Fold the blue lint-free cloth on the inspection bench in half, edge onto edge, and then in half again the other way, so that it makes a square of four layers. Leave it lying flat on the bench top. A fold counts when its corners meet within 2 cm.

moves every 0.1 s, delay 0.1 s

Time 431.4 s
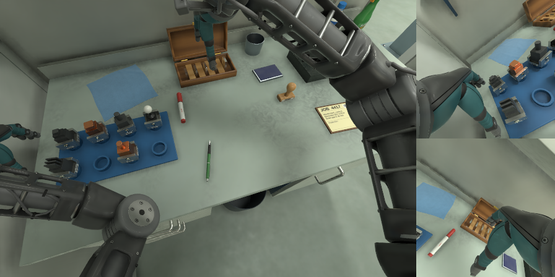C562 R497574355501600500472500596096t515488623i521606624m504606625r487607622e582565304 L385605294500600499528499404096t515512623i521394624m504394625r487393622e455612256

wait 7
Re501498500 L500499500e501498499
L500497500e501496499
R500501500 L500495500e501494499
L500494500e500493500
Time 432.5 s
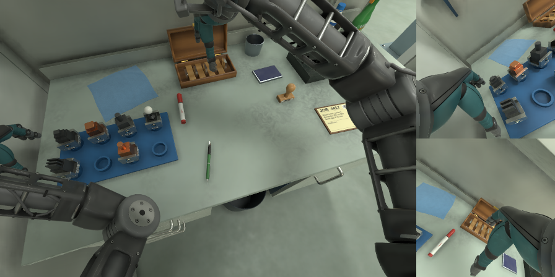C562 R497576355500600500472500596096t515488623i521606624m504606625r487607622e582565304 L385605294500600499528499404096t515512623i521394624m504394625r487393622e455613255

Re502496500 L500492500e500492500
Re502495500 L500490500e500490500
Re503494499 L500488500e500488500
Re503493499 L500486500e500486500
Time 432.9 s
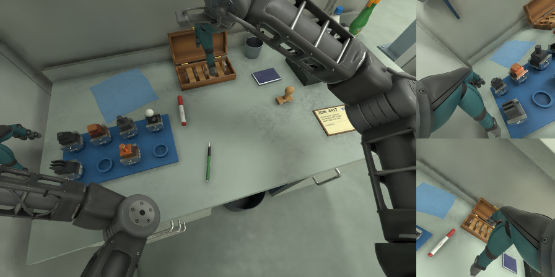C562 R497580355501600500472500596096t515488623i521606624m504606625r487607622e583567303 L385605294500600499528499404096t515512623i521394624m504394625r487393622e455613255

Re504492499 L500485500e500484500
Re504491499 L500483500e500483500
Re504491499 L500482500e500482500
Re504490499 L500481500e500481500
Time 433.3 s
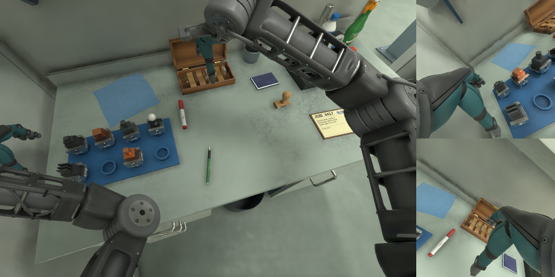C562 R497586355501600500472500596096t515488623i521606624m504606625r487607622e585571303 L385605294500600499528499404096t515512623i521394624m504394625r487393622e455613255

Re504490498 L500480500e500480500
Re504489498 L500479500e500479500
Re504489498 L500478500e500478500
Re504488498 L500477500e499478500
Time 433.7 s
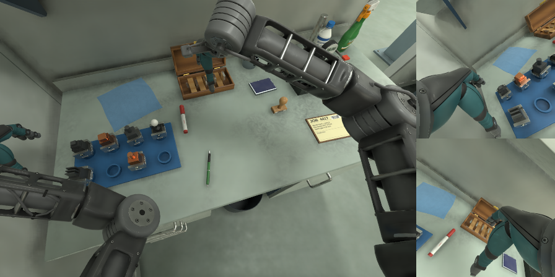C562 R497595355501600500472500596096t515488623i521606624m504606625r487607622e586575302 L385605294500600499528499404096t515512623i521394624m504394625r487393622e455614255

Re503488498 L500477500e499478500
Re503487498 L500477500e499477501
Re503488498 L500476500e499477501
Re502488498 L500476500e499477501
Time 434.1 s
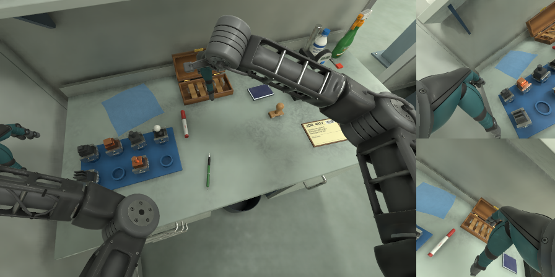C562 R497604355501600500472501596096t515488623i521606624m504606625r487607622e588579302 L385605294500600499528499404096t515512623i521394624m504394625r487393622e454613256

Re502487498 L500477500e499478500
R500500500e502487498 L500477500e500478500
Re502487498 L500478500e500478500
Re502487498 L500478500e500478500
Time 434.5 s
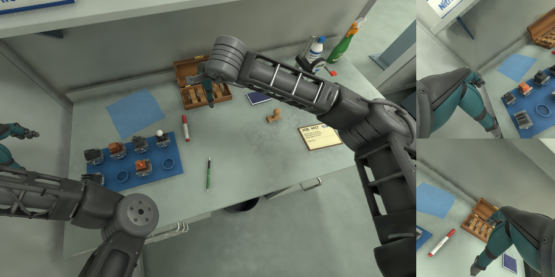C562 R497613355501600500472500596096t515488623i521606624m504606625r487607622e589583301 L385604294500600499528499404096t515512623i521394624m504394625r487393622e454613256

Re502487498 L500479500e500478500
Re501487498 L500479500e500478500
R500500500e501487498 L500479500e501479500
Re501487498 L500481500e501480499
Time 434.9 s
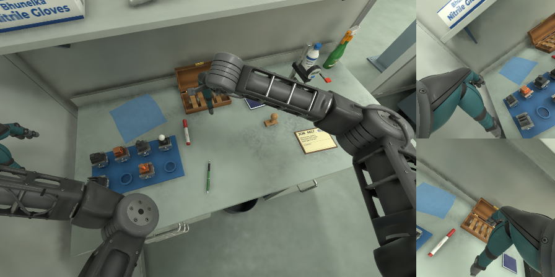C562 R497622355501600500472500596096t515488623i521606624m504606625r487607622e589586300 L385604294500600499528499404096t515512623i521394624m504394625r487393622e454613256

Re500487498 L500482500e501480499
Re500487498 L500484500e502481498
R500500500e500489498 L500485500e502483499
Re500491498 L500486500e501486499
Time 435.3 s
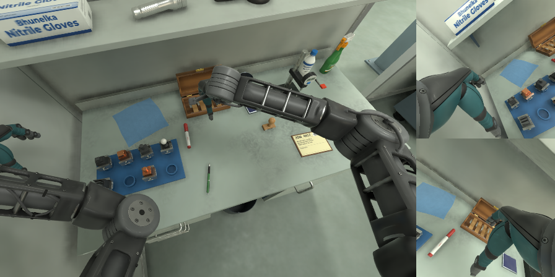C562 R497631355501600500472501596096t515488623i521606624m504606625r487607622e590590299 L385605294500600499528499404096t515512623i521394624m504394625r487393622e455613256

Re500492499 L500488500e500488500
Re500493499 L500489500e500490500
Re500495499 L500492500e500492500
R500499500 L500493500e500493500
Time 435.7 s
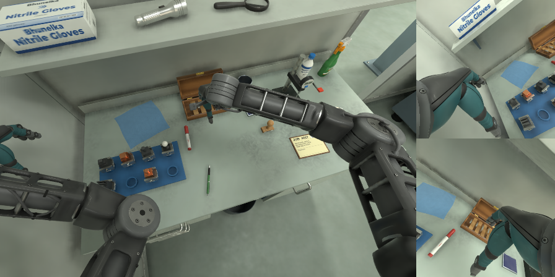C562 R497636355501600500472500596096t515488623i521606624m504606625r487607622e590591298 L385606294500600499528499404096t515512623i521394624m504394625r487393622e455613255

L500495500e500495500
hold
hold
hold
hold
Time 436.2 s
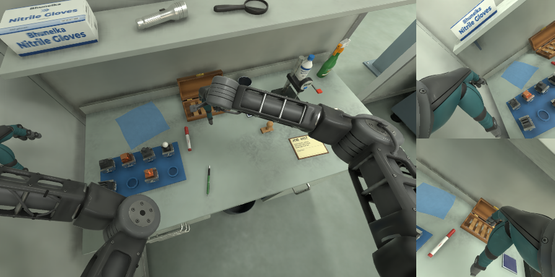C562 R497638355501600500472500596096t515488623i521606624m504606625r487607622e590591298 L385606294500600499528499404096t515512623i521394624m504394625r487393622e455613255

hold
R498500499499501502500
R494502495497501504500
R488504491494502508500
R483506486491503512500e499504499
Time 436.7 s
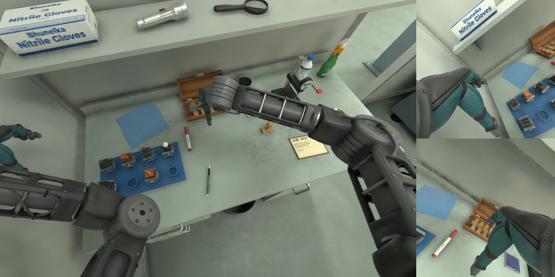C562 R495638354497600497473502596096t515488623i521606624m504606625r487607622e589592298 L385606294500600499528499404096t515512623i521394624m504394625r487393622e455613255

R479506482489504515500e500505498
R474505478486505519500e500507497
R469503475482506522500e500510496
R467500472478508525500e500511496
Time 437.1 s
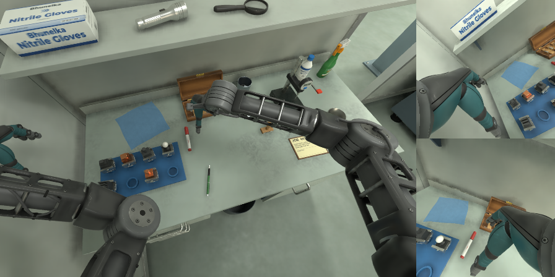C562 R484641345473594480477514596096t515488623i521606624m504606625r487607622e589595297 L385606294500600499528499404096t515512623i521394624m504394625r487393622e455613255

R465494470474511527500e500512495
R464489469470513529500e500513494 L500499500
R464483471467515531500e500515493
R467476475462518532500e501516492
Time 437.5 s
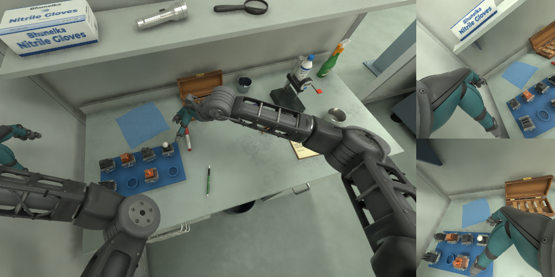C562 R468636331435563457482542589096t515488623i521606624m504606625r487607622e589599295 L385606294500600499528499404096t515512623i521394624m504394625r487393622e455613255

R471471480457519532500e501517491
R475466488453521532500e500517490
R482465498450522532500e500518489
R489465508446522532500e501519488
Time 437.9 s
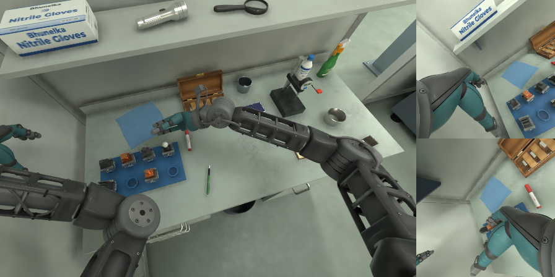C562 R455621324408497462475580554096t515488623i521606624m504606625r487607622e589606291 L385606294500600499528499404096t515512623i521394624m504394625r487393622e455613255

R498471518442523532500e501519487
R505477527439523532500e501519486
R510484533438523533500e499519486
R509491533438522533500
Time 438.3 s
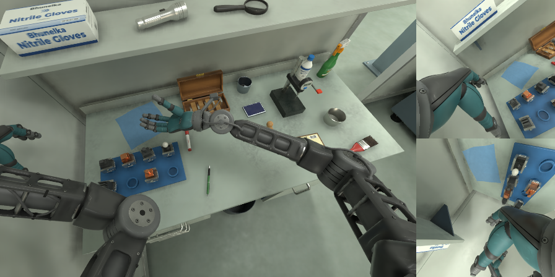C562 R455608335419446521443582494096t515488623i521606624m504606625r487607622e589614286 L385606294500600499528499404096t515512623i521394624m504394625r487393622e455612255

R506496529440520533500
R503503524442519532500
R503514519444518530500e484511495
R504524512445518529500e484510495
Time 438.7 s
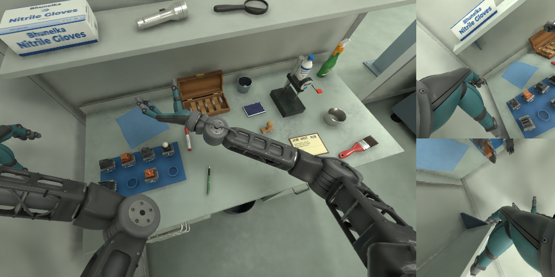C562 R459608349458464584410526466096t515488623i521606624m504606625r487607622e585620283 L385605294500600499528499404096t515512623i521394624m504394625r487393622e455613255

R504532505446518527500e484510494
R502538497448518525500e484510494
R501542490450519522500e484509494
R500543482452519520500e485508494
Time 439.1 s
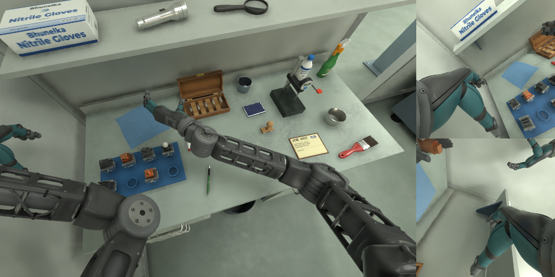C562 R461624351486527595404472494096t515488623i521606624m504606625r487607622e578624280 L385606294500600499528499404096t515512623i521394624m504394625r487393622e455612255

R500542475455518517500e486507494
R500540470458518514500e487507494
R500536467462517511500e488506495
R499531465465516509500e488505495
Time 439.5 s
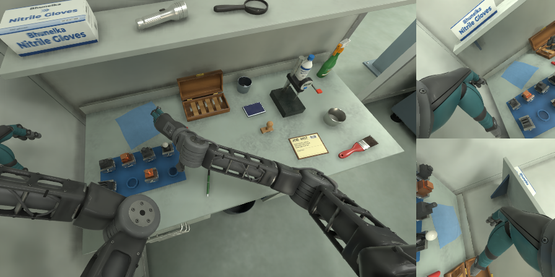C562 R462644339496578563417462541096t515488623i521606624m504606625r487607622e572628278 L385606294500600499528499404096t515512623i521394624m504394625r487393622e455613255

R500527465468515506500e489505495
R500522465472514504500e489504496
R500518468476512502500e491503497
R500514471480510501500e492502497
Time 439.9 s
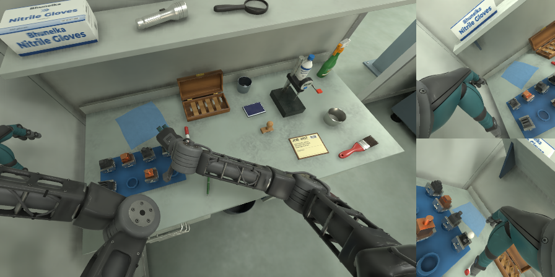C562 R462655323498597525432481571096t515488623i521606624m504606625r487607622e568630275 L385605294500600499528499404096t515512623i521394624m504394625r487393622e455613255

R501510476484508500500e494502497
R501507481487507500500e495502498
R501505486491505500500e496502498
R500503492495503499500e498501499
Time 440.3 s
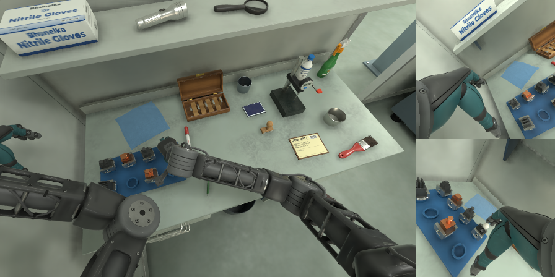C562 R462659312499600503441497581096t515488623i521606624m504606625r487607622e566631274 L385606294500600499528499404096t515512623i521394624m504394625r487393622e455612255

R500501496
R500500499499500500500
hold
hold
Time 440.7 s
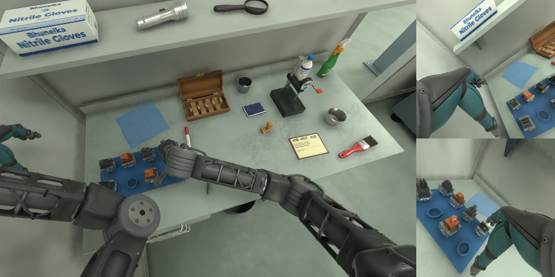C562 R462660310500600500442500582096t515488623i521606624m504606625r487607622e565631274 L385605294500600499528499404096t515512623i521394624m504394625r487393622e455613255

hold
L499501500500499500500
L497503499500497501500e497507495
L495505498499494502500e493514490
L493506497499491503500e491520486
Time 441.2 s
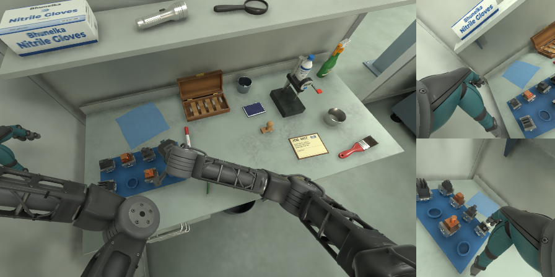C562 R462660311500600500442500582096t515488623i521606624m504606625r487607622e565631274 L384606294499600499531499405096t515512623i521394624m504394625r487393622e454614255

L493508497500489504500e489524482
L494511498500488505500e488528476
L497514499500488505500e486530470
L501517501501489505500e485532464
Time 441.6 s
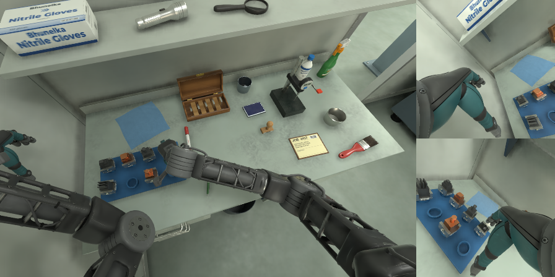C562 R462660310500600500442500582096t515488623i521606624m504606625r487607622e565631274 L381610293493600497546501411096t515512623i521394624m504394625r487393622e450623247

L506521503502490505500e485533459
L512526503503492505500e485532454
L519531504503494504500e485529450
L526536504503496502500e486525447
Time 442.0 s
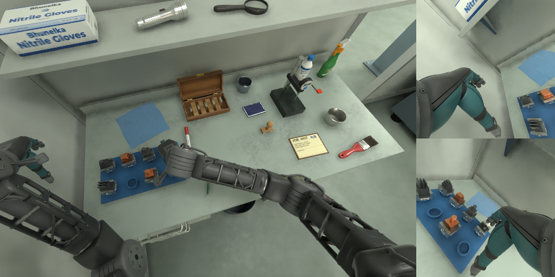C562 R462660311500600500442500582096t515488623i521606624m504606625r487607622e565631274 L384619294486599499557507418096t515512623i521394624m504394625r487393622e444636231

L533540502503498500500e486520445
L538544498502500498500e487516445
L541546494501501496500e488511447
L542546491501501494500e490507451
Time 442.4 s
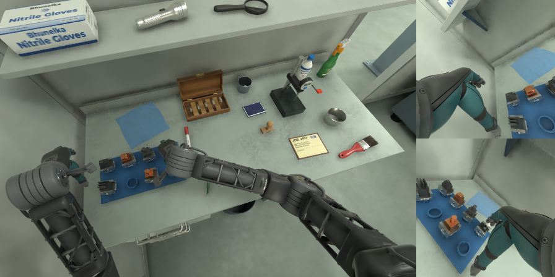C562 R462660310500600500442500582096t515488623i521606624m504606625r487607622e565631274 L398636294485599501559510420096t515512623i521394624m504394625r487393622e438645208

L541542488500502493500e491503456
L538538486499502492500e492501462
L533532486499501493500e493499469
L527525487499501494500e495499475
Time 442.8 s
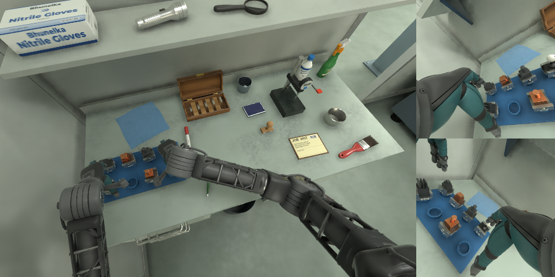C562 R462660310500600500442500582096t515488623i521606624m504606625r487607622e565631274 L415654289495600501558504419096t515512623i521394624m504394625r487393622e434647189

L518517490499501496500e497498483
L509509495e498499492
L503503499500500499500
L501500500500500499500
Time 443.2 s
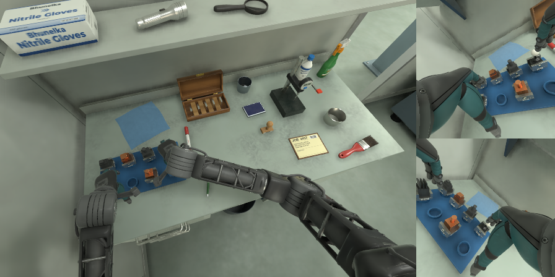C562 R462660310500600500442500582096t515488623i521606624m504606625r487607622e565631274 L422660285499600500558501418096t515512623i521394624m504394625r487393622e432646182

hold
hold
B502500500
B509500500
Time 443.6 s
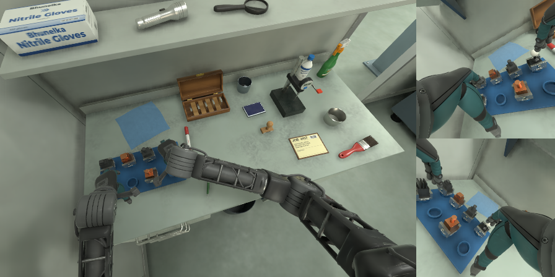C562 R462660310500600500442500582096t515488623i521606624m504606625r487607622e565631274 L422660285500600500558500418096t515512623i521394624m504394625r487393622e432647182

B522500500
B535500500
B547500499
B556500499
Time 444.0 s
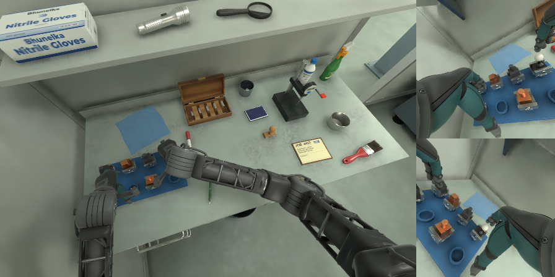C562 R462660310500600500442500582096t515488623i521606624m504606625r487607622e566631271 L422660285500600500558500418096t515512623i521394624m504394625r487393622e433647179

B562500499
B566501500
B566501499
L499500500 B564500499
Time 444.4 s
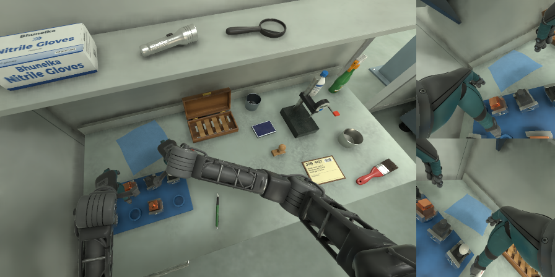C562 R462660311500600500442500582096t515488623i521606624m504606625r487607622e566631270 L422660285500600500558500418096t515512623i521394624m504394625r487393622e434647178

B560500499
B553500500
B542500500
B530500500
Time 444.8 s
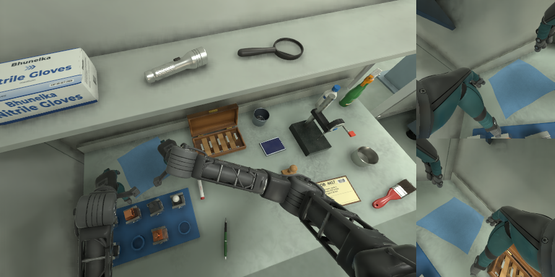C562 R462659311500600500442500582096t515488623i521606624m504606625r487607622e566631271 L422659286500600500558500418096t515512623i521394624m504394625r487393622e433647179

B518500500
hold
hold
hold
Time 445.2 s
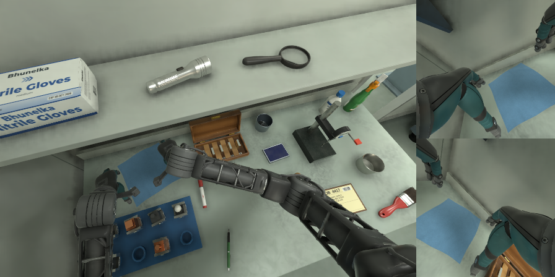C562 R462660311500600500442500582096t515488623i521606624m504606625r487607622e565631274 L422660286500600500558500418096t515512623i521394624m504394625r487393622e432647182

hold
hold
hold
hold
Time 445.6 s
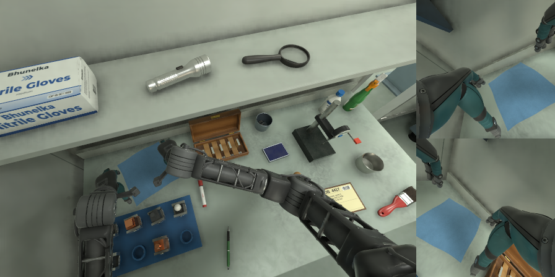C562 R462660311500600500442500582096t515488623i521606624m504606625r487607622e565631274 L422660285500600500558500418096t515512623i521394624m504394625r487393622e432647182

hold
Li499500500m500513500r500505501
Li496500500m500539491r500528499
Li495500500m501556468r501560477
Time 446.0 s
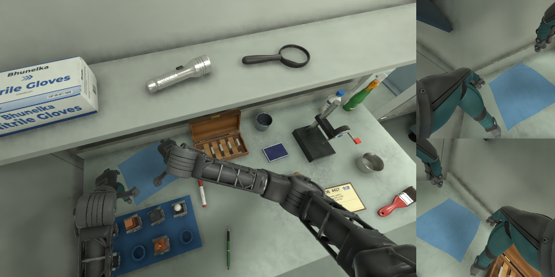C562 R462660311500600500442500582096t515488623i521606624m504606625r487607622e565631274 L422660285500600500558500418096t515512623i520394624m504403625r487397622e432647182

Li496500500m502544454r502557452
Lm502521461r506531449
Lm501505481
Lm500501494r500500490
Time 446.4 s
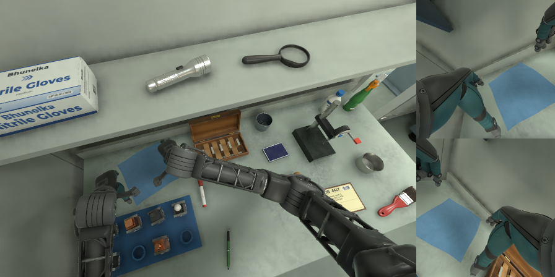C562 R462660311500600500442500582096t515488623i521606624m504606625r487607622e565631274 L422660285500600500558500418072t515512623i516395624m506456577r490460572e432647182

Lr500500497
hold
Ri499500500m500487500r500495501
Ri497500500m500461491r500472499
Ri495500500m501444468r501440477
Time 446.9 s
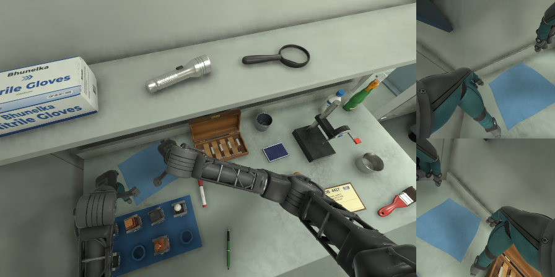C562 R462660311500600500442500582096t515488623i520606624m504597625r487603622e565631274 L422660285500600500558500418072t515512623i516395624m506457575r490460566e432647182

Ri495500500m502455454r502443452
Rm502479461r506469449
Rm501495481
Rr500499492
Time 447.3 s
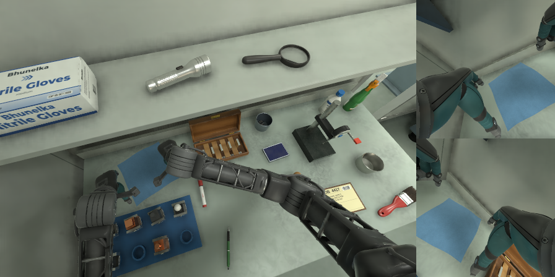C562 R462660310500600500442500582072t515488623i515605624m506544577r490540572e565631274 L422660285500600500558500418072t515512623i516395624m506457575r490460566e432647182

Rm500500498r500500497
Rm500500499
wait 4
R491504511t500510502i500484502 L494504506t500490501i499515501
R484507520t500512502i500482502 L489507512t500488501i499517501
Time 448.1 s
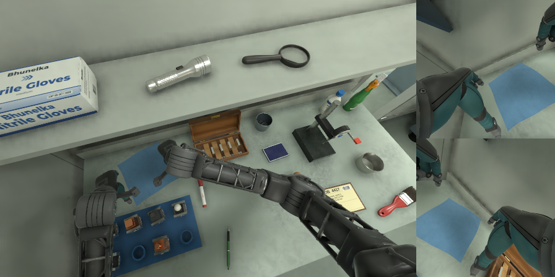C562 R462660311500600500442500582072t515488623i515605624m506543574r490540566e565631274 L422660285500600500558500418072t515512623i516395624m506457575r490460566e432647182

R486505517t500513501i500486501 L490505510t500486501i500514501
Rt500510500i500489500 L496502504t500488500i500513500
R500501499t500509500i500489500 Lt500487500i500511500
Rt500509500i500496500 Lt500488500i500504500
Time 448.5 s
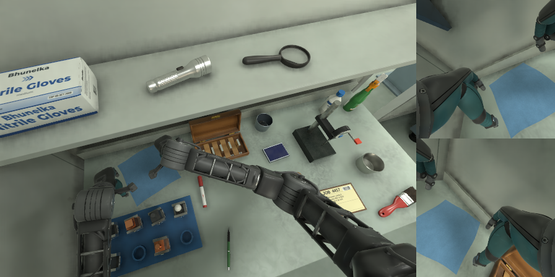C562 R458662316500600500442500582047t515503625i515586626m506543574r490540566e560630275 L419662289500600500558500418046t515496625i515415626m506457575r490460566e431647184

Rt500509500i500496500 Lt500499500i500502500
Rt500498500 Lt500492500i501510499m500500498r500500498
Rt500505499i501488498m500500499r500500498 Lt500497500i500502500m501500500r499500500
Rt500502499i500499499m500501500r500501500 Lt500501500i499500500
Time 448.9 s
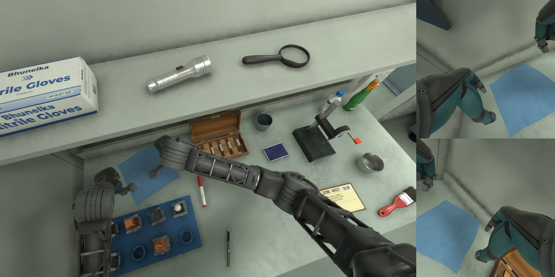C562 R458662316500600500442500582034t515512625i515578626m506543574r490540566e560630275 L419662289500600500558500418032t515487625i515423625m506457574r490460566e431647184

Ri500503500m500500501 Lt500501500i500496501m500500501r500500501
R499503501t500498500i500509501m500500501r500500501 L499502501t500503500i500495500
R495515505 L496514506
R491528509i500503500 L491527511
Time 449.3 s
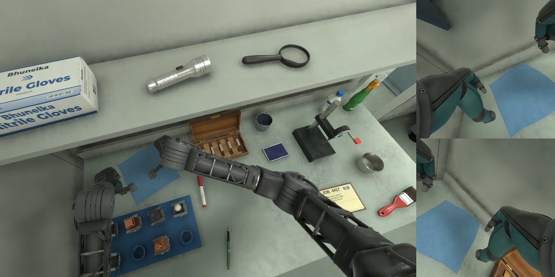C562 R458662316500600500442500582033t515513624i515578625m506544575r490541566e560630275 L419662289500600500558500418032t515486625i515422626m506457574r490460566e431647184

R488536512 L489534514
R488537513 L489535514
R488537513 L490535514
R488536512 L490535514
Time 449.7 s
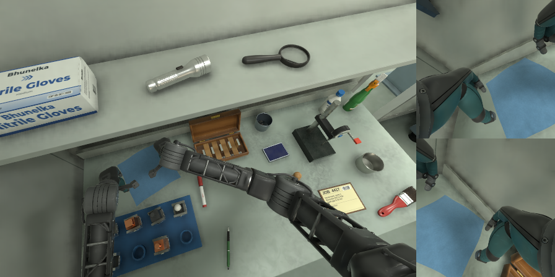C562 R453675321500600500442500582036t515512624i515581625m506544575r490540566e555630273 L415675294500600500558500418035t515487625i515419625m506457574r490460566e431647185

R490533510 L492532512
R493529507 L494528508
R496523504 L496523505
R498519501 L498518502
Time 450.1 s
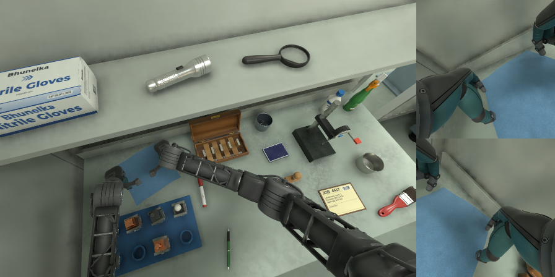C562 R449689325500600500442500582036t515512624i515581625m506544575r490540566e548630271 L412688298500600500558500418035t515487625i515419625m506457574r490460566e431647188

R499516500e496499500 L499516501
R500515500 L500515500
R501510500t500501500 L500509500
hold
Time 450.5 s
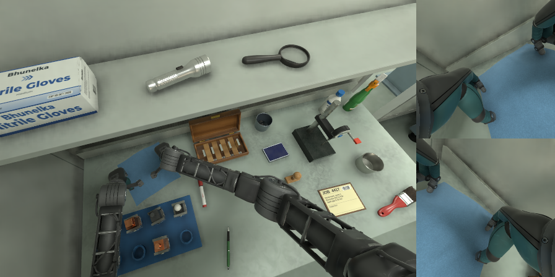C562 R448695326500600500442500582037t515509624i515580625m506544575r490540566e546630271 L411695299500600500558500418036t514488624i515419625m506457574r490460566e432647188

Rt501505500i500503500 L501505497
Ri500504500
Rt502506501i500504501 Lt501497500i500499500
R504507498t502507501i500505501 Lt502497500
R504505498t501508501i500497501 Lt501493500i500505500
R503505499t501505500i500495500 Lt501494500
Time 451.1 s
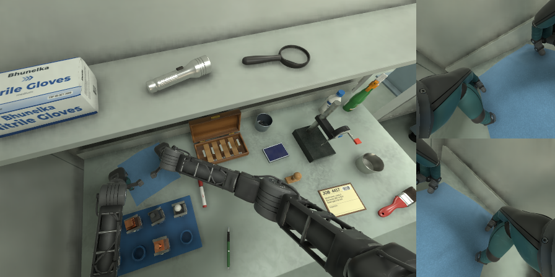C562 R448695326500600500442500582037t514510625i515580625m506544575r490540566e546630271 L411695300500600500558500418037t514489624i515419625m506457574r490460566e432647189

hold
Rt500504500i500494500 Lt501495500i500505500
R503505498i500494500 Li500505500
Rt500505500i500494500 Li500505500
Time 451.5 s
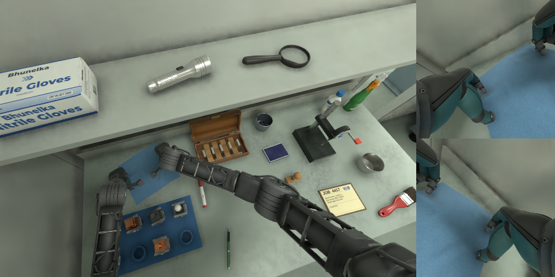C562 R448694326500600500442500582032t515513625i515576626m506544575r490540566e546630271 L411695300500600500558500418032t514487624i515423625m506457574r490460566e432647189

Rt500505500i500493500 Lt501500500i500505500
Rt500505500i500493500 Li500505500
Rt500505500i500492500 Li500505500
Rt500505499i500491499 Li500505500
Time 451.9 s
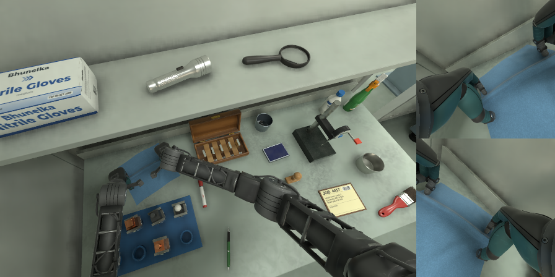C562 R448694326499600500442499582026t515516625i515571626m506543575r490540566e546630271 L411695300500600500558500418029t514486624i515428625m506457574r490460566e432647188

Rt501506500i501491499 Li500505500
Rt500505500i501491499 Li500506500
Rt500504500 Li500506500
Rt500505500i500495500 Li501507500
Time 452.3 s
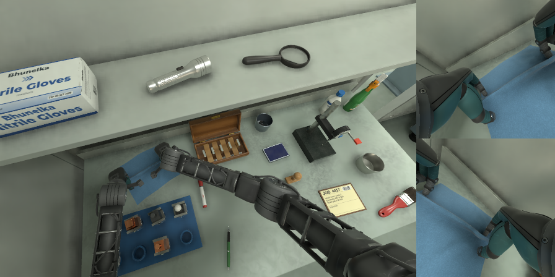C562 R448694326499600500442499582016t515522624i515562626m506543575r490540566e546630271 L411695300500600501558501418028t515487624i515432626m506457574r490460566e432647188

Rt500505500i500495500 Li501507499
Rt501506500i501495500 L502505496i501508499
Rt501506500i501494500 Li501507499
Rt500506500i501494500
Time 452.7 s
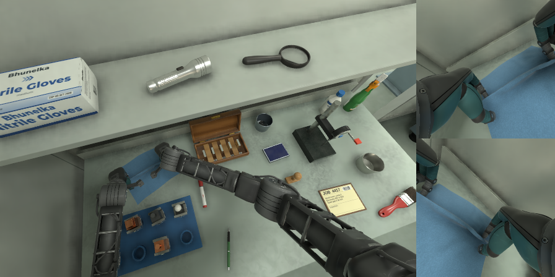C562 R448694326499600500442499582009t515526624i516557626m506543575r490540566e546630271 L411695300500600501558501418023t515486624i516439625m506457574r490460566e432647188

Rt500505500i501493499 Li500504500
Rt500505500i501492498
Rt500505500 Li500504500
Rt500505500 Li501504500
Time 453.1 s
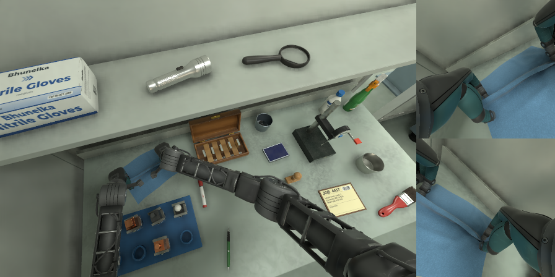C562 R448694326499600500442500582000t515532624i517550625m506543575r490540566e546630271 L411695300500600501558501418021t515485624i516443625m506457574r490460566e432647188

Rt500507500 Lt500501500i501505500
Rt500508500 Li501505500
Rt500509499 Li501505499
Rt501510497i501494498m500500499 Lt500496500i500502499
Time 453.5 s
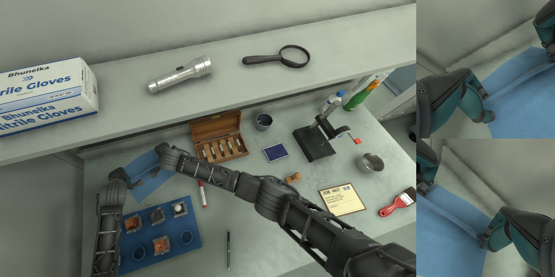C562 R448694326500600500442500582000t514534626i517548625m506543575r490540566e546630271 L411695300500600501558501418019t515486624i517448626m506457574r490460566e432647188

Rt502517494i503487494m500500497r500500497 Lt501487499i501508497m500500499r500500499
Rt503524491i504480491 Lt501479497i502514494m500500497r500500497
Rt503525491i504479490m500500497r500500497 Lt502475496i503516492
Rm500500497r500500497 Lt501481496i502511494m500500497r500500497
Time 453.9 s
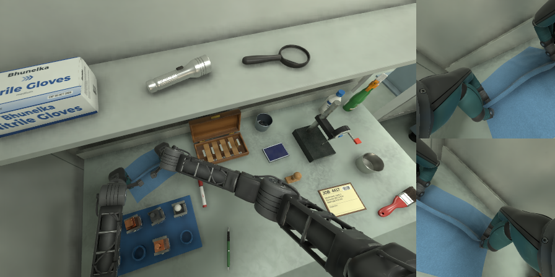C562 R448694326500600500442500582000t514536625i517548625m506544572r490540564e546630271 L411695299500600500558500418002t515475623i519461621m506457573r490460565e432647188

R503505499t503525490m500500497r500500497 L500503498m500500497r500500497
Rm500500497r500500497 L500502498t502482495m500500497r500500497
R503504499m500500497r500500497 Lt502481495m500500497r500500497
Rm500500497 Lm500500497r500499497
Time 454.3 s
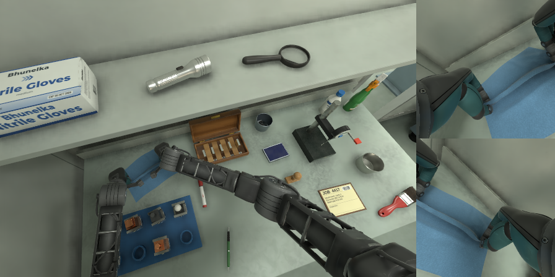C562 R448694326499600500442500582000t514536625i518547624m506544568r490540560e546630271 L411695299500600500558500418000t515472623i519459622m506457569r490460561e432647188

Rm500500497r500501498 L500501499m500500497r500499497
R503503499m500500497 Li503513493m500500497
Rm500501498r500501498 Lt502481495m500500497r500499498
Rm500501498r499501499 Lm500499498
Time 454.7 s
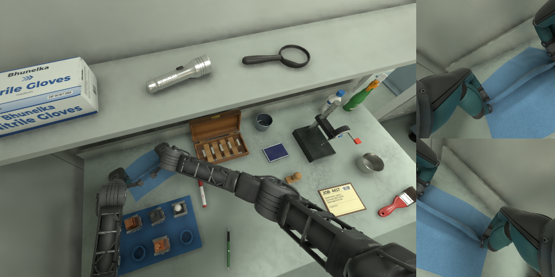C562 R448694326500600500442500582000t514536625i518547624m506544564r490541558e546630271 L411695299500600500558500418000t515472624i518459622m506457565r490459557e432647188

Lr500499499
Rr500502499 Lm500499499r500499499
hold
R502502500
R502500500
R502497501t503524491i503481491
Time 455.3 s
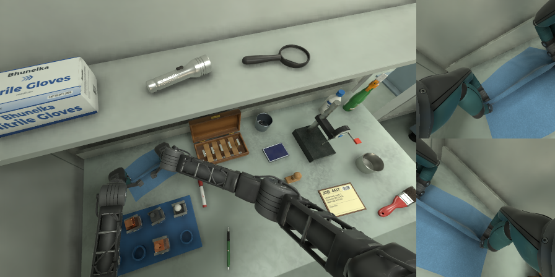C562 R448694326500600500442500582000t514536625i518547624m506545563r490544556e546630271 L411695299500600500558500418000t515471624i518458622m506455563r490457555e432647188

R501494501t503516494i502490495m500500503r500499502
R500492501t502500498i499509501m500499506r500499505
R500494500t501489499i496520502m500499510r500497507
Rt501486500i496522501m500499508r500499506
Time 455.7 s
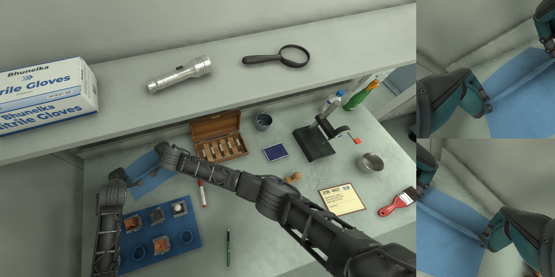C562 R448692326500600500442500582000t514536624i518551625m506544567r490542559e547630272 L411695299500600500558500418000t515471624i518458622m506455563r490457555e432647188

R500499500i497516500m500500505r500499505
Rt500495500i499506499r500499504
Rt500499500r500499502
hold
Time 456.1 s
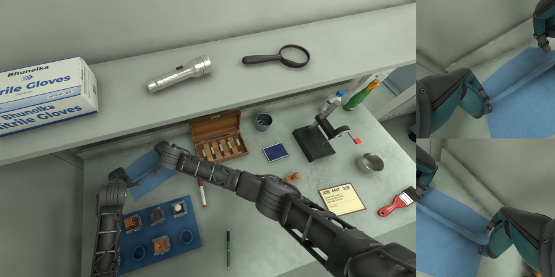C562 R448691326500600500442500582018t515523624i515570625m506543574r490540566e547629272 L411695299500600500558500418000t515471624i518458622m506455563r490457555e432647188

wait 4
R501500499
hold
hold
hold
R499503499t500495500i500506500
R499505499
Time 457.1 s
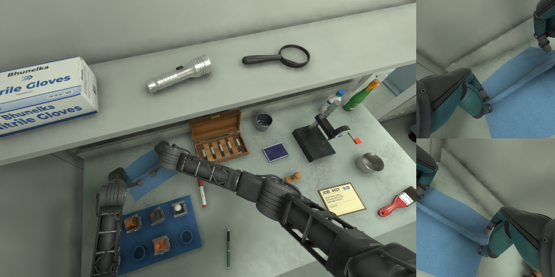C562 R449691326500600500442500582018t515523624i515570625m506544574r490540566e547630272 L411695299500600500558500418000t515471624i518458622m506455563r490457555e432647188

R499506499
R500506500t500498500
R500507500
R500507500t500494500i500505500
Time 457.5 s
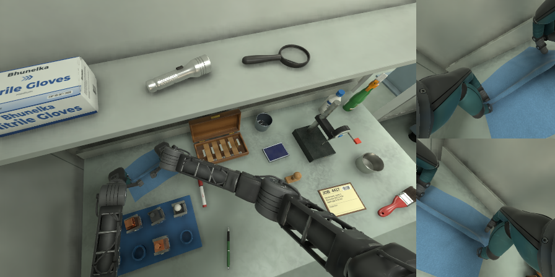C562 R448693326500600500442500582026t515519624i515576625m506544574r490540566e546630271 L411695299500600500558500418000t515471624i518458622m506455563r490457555e432647188

R500505499t500482500i500517500
Rt501474499i500521500
Rt501475498
Rt501482497
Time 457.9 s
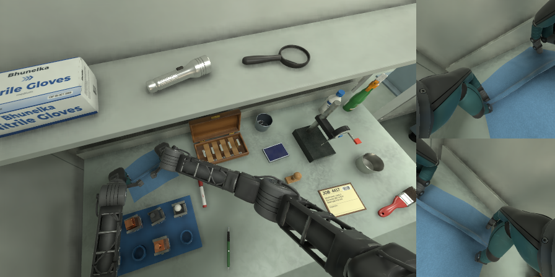C562 R448695326500600500442500582049t515503625i515592625m506544574r490540566e546630271 L411695299500600500558500418000t515471624i518458622m506455563r490457555e432647188

Ri500502500 Lt502482494
Rt500497500i500502501
Rt500506502
R501503499t500508502
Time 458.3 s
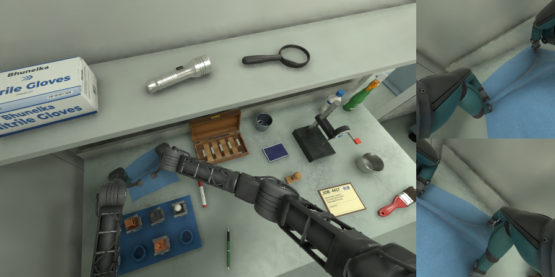C562 R448695326500600500442499582071t515485622i515599625m506544574r490540566e546630271 L411695299500600500558500418000t515470624i518458623m506455563r490457555e432647188

Rt500507502
Rt500510503i501493502m500500499r500500499
Rt500516503i501486502m500500497r500500497
Rt500522503i501479503
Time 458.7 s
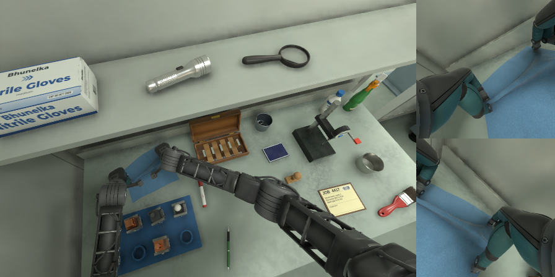C562 R448695326499600501442499582065t515492624i515599626m506544574r490540566e546630271 L411695299500600500558500418000t515471624i518458622m506455563r490457555e432647188

Rt501520502i501482501m500500497r500500497
Rm500500497r500500497
Rt500507500i500496500m500500497
Rt500502499i500502499m500500497r500500497
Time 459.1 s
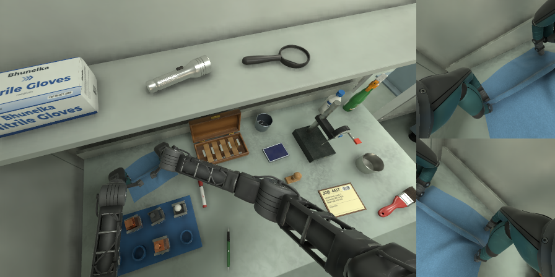C562 R448694326499600500442499582037t515509627i516580628m506544570r490540562e546630271 L411695299500600500558500418000t515471624i518458622m506455563r490457555e432647188

Rt501497499i500506499m500500497
Rt501495499i500508499m500500497r500501497
Rt501494500i500508500m500500499r500500499
R503505498t500489499i500511499m500500503r500500503
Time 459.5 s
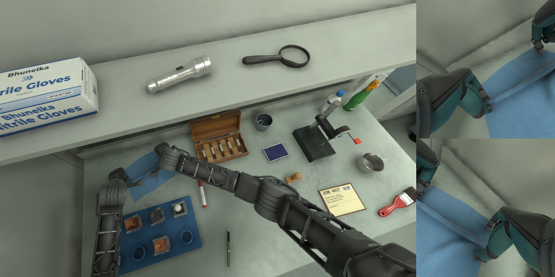C562 R448694326500600500442500582040t515509626i516584627m506544566r490541558e546630271 L411695299500600500558500418000t515471624i518458622m506455563r490457555e432647188

Rt500483498i500516498m500500506r500499506
Rt500484497i500515497m500500506r500499506
Rt500488497i500511497m500500506r500500505
Rt501493498i500506498
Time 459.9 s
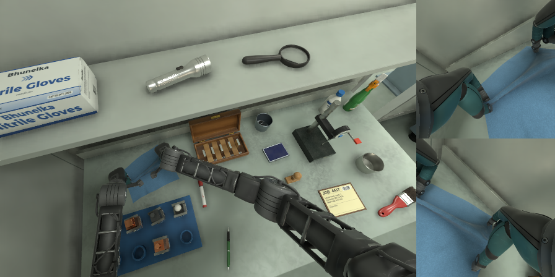C562 R448695326500600500442500582067t515492624i515603625m506543571r490540563e546630271 L411695299500600500558500418000t515471624i518458622m506455563r490457555e432647188

Ri500505498
Rt500498499i500501500
Ri500498501
Rt500501500
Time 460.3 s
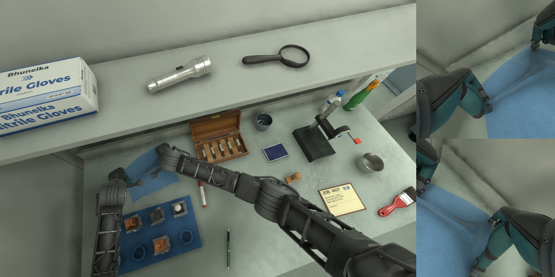C562 R448695326500600500442500582076t516484622i515608623m506543575r490540566e546630271 L411695299500600500558500418000t515471624i518458622m506455563r490457555e432647188

hold
Rt500502501i500498501
R500500500t499502501
Rt499502501
Rt499502501
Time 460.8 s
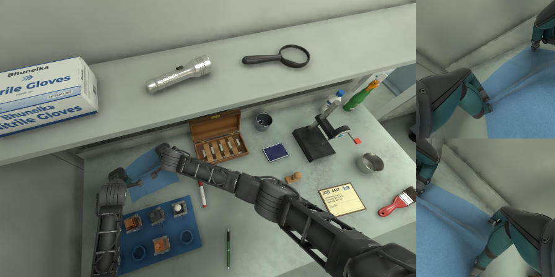C562 R448695326500600500442500582074t515486622i515606624m506543575r490540566e546630271 L411695299500600500558500418000t515471624i518458622m506455563r490457555e432647188

R500500499
Rt500502501
hold
R500500500i500501500
R500499500
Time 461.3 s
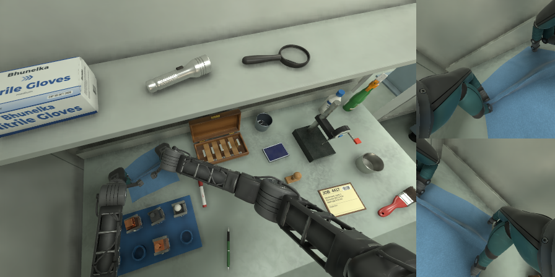C562 R448695325500600500442500582072t515488623i515605624m506543575r490540566e546630271 L411695299500600500558500418000t515471624i518458622m506455563r490457555e432647188

hold
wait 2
R500499500t500499500
R501498500
R501496500
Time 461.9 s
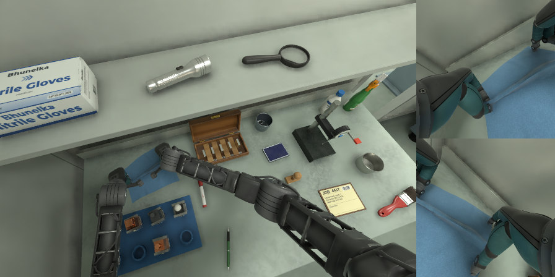C562 R448695326500600500442500582070t515489623i515604624m506543575r490540566e546630271 L411695299500600500558500418000t515471624i518458622m506455563r490457555e432647188

R500495499
R500493499
R500494500
hold
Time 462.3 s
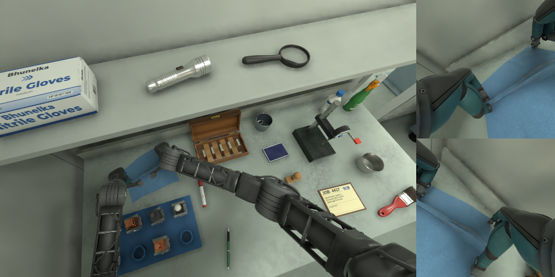C562 R448692325500600500442500582071t515488623i515604624m506543575r490540566e547630271 L411695299500600500558500418000t515471624i518458622m506455563r490457555e432647188

hold
hold
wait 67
R501499499t500515501i500489501 L501498499
R502497497t500516501i500488501 L500496500
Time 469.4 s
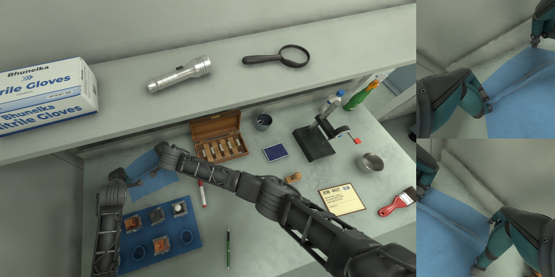C562 R448692325500600500442500582070t515488623i515604624m506543575r490540566e547630271 L411695299500600500558500418000t515471624i518458622m506455563r490457555e432647188

R502497497t500514500i500487500 L500494500
R501497497t500512500i500488500 L500494500
R500497497t500508500i500494500 L500494500
R501498497t500506500i500494500 L500495500
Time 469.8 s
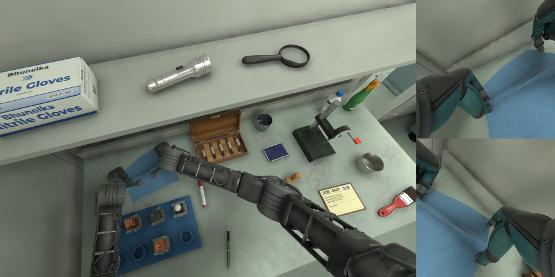C562 R449690324500600500442500582041t515508624i515586625m506543575r490540566e548630271 L411693299500600500558500418000t515471624i518458622m506455563r490457555e432647188

R501497497t500504500m500500499 L500494500
R501497497t500510500i500491500m500500498r500500498 L500494500
R501497497t500503500i500496500m500500499r500500499 L499495500
R502498497t500498500i500501500m500500501r500500501 L499496500
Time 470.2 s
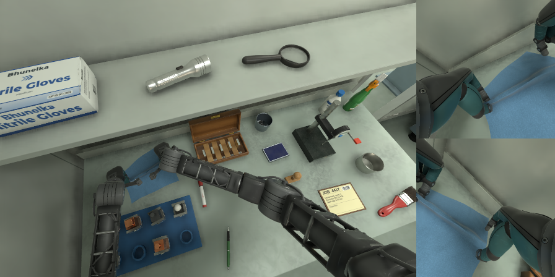C562 R449689323500600500442500582029t515517624i515578625m506543573r490540565e549631271 L411691299500600500558500418000t515471624i518458622m506455563r490457555e432647188

Rt500495500m500500501r500500501 L500497500
hold
hold
hold
R500508500
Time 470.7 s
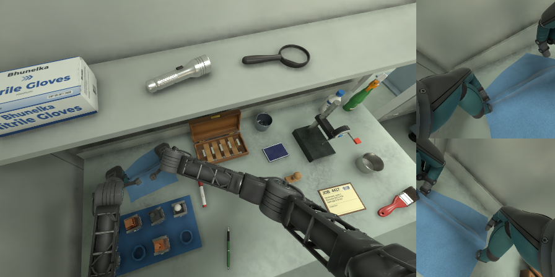C562 R450689322500600500442500582035t515513624i515581625m506543574r490540566e550631271 L411690299500600500558500418000t515471624i518458622m506455563r490457555e431647189

R501516499
R501518498
R500515499
hold
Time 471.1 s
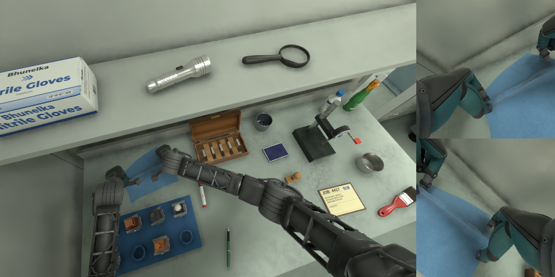C562 R450694322500600500442500582035t515513624i515581625m506543574r490540566e549632270 L411690299500600500558500418000t515471624i518458622m506455563r490457555e431647189

R501505499
hold
hold
Rt501507500i500495500
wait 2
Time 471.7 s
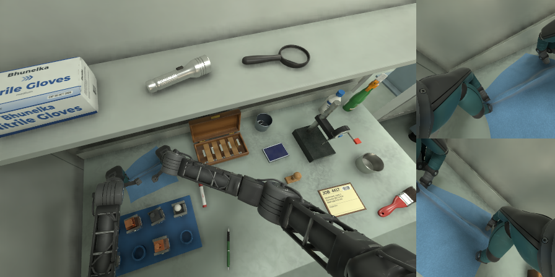C562 R450695322500600500442500582036t514512624i515581625m506543574r490540566e549632269 L411690299500600500558500418000t515471624i518458622m506455563r490457555e431647189

Ri500495500
Rt500504500
Ri500495500
R502505499t500499500i500495500
Ri500495500
Ri500495500
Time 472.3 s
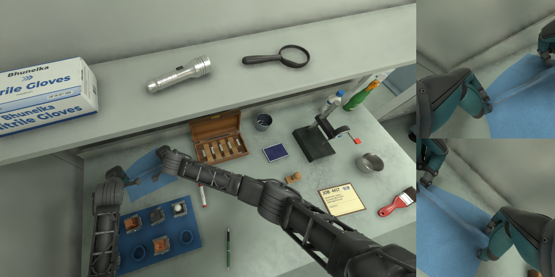C562 R449695322499600500442500582028t515515624i515573625m506543574r490540566e549632269 L411690299500600500558500418000t515471624i518458622m506455563r490457555e431647189

Ri500495500
Ri500495500
Ri500494500
Ri500494500
Ri500493500
Ri501493499
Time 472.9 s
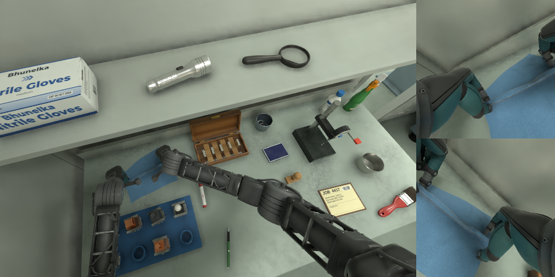C562 R449694323499600501442499582026t515514624i515568626m506543574r490540566e549632269 L411690299500600500558500418000t515471624i518458622m506455563r490457555e431647189

Ri501492499
Ri501493499
hold
Ri500496500
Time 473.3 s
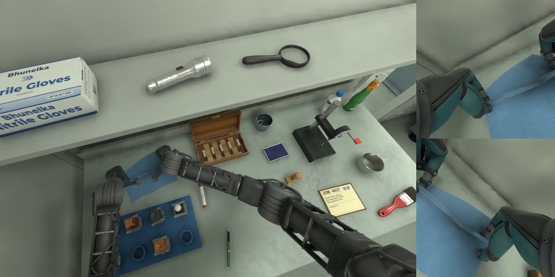C562 R449695323499600501442499582022t515515624i516561625m506543574r490540566e549632269 L411690299500600500558500418000t515471624i518458622m506455563r490457555e431647189

Ri500496500
Ri500496500
Ri501495500
Ri501495500
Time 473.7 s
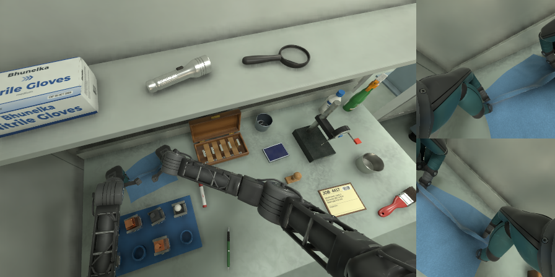C562 R449694323499600501442499582021t515515624i516557626m506543574r490540566e549632269 L411690299500600500558500418000t515471624i518458622m506455563r490457555e431647188

Ri501494499
Ri501493499
hold
Ri500496499
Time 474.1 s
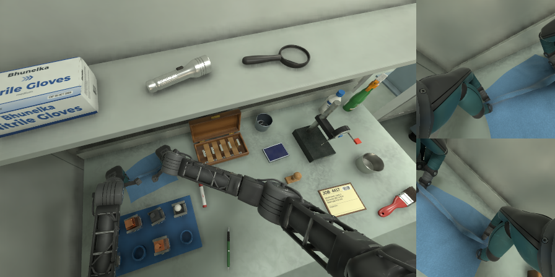C562 R449695323499600501442499582017t515515624i517552625m506543574r490540566e549632269 L411690299500600500558500418000t515471624i518458622m506455563r490457555e431647189

Rt500504500i500499500
Rt501511499i501494497m500500499r500500499
Rt501519497i502486494m500500497r500500497
Rt502523496i503483492
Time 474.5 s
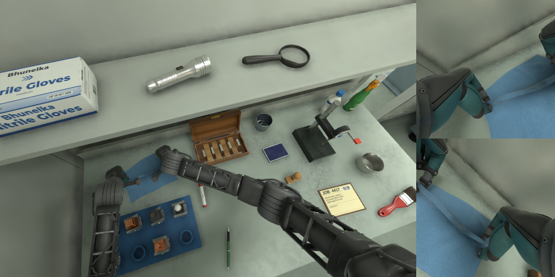C562 R450695322500600500442500582013t515518624i517547624m506543574r490540566e548632269 L411690299500600500558500418000t515471624i518458622m506455563r490457555e431647189

Rm500500497r500500497
R501503499t502517496i501488493m500500497r500500497
R501503499t502518496m500500497r500500497
Rm500500497r500500497
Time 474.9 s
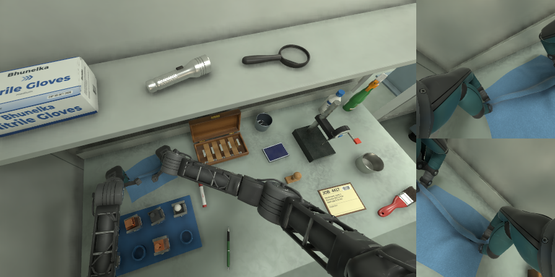C562 R450695322500600500442500582000t515527623i519541622m506544570r490540562e548632269 L411690299500600500558500418000t515471624i518458622m506455563r490457555e431647189

R501502500t502519495m500500497r500501497
Rm500500497
Rm500500497r500501498
R501501499r500501498
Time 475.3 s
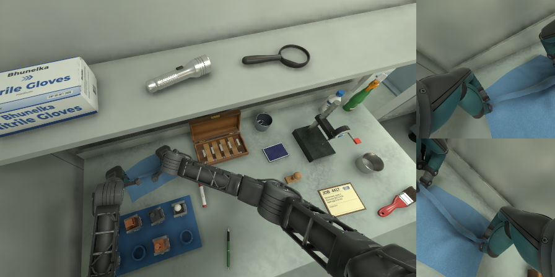C562 R450695322500600500442500582000t515529623i518542622m506544566r490541558e548632269 L411690299500600500558500418000t515471624i518458622m506455563r490457555e431647189

Rm500501498
Rr500501499
Rt502518495m500501499
hold
R501500500 L500499500
R501490500 L501493499
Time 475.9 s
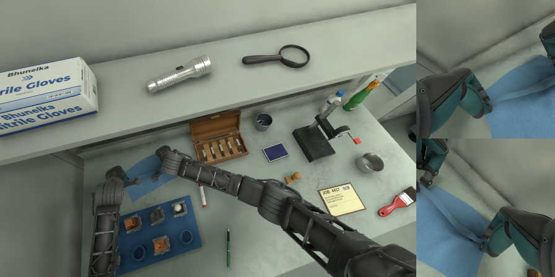C562 R450695322500600500442500582000t515530624i518543623m506545563r490543556e549632269 L411690299500600500558500418000t515471624i518458622m506455563r490457555e431647189

R501478501e506496508 L502486497
R500470501 L502482496
R500469501 L503480496499500500500e495499500
R500468499498499499500 L504478495498500499500
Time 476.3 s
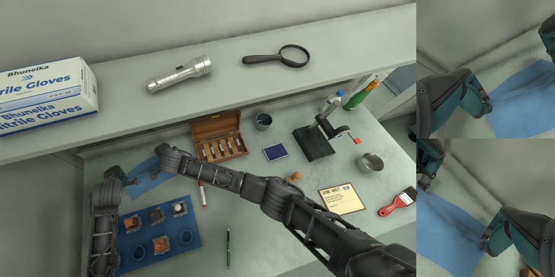C562 R450687322500600500442500582000t515530624i518543623m506545563r490543556e551631272 L411685298500600500558500418000t515471624i518458622m506455563r490457555e431647188

R502467498497500498500 L505475493497500498500
R506468494495500496500 L507472490495500496500
R509472488493500495500 L511473485493500495500
R513479482491500494500 L515480479491500494500
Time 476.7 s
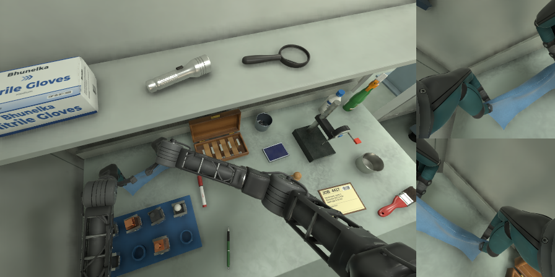C562 R451674321503600496442505582000t514530624i518543623m506545563r490543556e552629274 L414674295503600496558495418000t515471624i518458622m506455563r490457555e430646189

R516487478491500493500 L516488477490500494500
R512495483494500495500 L511495484493500495500
L504498493
L500500499
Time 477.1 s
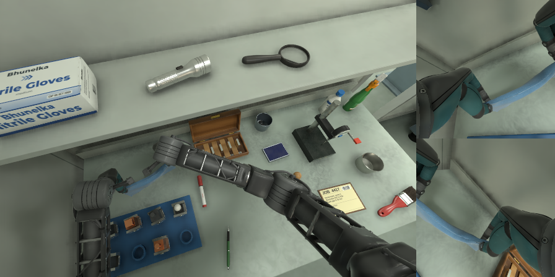C562 R457668313510598486443518580000t514530624i518543623m506545563r490543556e553629275 L420668287511598485557482420000t515471624i518458622m506455563r490457555e431647189

R500500501
hold
hold
L500500500
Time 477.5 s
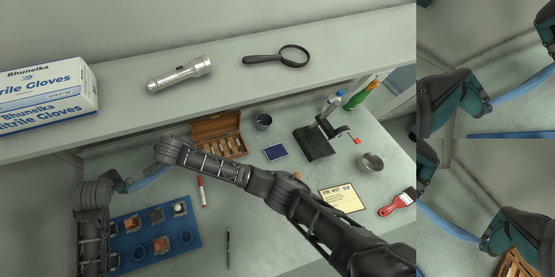C562 R457668313511598485443518580000t514530624i518543623m506545563r490543556e553629275 L420668287511598484557481420000t515471624i518458622m506455563r490457555e431647189

hold
hold
hold
hold
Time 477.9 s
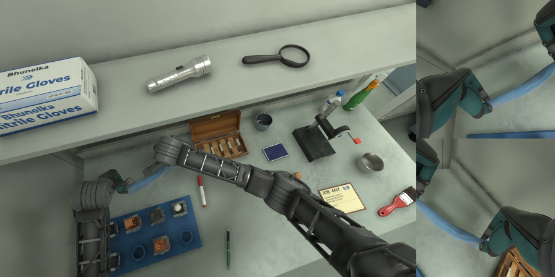C562 R457668313511598485443518580000t514530624i518543623m506545563r490543556e553629275 L420668287511598484557481420000t515471624i518458622m506455563r490457555e431647189

hold
hold
hold
hold
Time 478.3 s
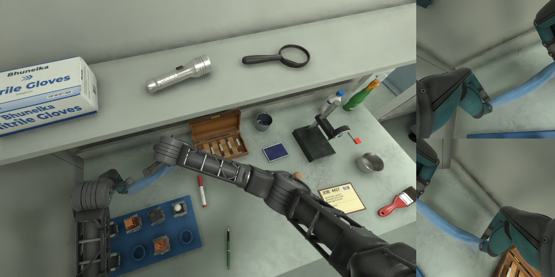C562 R457668313511598485443518580000t514530624i518543623m506545563r490543556e553629275 L420668287511598484557481420000t515471624i518458622m506455563r490457555e431647189

R494510508497500498500 L494510508498500498500
R488520516495500497500 L489520516495500497500
R484523521496500498500 L484522522
R484521522 L485520523
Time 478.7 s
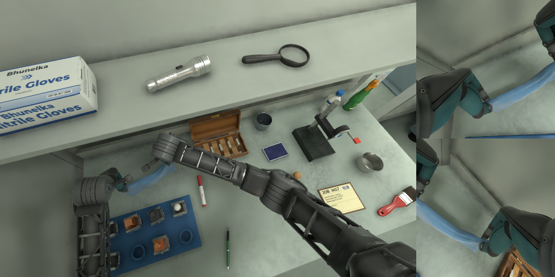C562 R455672316513597481444523580000t514530624i518543623m506545563r490543556e549627276 L418672290513597481556477421000t515471624i518458622m506455563r490457555e430646193

R485521520501499501500e480487506 L485521521501500500500
R484520520503499502500e484483510 L485520521503500501500
R485521520505500504500e488484511 L485520521506500504500
R486521519508500506500e491487508 L487521520508500506500
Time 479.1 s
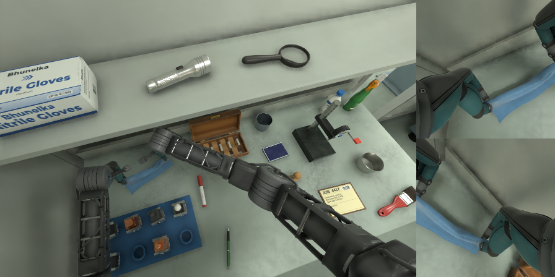C562 R449681325513597482443523579000t514530624i518543623m506545563r490543556e540621278 L411681299514597481556477421000t515471624i518458622m506455563r490457555e428645200

R488522516509500507500e493490506 L488522517509500507500
R488520515510500507500e492491504 L489520516510500507500
R488519515509500506500e488492501 L489518516509500506500
R489515513507500505500e485492498 L490515514508500505500
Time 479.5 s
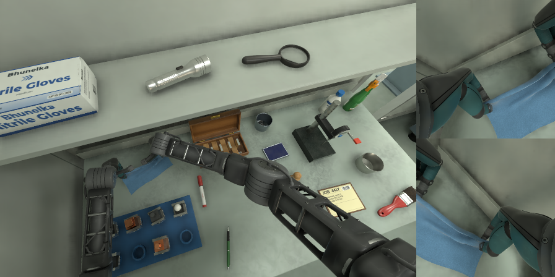C562 R443689333505600493442508581000t514530624i518543623m506545563r490543556e536616281 L406690307505600493557491419000t515471624i518458622m506455563r490457555e428645200

R494508508504501504500t502512497i501494497m500499502r500500502e492495500 L494508508t502487496i501505497m500500503r500501503
R499502501t501502499i498513502m500500506r500499505e502497503 L500502500t501498499i498484503m500501506r500501506
R503500497t500494501i497523503m500498508r500499505e507499505 L503500496t500505501i497477504m500501510r500501507
R504499496t501492501i498523502m500499508r500498507e508499505 L503499496t500508501i497475502m500501508r500500506
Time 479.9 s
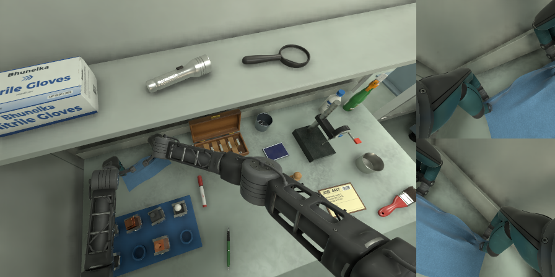C562 R440693337500600500442500582000t514531623i518546623m506544565r490542558e533614281 L403694311500600499558499418000t515469623i518454623m506456566r490458558e428645201

R503498495t500493501i498517501m500499504r500499505 L502498496m500501504r500501505
R502496496500499500500i499507500m500500502r500499504 L502497497m500500502
R501489499500498499500m500501502 L501489499500501500500i500498500
R499479501500496500500t500496500i500504500 L500479503500504500500t500505500i500495500
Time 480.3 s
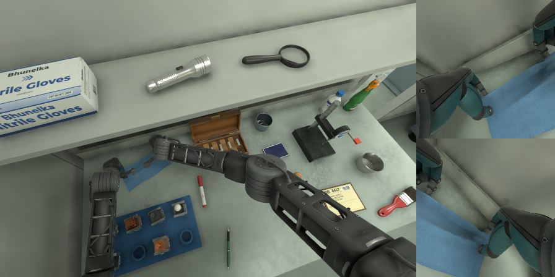C562 R441692335500600500442500582017t515524624i515570625m506543573r490540565e536614283 L404693309500600500558499418018t515476624i515430625m506457573r490459565e429645199

R498477500502490500500t500492500i500508500 L500477504500510500500t500508500i500492500
R501482495503484500500 L502482503500516500500
R503487491503481499500t500495500 L504488501500519500500
R504490491503481499500 L504490502500519500500
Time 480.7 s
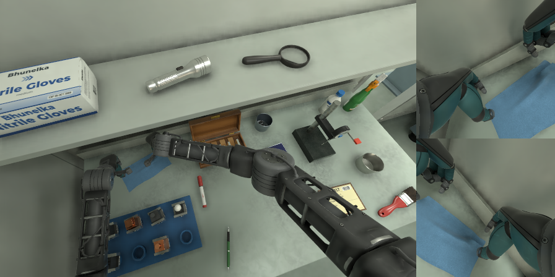C562 R441685334500600503432498573028t515517624i515577626m506544575r490540566e541612286 L404685310500600500546500411029t515483624i515423625m506457574r490459566e424644199

R503491491503481500500 L504491502500519500500
R503491491503481500500e515491510 L504491501500519500500
R503491491503481500500 L504492501500520500500
R503491491502481500500 L504492502500520500500
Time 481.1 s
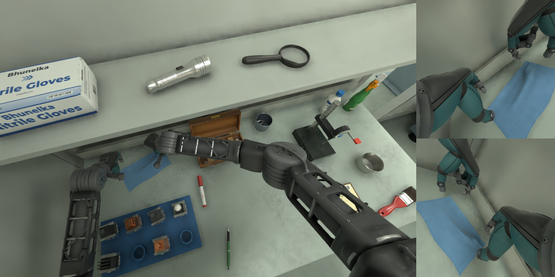C562 R443681330500600507414496551030t515516624i515578625m506544575r490540566e548610290 L406681311500600500520500402030t515484624i515422625m506457574r490459566e416641198

R504491491502481499500 L504492501500519499500
R504491491503481499500 L504492501500519499500
R503491491503481500500 L504492501500519500500
R504492491503481500500 L504491501500519500500
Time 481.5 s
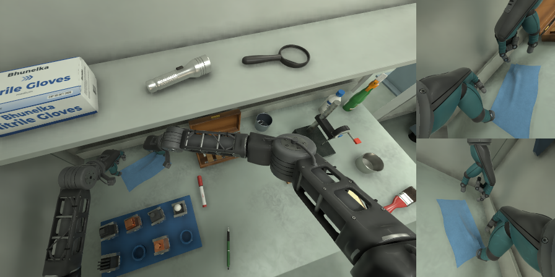C562 R444677327498599511403495526030t515516624i515578625m506544575r490540566e553606294 L408678311500600500492500400030t515484624i515422625m506457574r490459566e409638199

R504492491503480500500 L505491501500519500500
R504491491503480499500 L504491501500519500500
R503491492503481499500 L504492502500519499500
R503492492503481499500 L504491502500519499500
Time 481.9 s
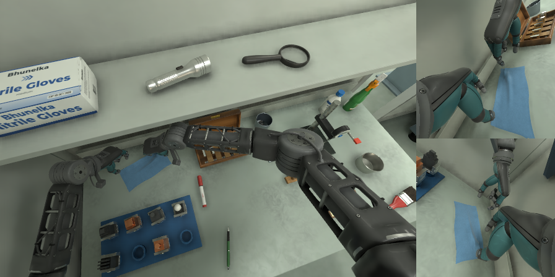C562 R446674323495599514400495497030t515516624i515578625m506544575r490540566e556603296 L410674312499600500465500406030t515484624i515422625m506457574r490459566e403634201

R504492491503481500500 L504491501500519500500
R504491491503481500500 L505492501500520500500
R505492491503481499500 L505492501499519500500
R504492492503481499500 L504491502500519500500
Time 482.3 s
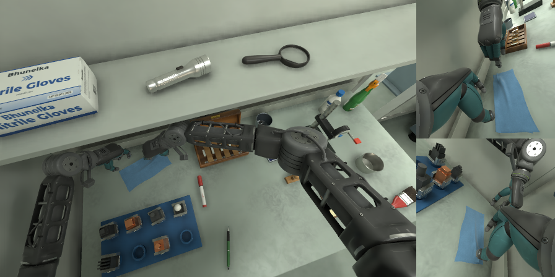C562 R447670320491598517405497470030t515516624i515578625m506544575r490540566e557602296 L412671312500600500440500420030t515484624i515422625m506457574r490459566e400630206

R504492492503481499500 L504491501500519500500
R503492492502482499500 L504492501500518500500
R502495495501488500500 L502495501500511500500
R501498498 L501498501500504500500
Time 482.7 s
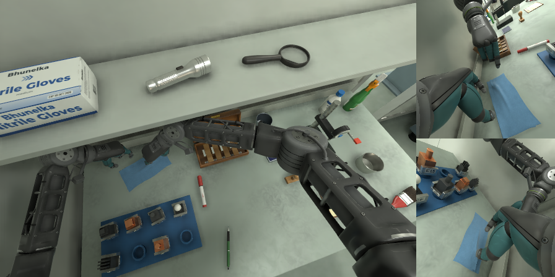C562 R449666316488598518416500446030t515516624i515578625m506544575r490540566e557602297 L413667313500600500421500439030t515484624i515422625m506457574r490459566e398627213

hold
hold
hold
hold
hold
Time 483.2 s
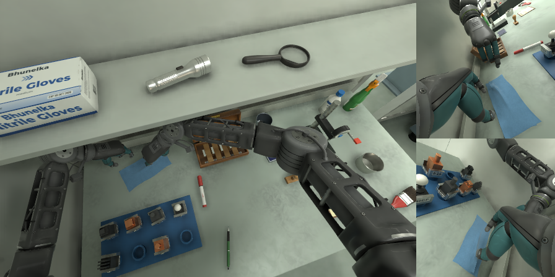C562 R449666315487598517418499442030t515516624i515578625m506544575r490540566e556602296 L414666313500600500419500442030t515484624i515422625m506457574r490459566e398626214

R500500501
hold
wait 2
R489514495e486503497 L505515506
R478529491500499500500 L510529512
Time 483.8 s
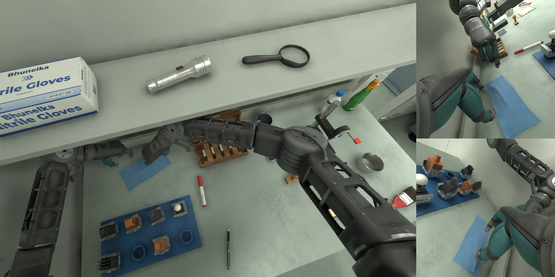C562 R449666316487598517418499442030t515516624i515578625m506544575r490540566e556602296 L414666313500600500419500442030t515484624i515422625m506457574r490459566e398626214

R472536488 L513536514499499500500
R473536489 L512534514
R475535490501499500500 L512534514
R479534492 L510533512501499500500
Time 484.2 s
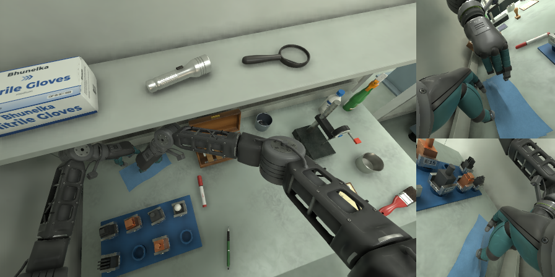C562 R439679312487598517419499441031t515515624i515578625m506544575r490540566e543607290 L418680318500600499419500441030t515484624i515422625m506457574r490459566e404628219

R486528494 L507528508
R493522497500500500500 L503521504
R498519500 L501518502
R500517500 L500517501
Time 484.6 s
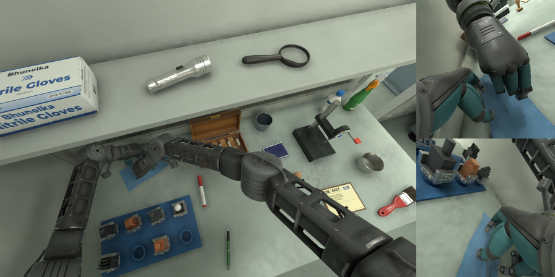C562 R432691309487598517420500440031t515515624i515578625m506544575r490540566e531611282 L421691322500600500420500441030t515484624i515422625m506457574r490459566e409629224

R500511499 L500511500
hold
hold
hold
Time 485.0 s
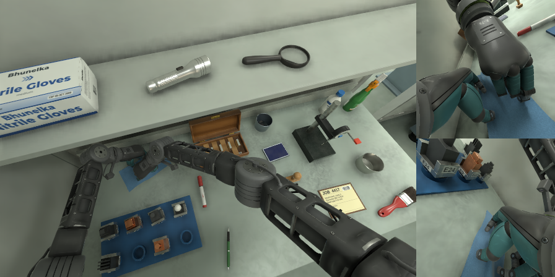C562 R432694309487597518420500440032t514514624i515578625m506544575r490540566e528612279 L421695323500600500420500441031t515485624i515422625m506457574r490459566e411630224

Lt500500501
Rt501502501
R503504500499500500500 L500504497
Rt501507500i500495500 L500505497t500495500i500505500
Rt501506500
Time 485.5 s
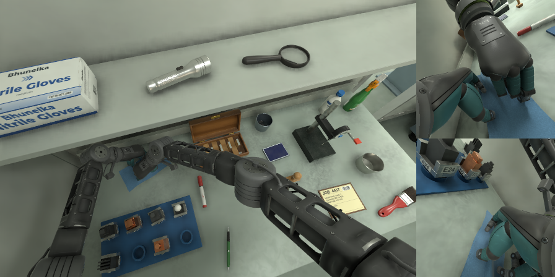C562 R432694309487598518420501441030t514515625i515578625m506544575r490540566e528612279 L421695323500600500420500440030t515484625i515422625m506457574r490459566e411630224

Ri500495500 Lt500495500
Rt501505500i500494500 Lt500495500i500504500
Rt501505500 Lt500495500i500504500
Ri500494500 Lt500495500i500504500
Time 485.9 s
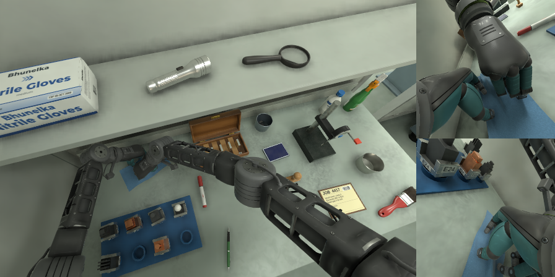C562 R432694310487598518420500441024t513518625i515571626m506544575r490540566e528612279 L421695323500600500420500440025t515481625i515427625m506457574r490459566e411630224

Rt502506500i500494500 Lt500494500i500504500
Rt502506500i500493500 Li500504500
Rt502506500i501493500 Lt501494500i500505500
Rt502506500i501492500 Lt501494500i500505500
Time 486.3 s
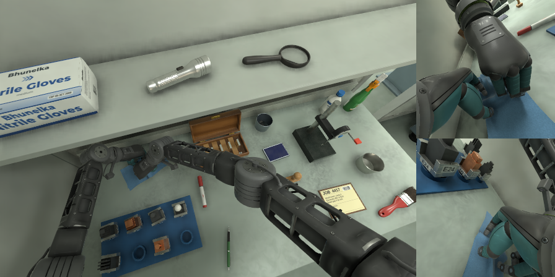C562 R432694310487598518420500440018t513522625i515566626m506544575r490540566e528612279 L421695323500600500420500440018t514477625i515431625m506457574r490459566e411630224

Rt502506499i501491499 Lt501494499i500505500
Rt501506500i501491499 Lt500494499i500505500
Rt501505500i501490499 Lt500495500i500505500
Li500505500
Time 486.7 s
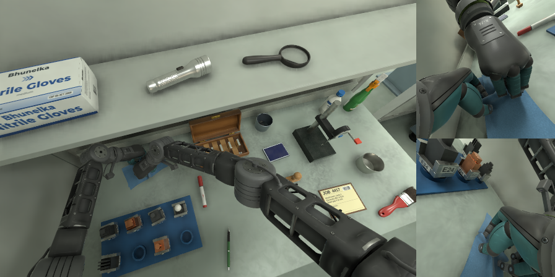C562 R431694309486598517420499440008t514529624i515560626m506544575r490540566e528612279 L421695323500600501420501441009t515470624i515437625m506457574r490459566e411630224

Rt500505500i501491499 Lt500497500i500505500
Rt500505500i501491498 Lt500495500i500505500
Rt501505500i501492498 Lt500495500i500505500
Rt501505500 Lt500495500i500505500
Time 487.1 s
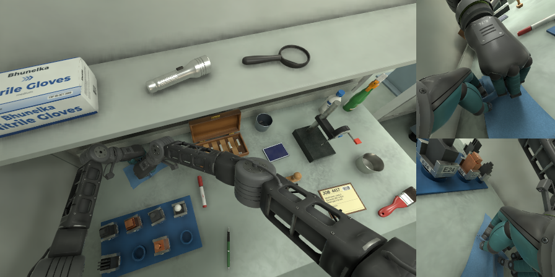C562 R432694310487598517420500440000t514534624i517551626m506544575r490540566e528612279 L421695323500600501420501441001t515466624i516443625m506457574r490459566e411630224

Rt502505500 Lt500495500i500505500
Rt501507500 Lt500495500i501505499
Rt502506498i501495498 Lt500493499i501506498
Rt502514495i502487495m500500497r500500498 Lt501493498i502508498
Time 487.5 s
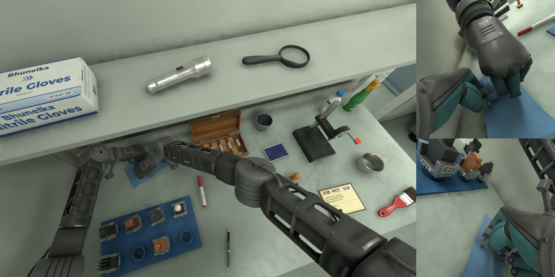C562 R432694310487598518420500440000t513536625i517551625m506544575r490540566e528612279 L421695323500600501420501440000t515463625i516447626m506457574r490459566e411630224

Rt504521492i504479491r500500497 Lt501486495i502515495m500500497r500500498
Rt504523492i504478490m500500497r500500497 Lt502479492i504522491r500500497
Rt504523491m500500497r500500497 Lt502477491i504523490m500500497r500500497
Rt504524491i504479490m500500497r500500497 L500505497m500500497r500500497
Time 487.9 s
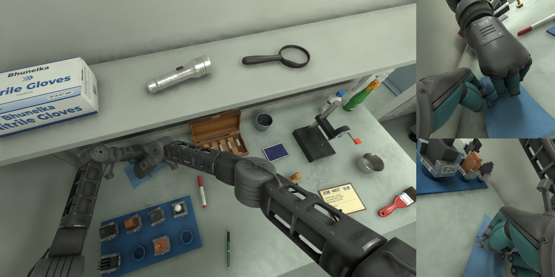C562 R432694310487598518420500440000t513536625i517549625m506544571r490540563e528612279 L421695323500600501420500441000t515462625i516448626m506456572r490459563e411630224

R502504498m500500497r500500497 Lm500500497r500500497
R502503498m500500497r500500497 L500504497m500500497r500500497
Rm500500497r500501497 Lt502477491m500500497r500500497
R502502499m500500497 L500503497m500500497r500499497
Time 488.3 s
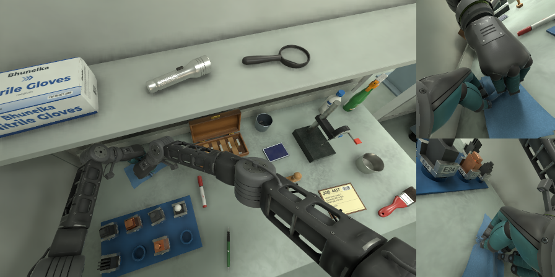C562 R432694310487598518420500440000t513536625i517549625m506544567r490540559e528612279 L421695323500600501420500441000t515462625i517448626m506456568r490459560e411630224

Rm500500497r500501498 Lm500500497
Rm500500497r500501499 Lm500500497r500499498
Rm500501498r500501499 L500502497m500499498r500499499
Rr500501499 Lr500499499
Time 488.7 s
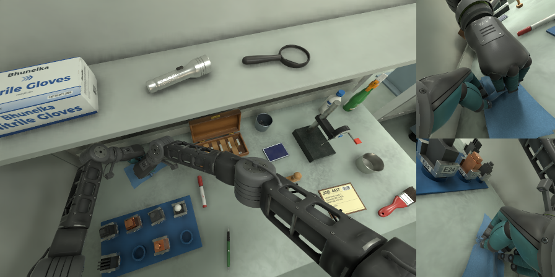C562 R432694310487598518420500440000t513536625i517550625m507544563r490542557e528612279 L421695323500600500420500441000t515462625i518448626m506456564r490458557e411630224

Rr499501499 Lm500499499
R502501499
hold
hold
Rt504522492i504480491
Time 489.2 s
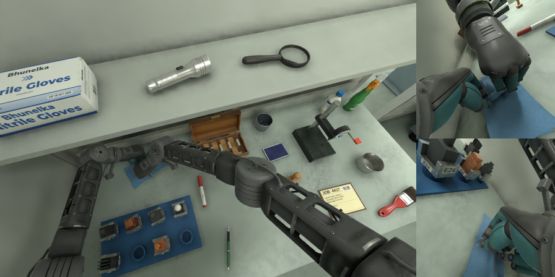C562 R432694309487598517420500440000t513536625i517550625m507545563r489543556e528612279 L421695322500600500420500441000t515462625i518448626m506455563r490457556e411630224

Rt504524491i504479490
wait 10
R501500499t504520493i504482492m500500501r501500501
R500498500t503509496i501496497m500499505r501499505
R499497499t502497499i498512501m500497508
R497497498t502494500i499514500m500499508r500497507
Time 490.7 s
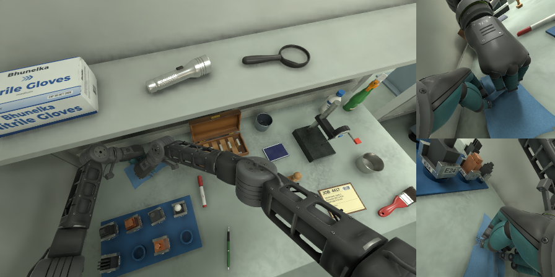C562 R432694310487598517420500441000t513536625i517551625m507545564r490542557e529612280 L421695322500600500420500441000t515462625i518448626m506455563r490457556e410630224

R497499498t501491501i498513500m500499504r500498506
R498499498t500495501i499506500m500500502
Ri500501500m500500502
R500500500
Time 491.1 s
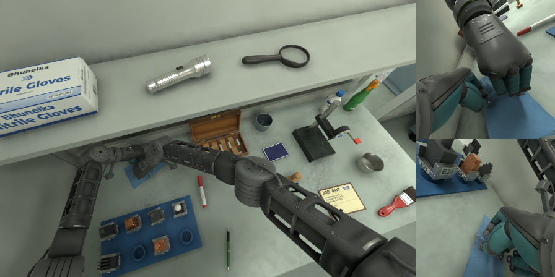C562 R431693309487598517420500440009t515530625i515564625m507543572r490540565e528612280 L421695322500600500420500441000t515462625i518448626m506455563r490457556e411630224

Ri500499500
hold
hold
R501503499
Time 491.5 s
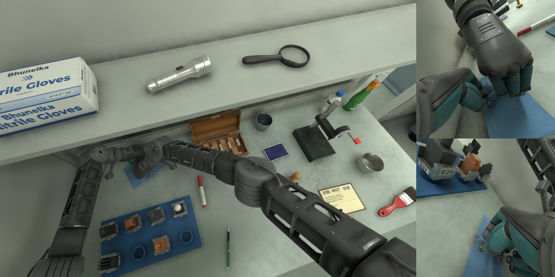C562 R431693309487598517420500440009t515529625i515564625m507543574r490540566e528612280 L421695322500600500420500441000t515462625i518448626m506455563r490457556e410630224

R501505499
R501505499
R500504499
R501504499
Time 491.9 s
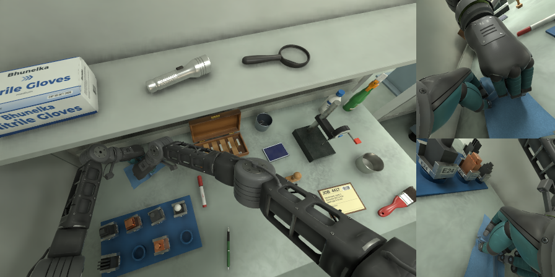C562 R431694309487598517420500440009t515530625i515564625m507543574r490540566e528612279 L421695322500600500420500441000t515462625i518448626m506455563r490457556e410630224

Rt500506500i500496500
hold
Rt501507500i501495500
Rt501507499i500495500
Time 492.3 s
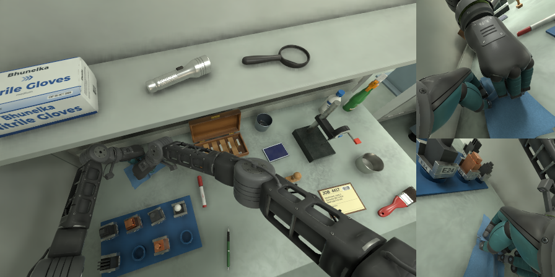C562 R431694309487598518420500441004t514533625i515560625m507543574r490540566e527612279 L421695322500600500420500441000t515462625i518448626m506455563r490457556e410630224

Rt501507499i500495500
R501504498t502507499i501495500
Rt501504500i501495500
Rt501504500i501494499
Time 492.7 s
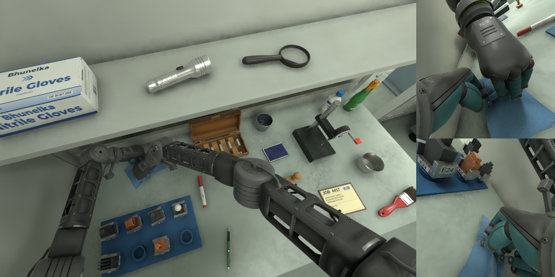C562 R431694309487598517420500441000t514539624i516556626m507543574r490540566e527612279 L421695322500600500420500441000t515462625i518448626m506455563r490457556e411630224

Rt501506500i501493499
Ri501497499
Rt502510496i502489496
Rt502517493i503481493m500500497r500500497
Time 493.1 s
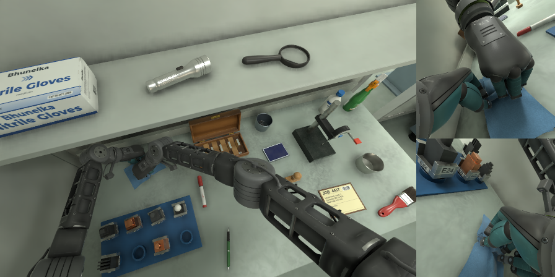C562 R431694309487598517420500441000t514540626i516555626m507543574r490540566e527612279 L421695322500600500420500441000t515462625i518448626m506455563r490457556e411630224

Rt503523490i504475490
Rt503523491m500500497r500500497
Rm500500497r500500497
Rm500500497
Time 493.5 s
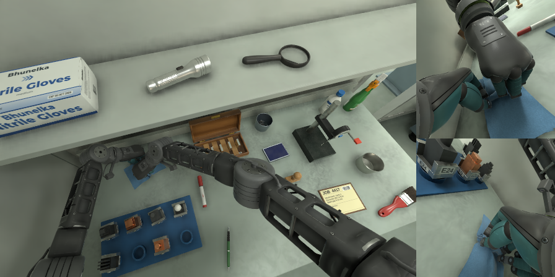C562 R431694309486598517420499440000t514539625i516553626m507543570r490540562e527612279 L421695322500600500420500441000t515462625i518448626m506455563r490457556e411630224

R503503500m500500497r500500497
Rm500500497r500501497
Rm500500497
R502502500m500500497r500501498
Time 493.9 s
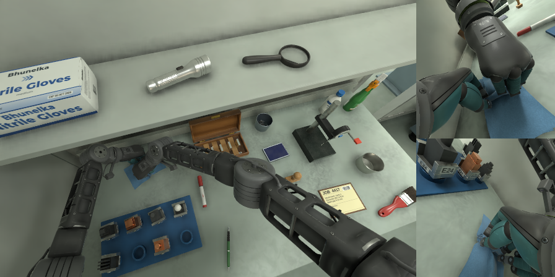C562 R431694309487598517420500440000t514539625i516553626m507543566r490541558e527612279 L421695322500600500420500441000t515462625i518448626m506455563r490457556e411630224

Rm500501498r500501498
Rm500501498
R502502499m500501499r500501499
Rm500501499r500502499
hold
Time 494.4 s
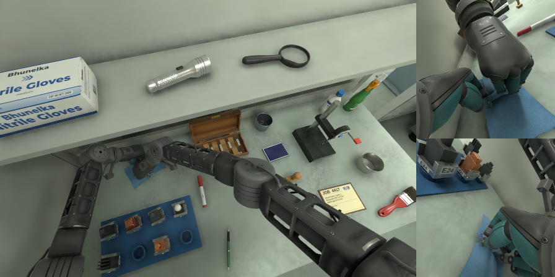C562 R431694309487598517420500440000t514539625i516553626m507544563r490542556e528612279 L421695322500600500420500441000t515462625i518448626m506455563r490457556e411630224

R501494499 L500495498
R500480499e512492514 L499481498
R498469499t503521492i503480492e516488519 L498469498500500501500
R497464500499500501500t502515495i502486495e516487518 L497464499498500502500
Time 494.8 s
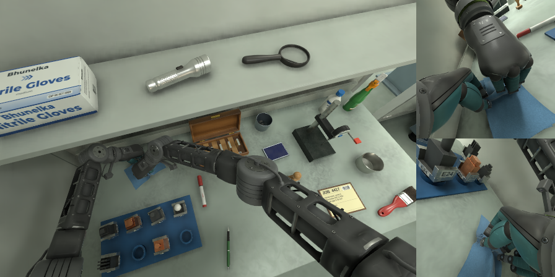C562 R431691308487598517420500441000t514539625i517553626m507545563r490544555e530611282 L421692322500600500420500440000t515462625i518448626m506455563r490457556e409629223

R497465497498500503500t501513496i501488496e515491514 L497466496495500505500
R496467494496500506500e515494511 L497468495492500510500
R494472492494500508500 L496473493490500514500
R494479491494500508500t502515495i502487495 L495479491489500515500
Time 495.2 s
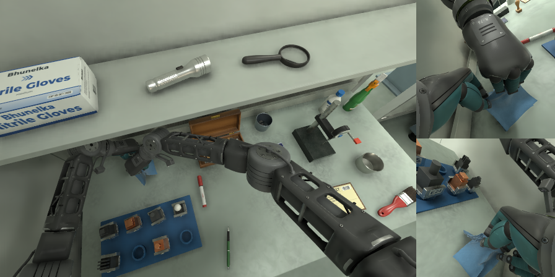C562 R430676307483597515420495441000t514538625i516553626m507545563r490544555e537607288 L420678320492600494420490441000t515462625i518448626m506455563r490457556e405627223

R493485490494500508500t502514496i502488496 L494486489488500515500
R492490488494500508500 L492491488488500515500
R490493487494500508500 L491493488489500515500i503522490
R490495486494500508500 L490496487489500515500
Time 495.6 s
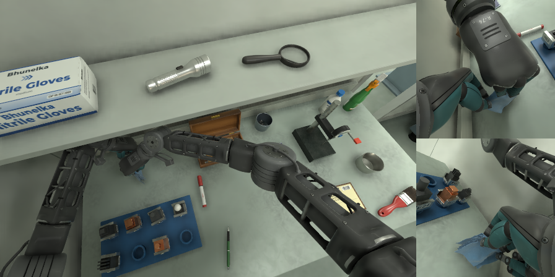C562 R426669302472596506421481442000t514539626i516553626m507545563r490544555e540609288 L416670316471593478425464445000t515462625i518448626m506455563r490457556e402622227

R489497486494500508500 L490498486489500515500
R489498486494500508500 L490499486489500515500
R492498489496500507500 L492499489491500512500
R496499494 L496499495495500506500
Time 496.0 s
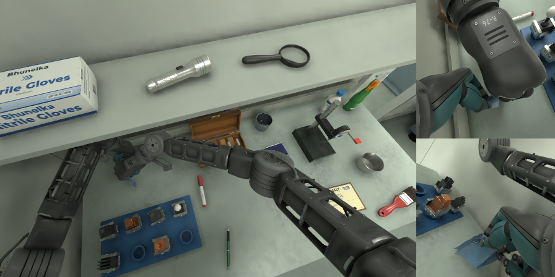C562 R421667296461592498424467444000t514539626i516553626m507545563r490544555e539613285 L411669309452580465435441452000t515462625i517448626m506455563r490457556e402619230

R499500499499500501500
hold
hold
hold
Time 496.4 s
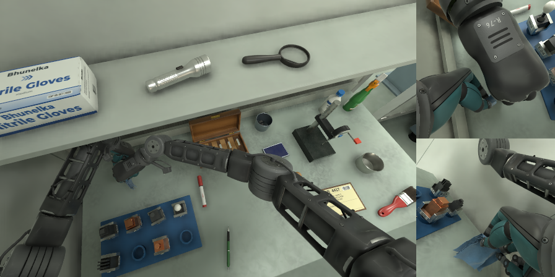C562 R420667294458591496425463445000t514539626i516553626m507545563r490544555e539615283 L410668308448576461439435455000t515462625i517448626m506455563r490457556e402618231

hold
hold
hold
hold
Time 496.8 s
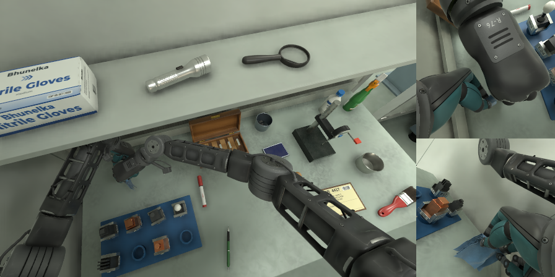C562 R420667294458591496425463445000t514539626i516553626m507545563r490544555e539615283 L410668308448576461439435455000t515462625i517448626m506455563r490457556e402618231

hold
hold
hold
hold
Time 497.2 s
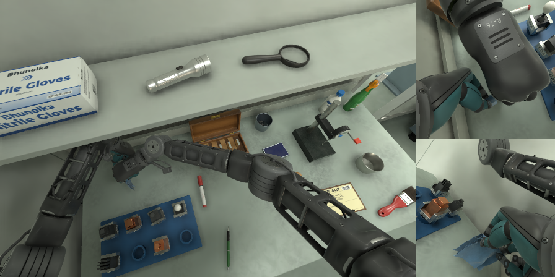C562 R420667294458591496425463445000t514539626i516553626m507545563r490544555e539615283 L410668308448576461439435455000t515462625i517448626m506455563r490457556e402619231

hold
hold
hold
hold
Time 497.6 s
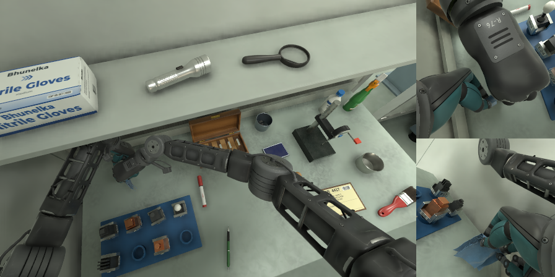C562 R420667294458591496425463445000t514539626i516553626m507545563r490544555e539615283 L410668308448576461439435455000t515462625i517448626m506455563r490457556e402619231

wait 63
R501501501 L501501500499500501500
R503505502498500503500 L503507503496500506500
R507511505496500506500 L507512506492500511500
R513517509495500507500 L513516509490500513500
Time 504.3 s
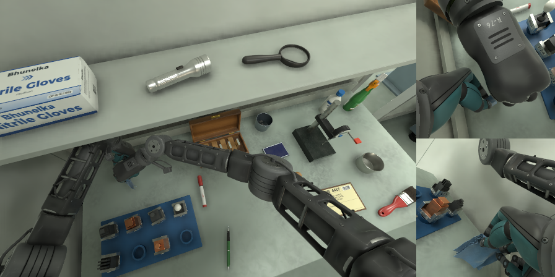C562 R420668295457590495426461445000t514539626i516553626m507545563r490544555e540616283 L410669308445573460441432456000t515462625i517448626m506455563r490457556e403618233

R517518512496500506500 L517518512492500512500
R520517515 L520517515495500508500
R522515517499500501500 L523514517
R524512519e512501504 L525511519
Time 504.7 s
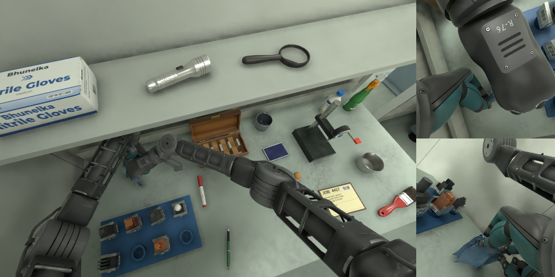C562 R426675299450586490429453447000t514539626i516553626m507545563r490544555e542621279 L416676312435559452453419465000t515462625i517448626m506455563r490457556e415616244

R525510519e514500505 L525510519501500499500
R526510519501500498500e513498506 L525510519503500497500
R524511518502500497500 L524510518505500494500
R521512515504500495500 L521510515508501490500
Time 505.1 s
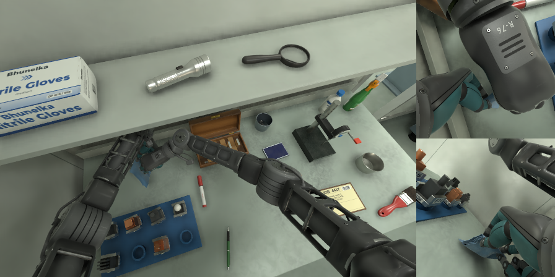C562 R437679307450586490429453448000t514539626i516553626m507545563r490544555e547621281 L427680320436560452452420464000t515462625i517448626m506455563r490457556e427613252

R518512513505500493500 L518511513510501487500
R515511511506500492500 L514511510510500486500
R512511509506500492500 L512510509511500485500
R510511507506500492500 L510510507511500485500
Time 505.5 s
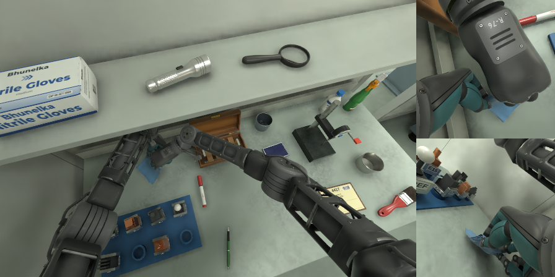C562 R445684313458591496425463445000t514539626i516553626m507545563r490544555e551620283 L435685326447575460440434456000t515462625i517448626m506455563r490457556e429614252

R509510506505500492500 L508510506511500485500
R509509507505500493500 L509509506511500486500
R510510508506500493500 L508509507511500486500
R510510507506500492500 L509509506510500485500
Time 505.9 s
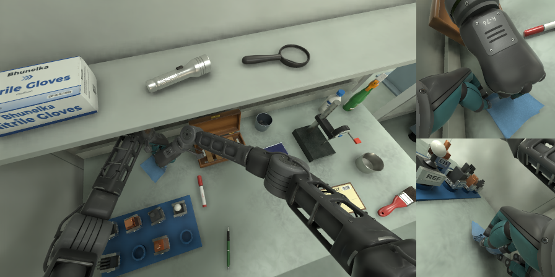C562 R450689316468595503422476442000t514539626i516553626m507545563r490544555e552618285 L440690330464590474428456447000t515462625i517448626m506455563r490457556e425620246

R509509506505500493500 L508508506510500486500t503478491
R506505505503500496500t502507497i501495498m500499502r500499503 L505504504507500491500t502486494i502513494m500501502r500500502
R503502502501500498500t501495499i499508500m500499506r500499505 L501501501t501502498i500495499m500501506r500501505
R501499500t501487499i498517501m500498508r500497508 Lt500512499i498483500m500503508r500501505
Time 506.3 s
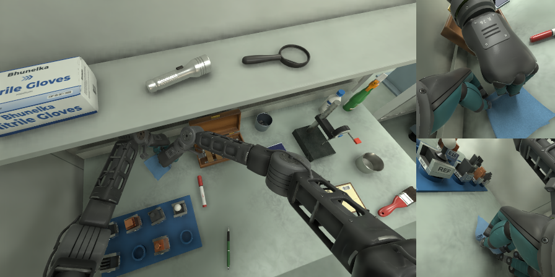C562 R454692319477597510420487441000t514538626i516553626m507545563r490543556e552617286 L444693333481597486422477442000t515463625i517448626m506455563r490457556e424624241

R500498500t501485499i499517499m500499508r500499506 L499499499t500515500i498480500m500500505r500502507
Rt500489500r500499505 L499499499i499486500m500500503r500501505
R500498501t500496500i500504499r500499503 L499498499t500505501i499496500m500500502r500501504
R500494501502500497500m500501502 L499495499504500495500m500500502
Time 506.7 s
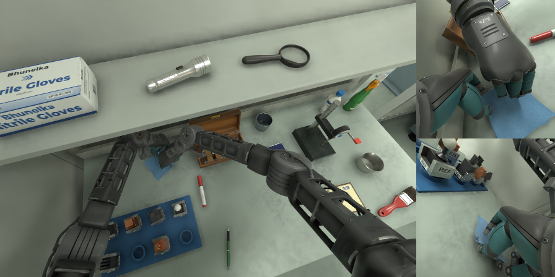C562 R454692319477597510420488441017t515524624i515569625m507543573r490541564e553617286 L443693332482597486422477442018t515476624i515430625m506457571r490460564e423624240

R501491501504500495500e504488510 L500491500508500490500i500501500m500500502
R503490501505500494500e506486511 L502491501509500487500
R506492504505500494500e505489509 L506491504508501487500m500499502
R510499507503500495500 L509499507506500492500
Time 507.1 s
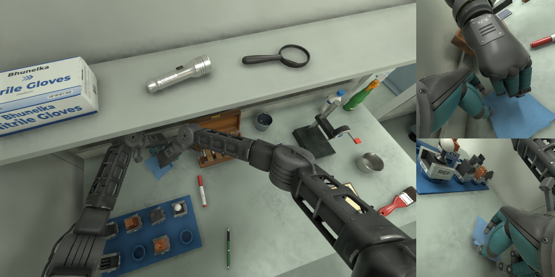C562 R455689320483597515420495441018t515524625i515570625m507544574r490540566e554613290 L444690333493600495420491441019t515477625i515430625m506457573r490460566e421627236

R511507508 L510507507
R508514505 L508514505
R503516502 L503515503
R499510499 L499511500500500500500
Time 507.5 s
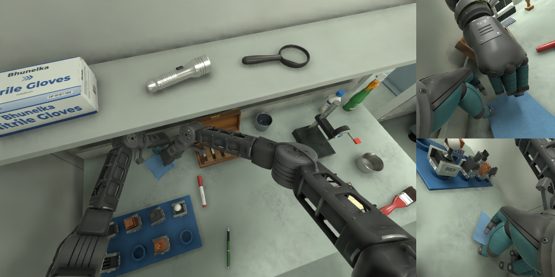C562 R459691323487598518419500441018t515524625i515570625m507544575r490540566e555613290 L448692336500600500420500440019t515477625i515430625m506456574r490460566e423628236

R499504499 L499504500
hold
hold
R500500500
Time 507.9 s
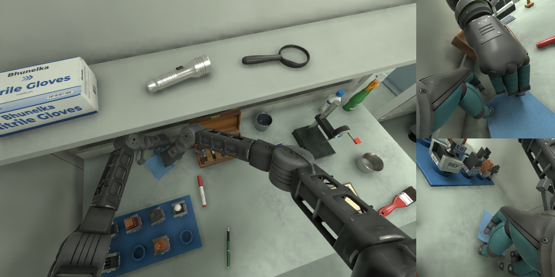C562 R459694323487598518420500441018t515524625i515570625m507544575r490540566e554614289 L448695336500600500420500440019t515477625i515430625m506456574r490460566e424628237

R500498500t500494500i500506500 L500498499t501505499i500494500
R500485501t500490500i500510500 L500485499t501512499i500490500
R501471501 L498472498t500510500
R503465503 L489466493499500502500t500505500
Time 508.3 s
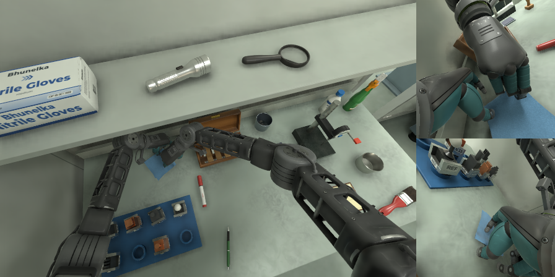C562 R459690323487598518420500441029t515517625i515578625m507544575r490540566e555613290 L448691335500600500420500440030t516484624i515422625m506456574r490460566e423628236

R506467504 L478468485497500503500
R508472504e516487510 L469473478496500505500
R509476505e515487509 L465476476495500505500
R510478506 L464478475495500506500
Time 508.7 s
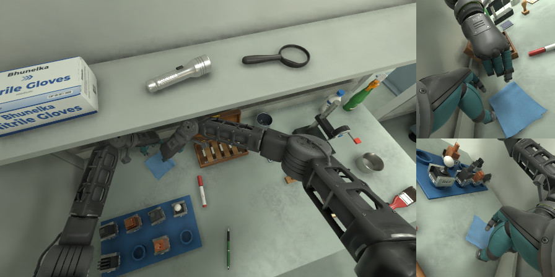C562 R461677325487598518419500441033t515514625i515580625m507544575r490540566e562607294 L438678329494600497420494440034t515487624i515420625m506456574r490460566e415628231

R510478506 L463478475495500506500
R510478506 L463479474495500506500
R510479505 L466480476495500505500
R506486503 L478487485
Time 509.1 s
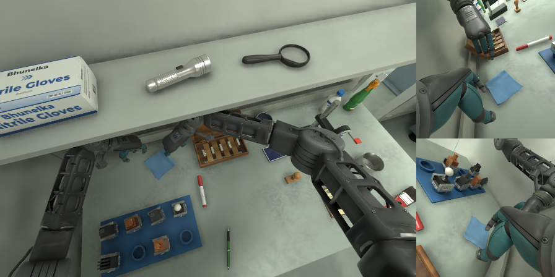C562 R466668327487598518419500441033t515514625i515580625m507544575r490540566e567603296 L422668318486599490421483441034t515487624i515420625m506456574r490460566e404626224

hold
L500500499
hold
hold
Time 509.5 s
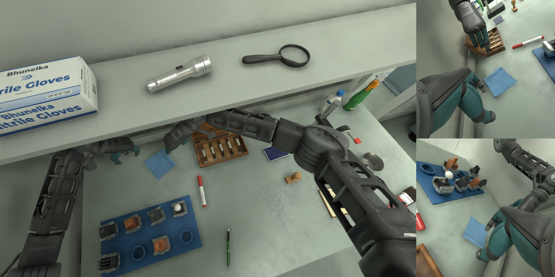C562 R467665327487598517419500441033t515514625i515580625m507544575r490540566e569602297 L418666315485598489421481441034t515487624i515420625m506456574r490460566e401624221

hold
hold
hold
hold
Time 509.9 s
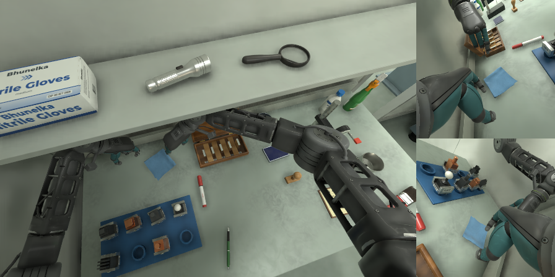C562 R467665327487598517419500441033t515514625i515580625m507544575r490540566e569602297 L418666315485598489421481441034t515487624i515420625m506456574r490460566e401624221

hold
hold
hold
hold
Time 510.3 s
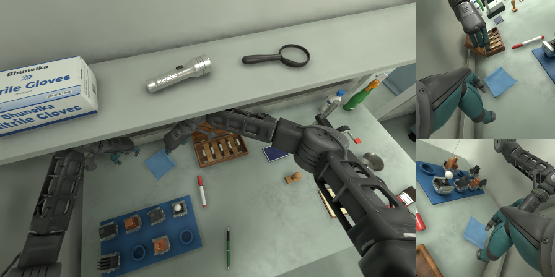C562 R467665327487598517419500441033t515514625i515580625m507544575r490540566e569602297 L418666315485598489421481441034t515487624i515420625m506456574r490460566e401624221

done
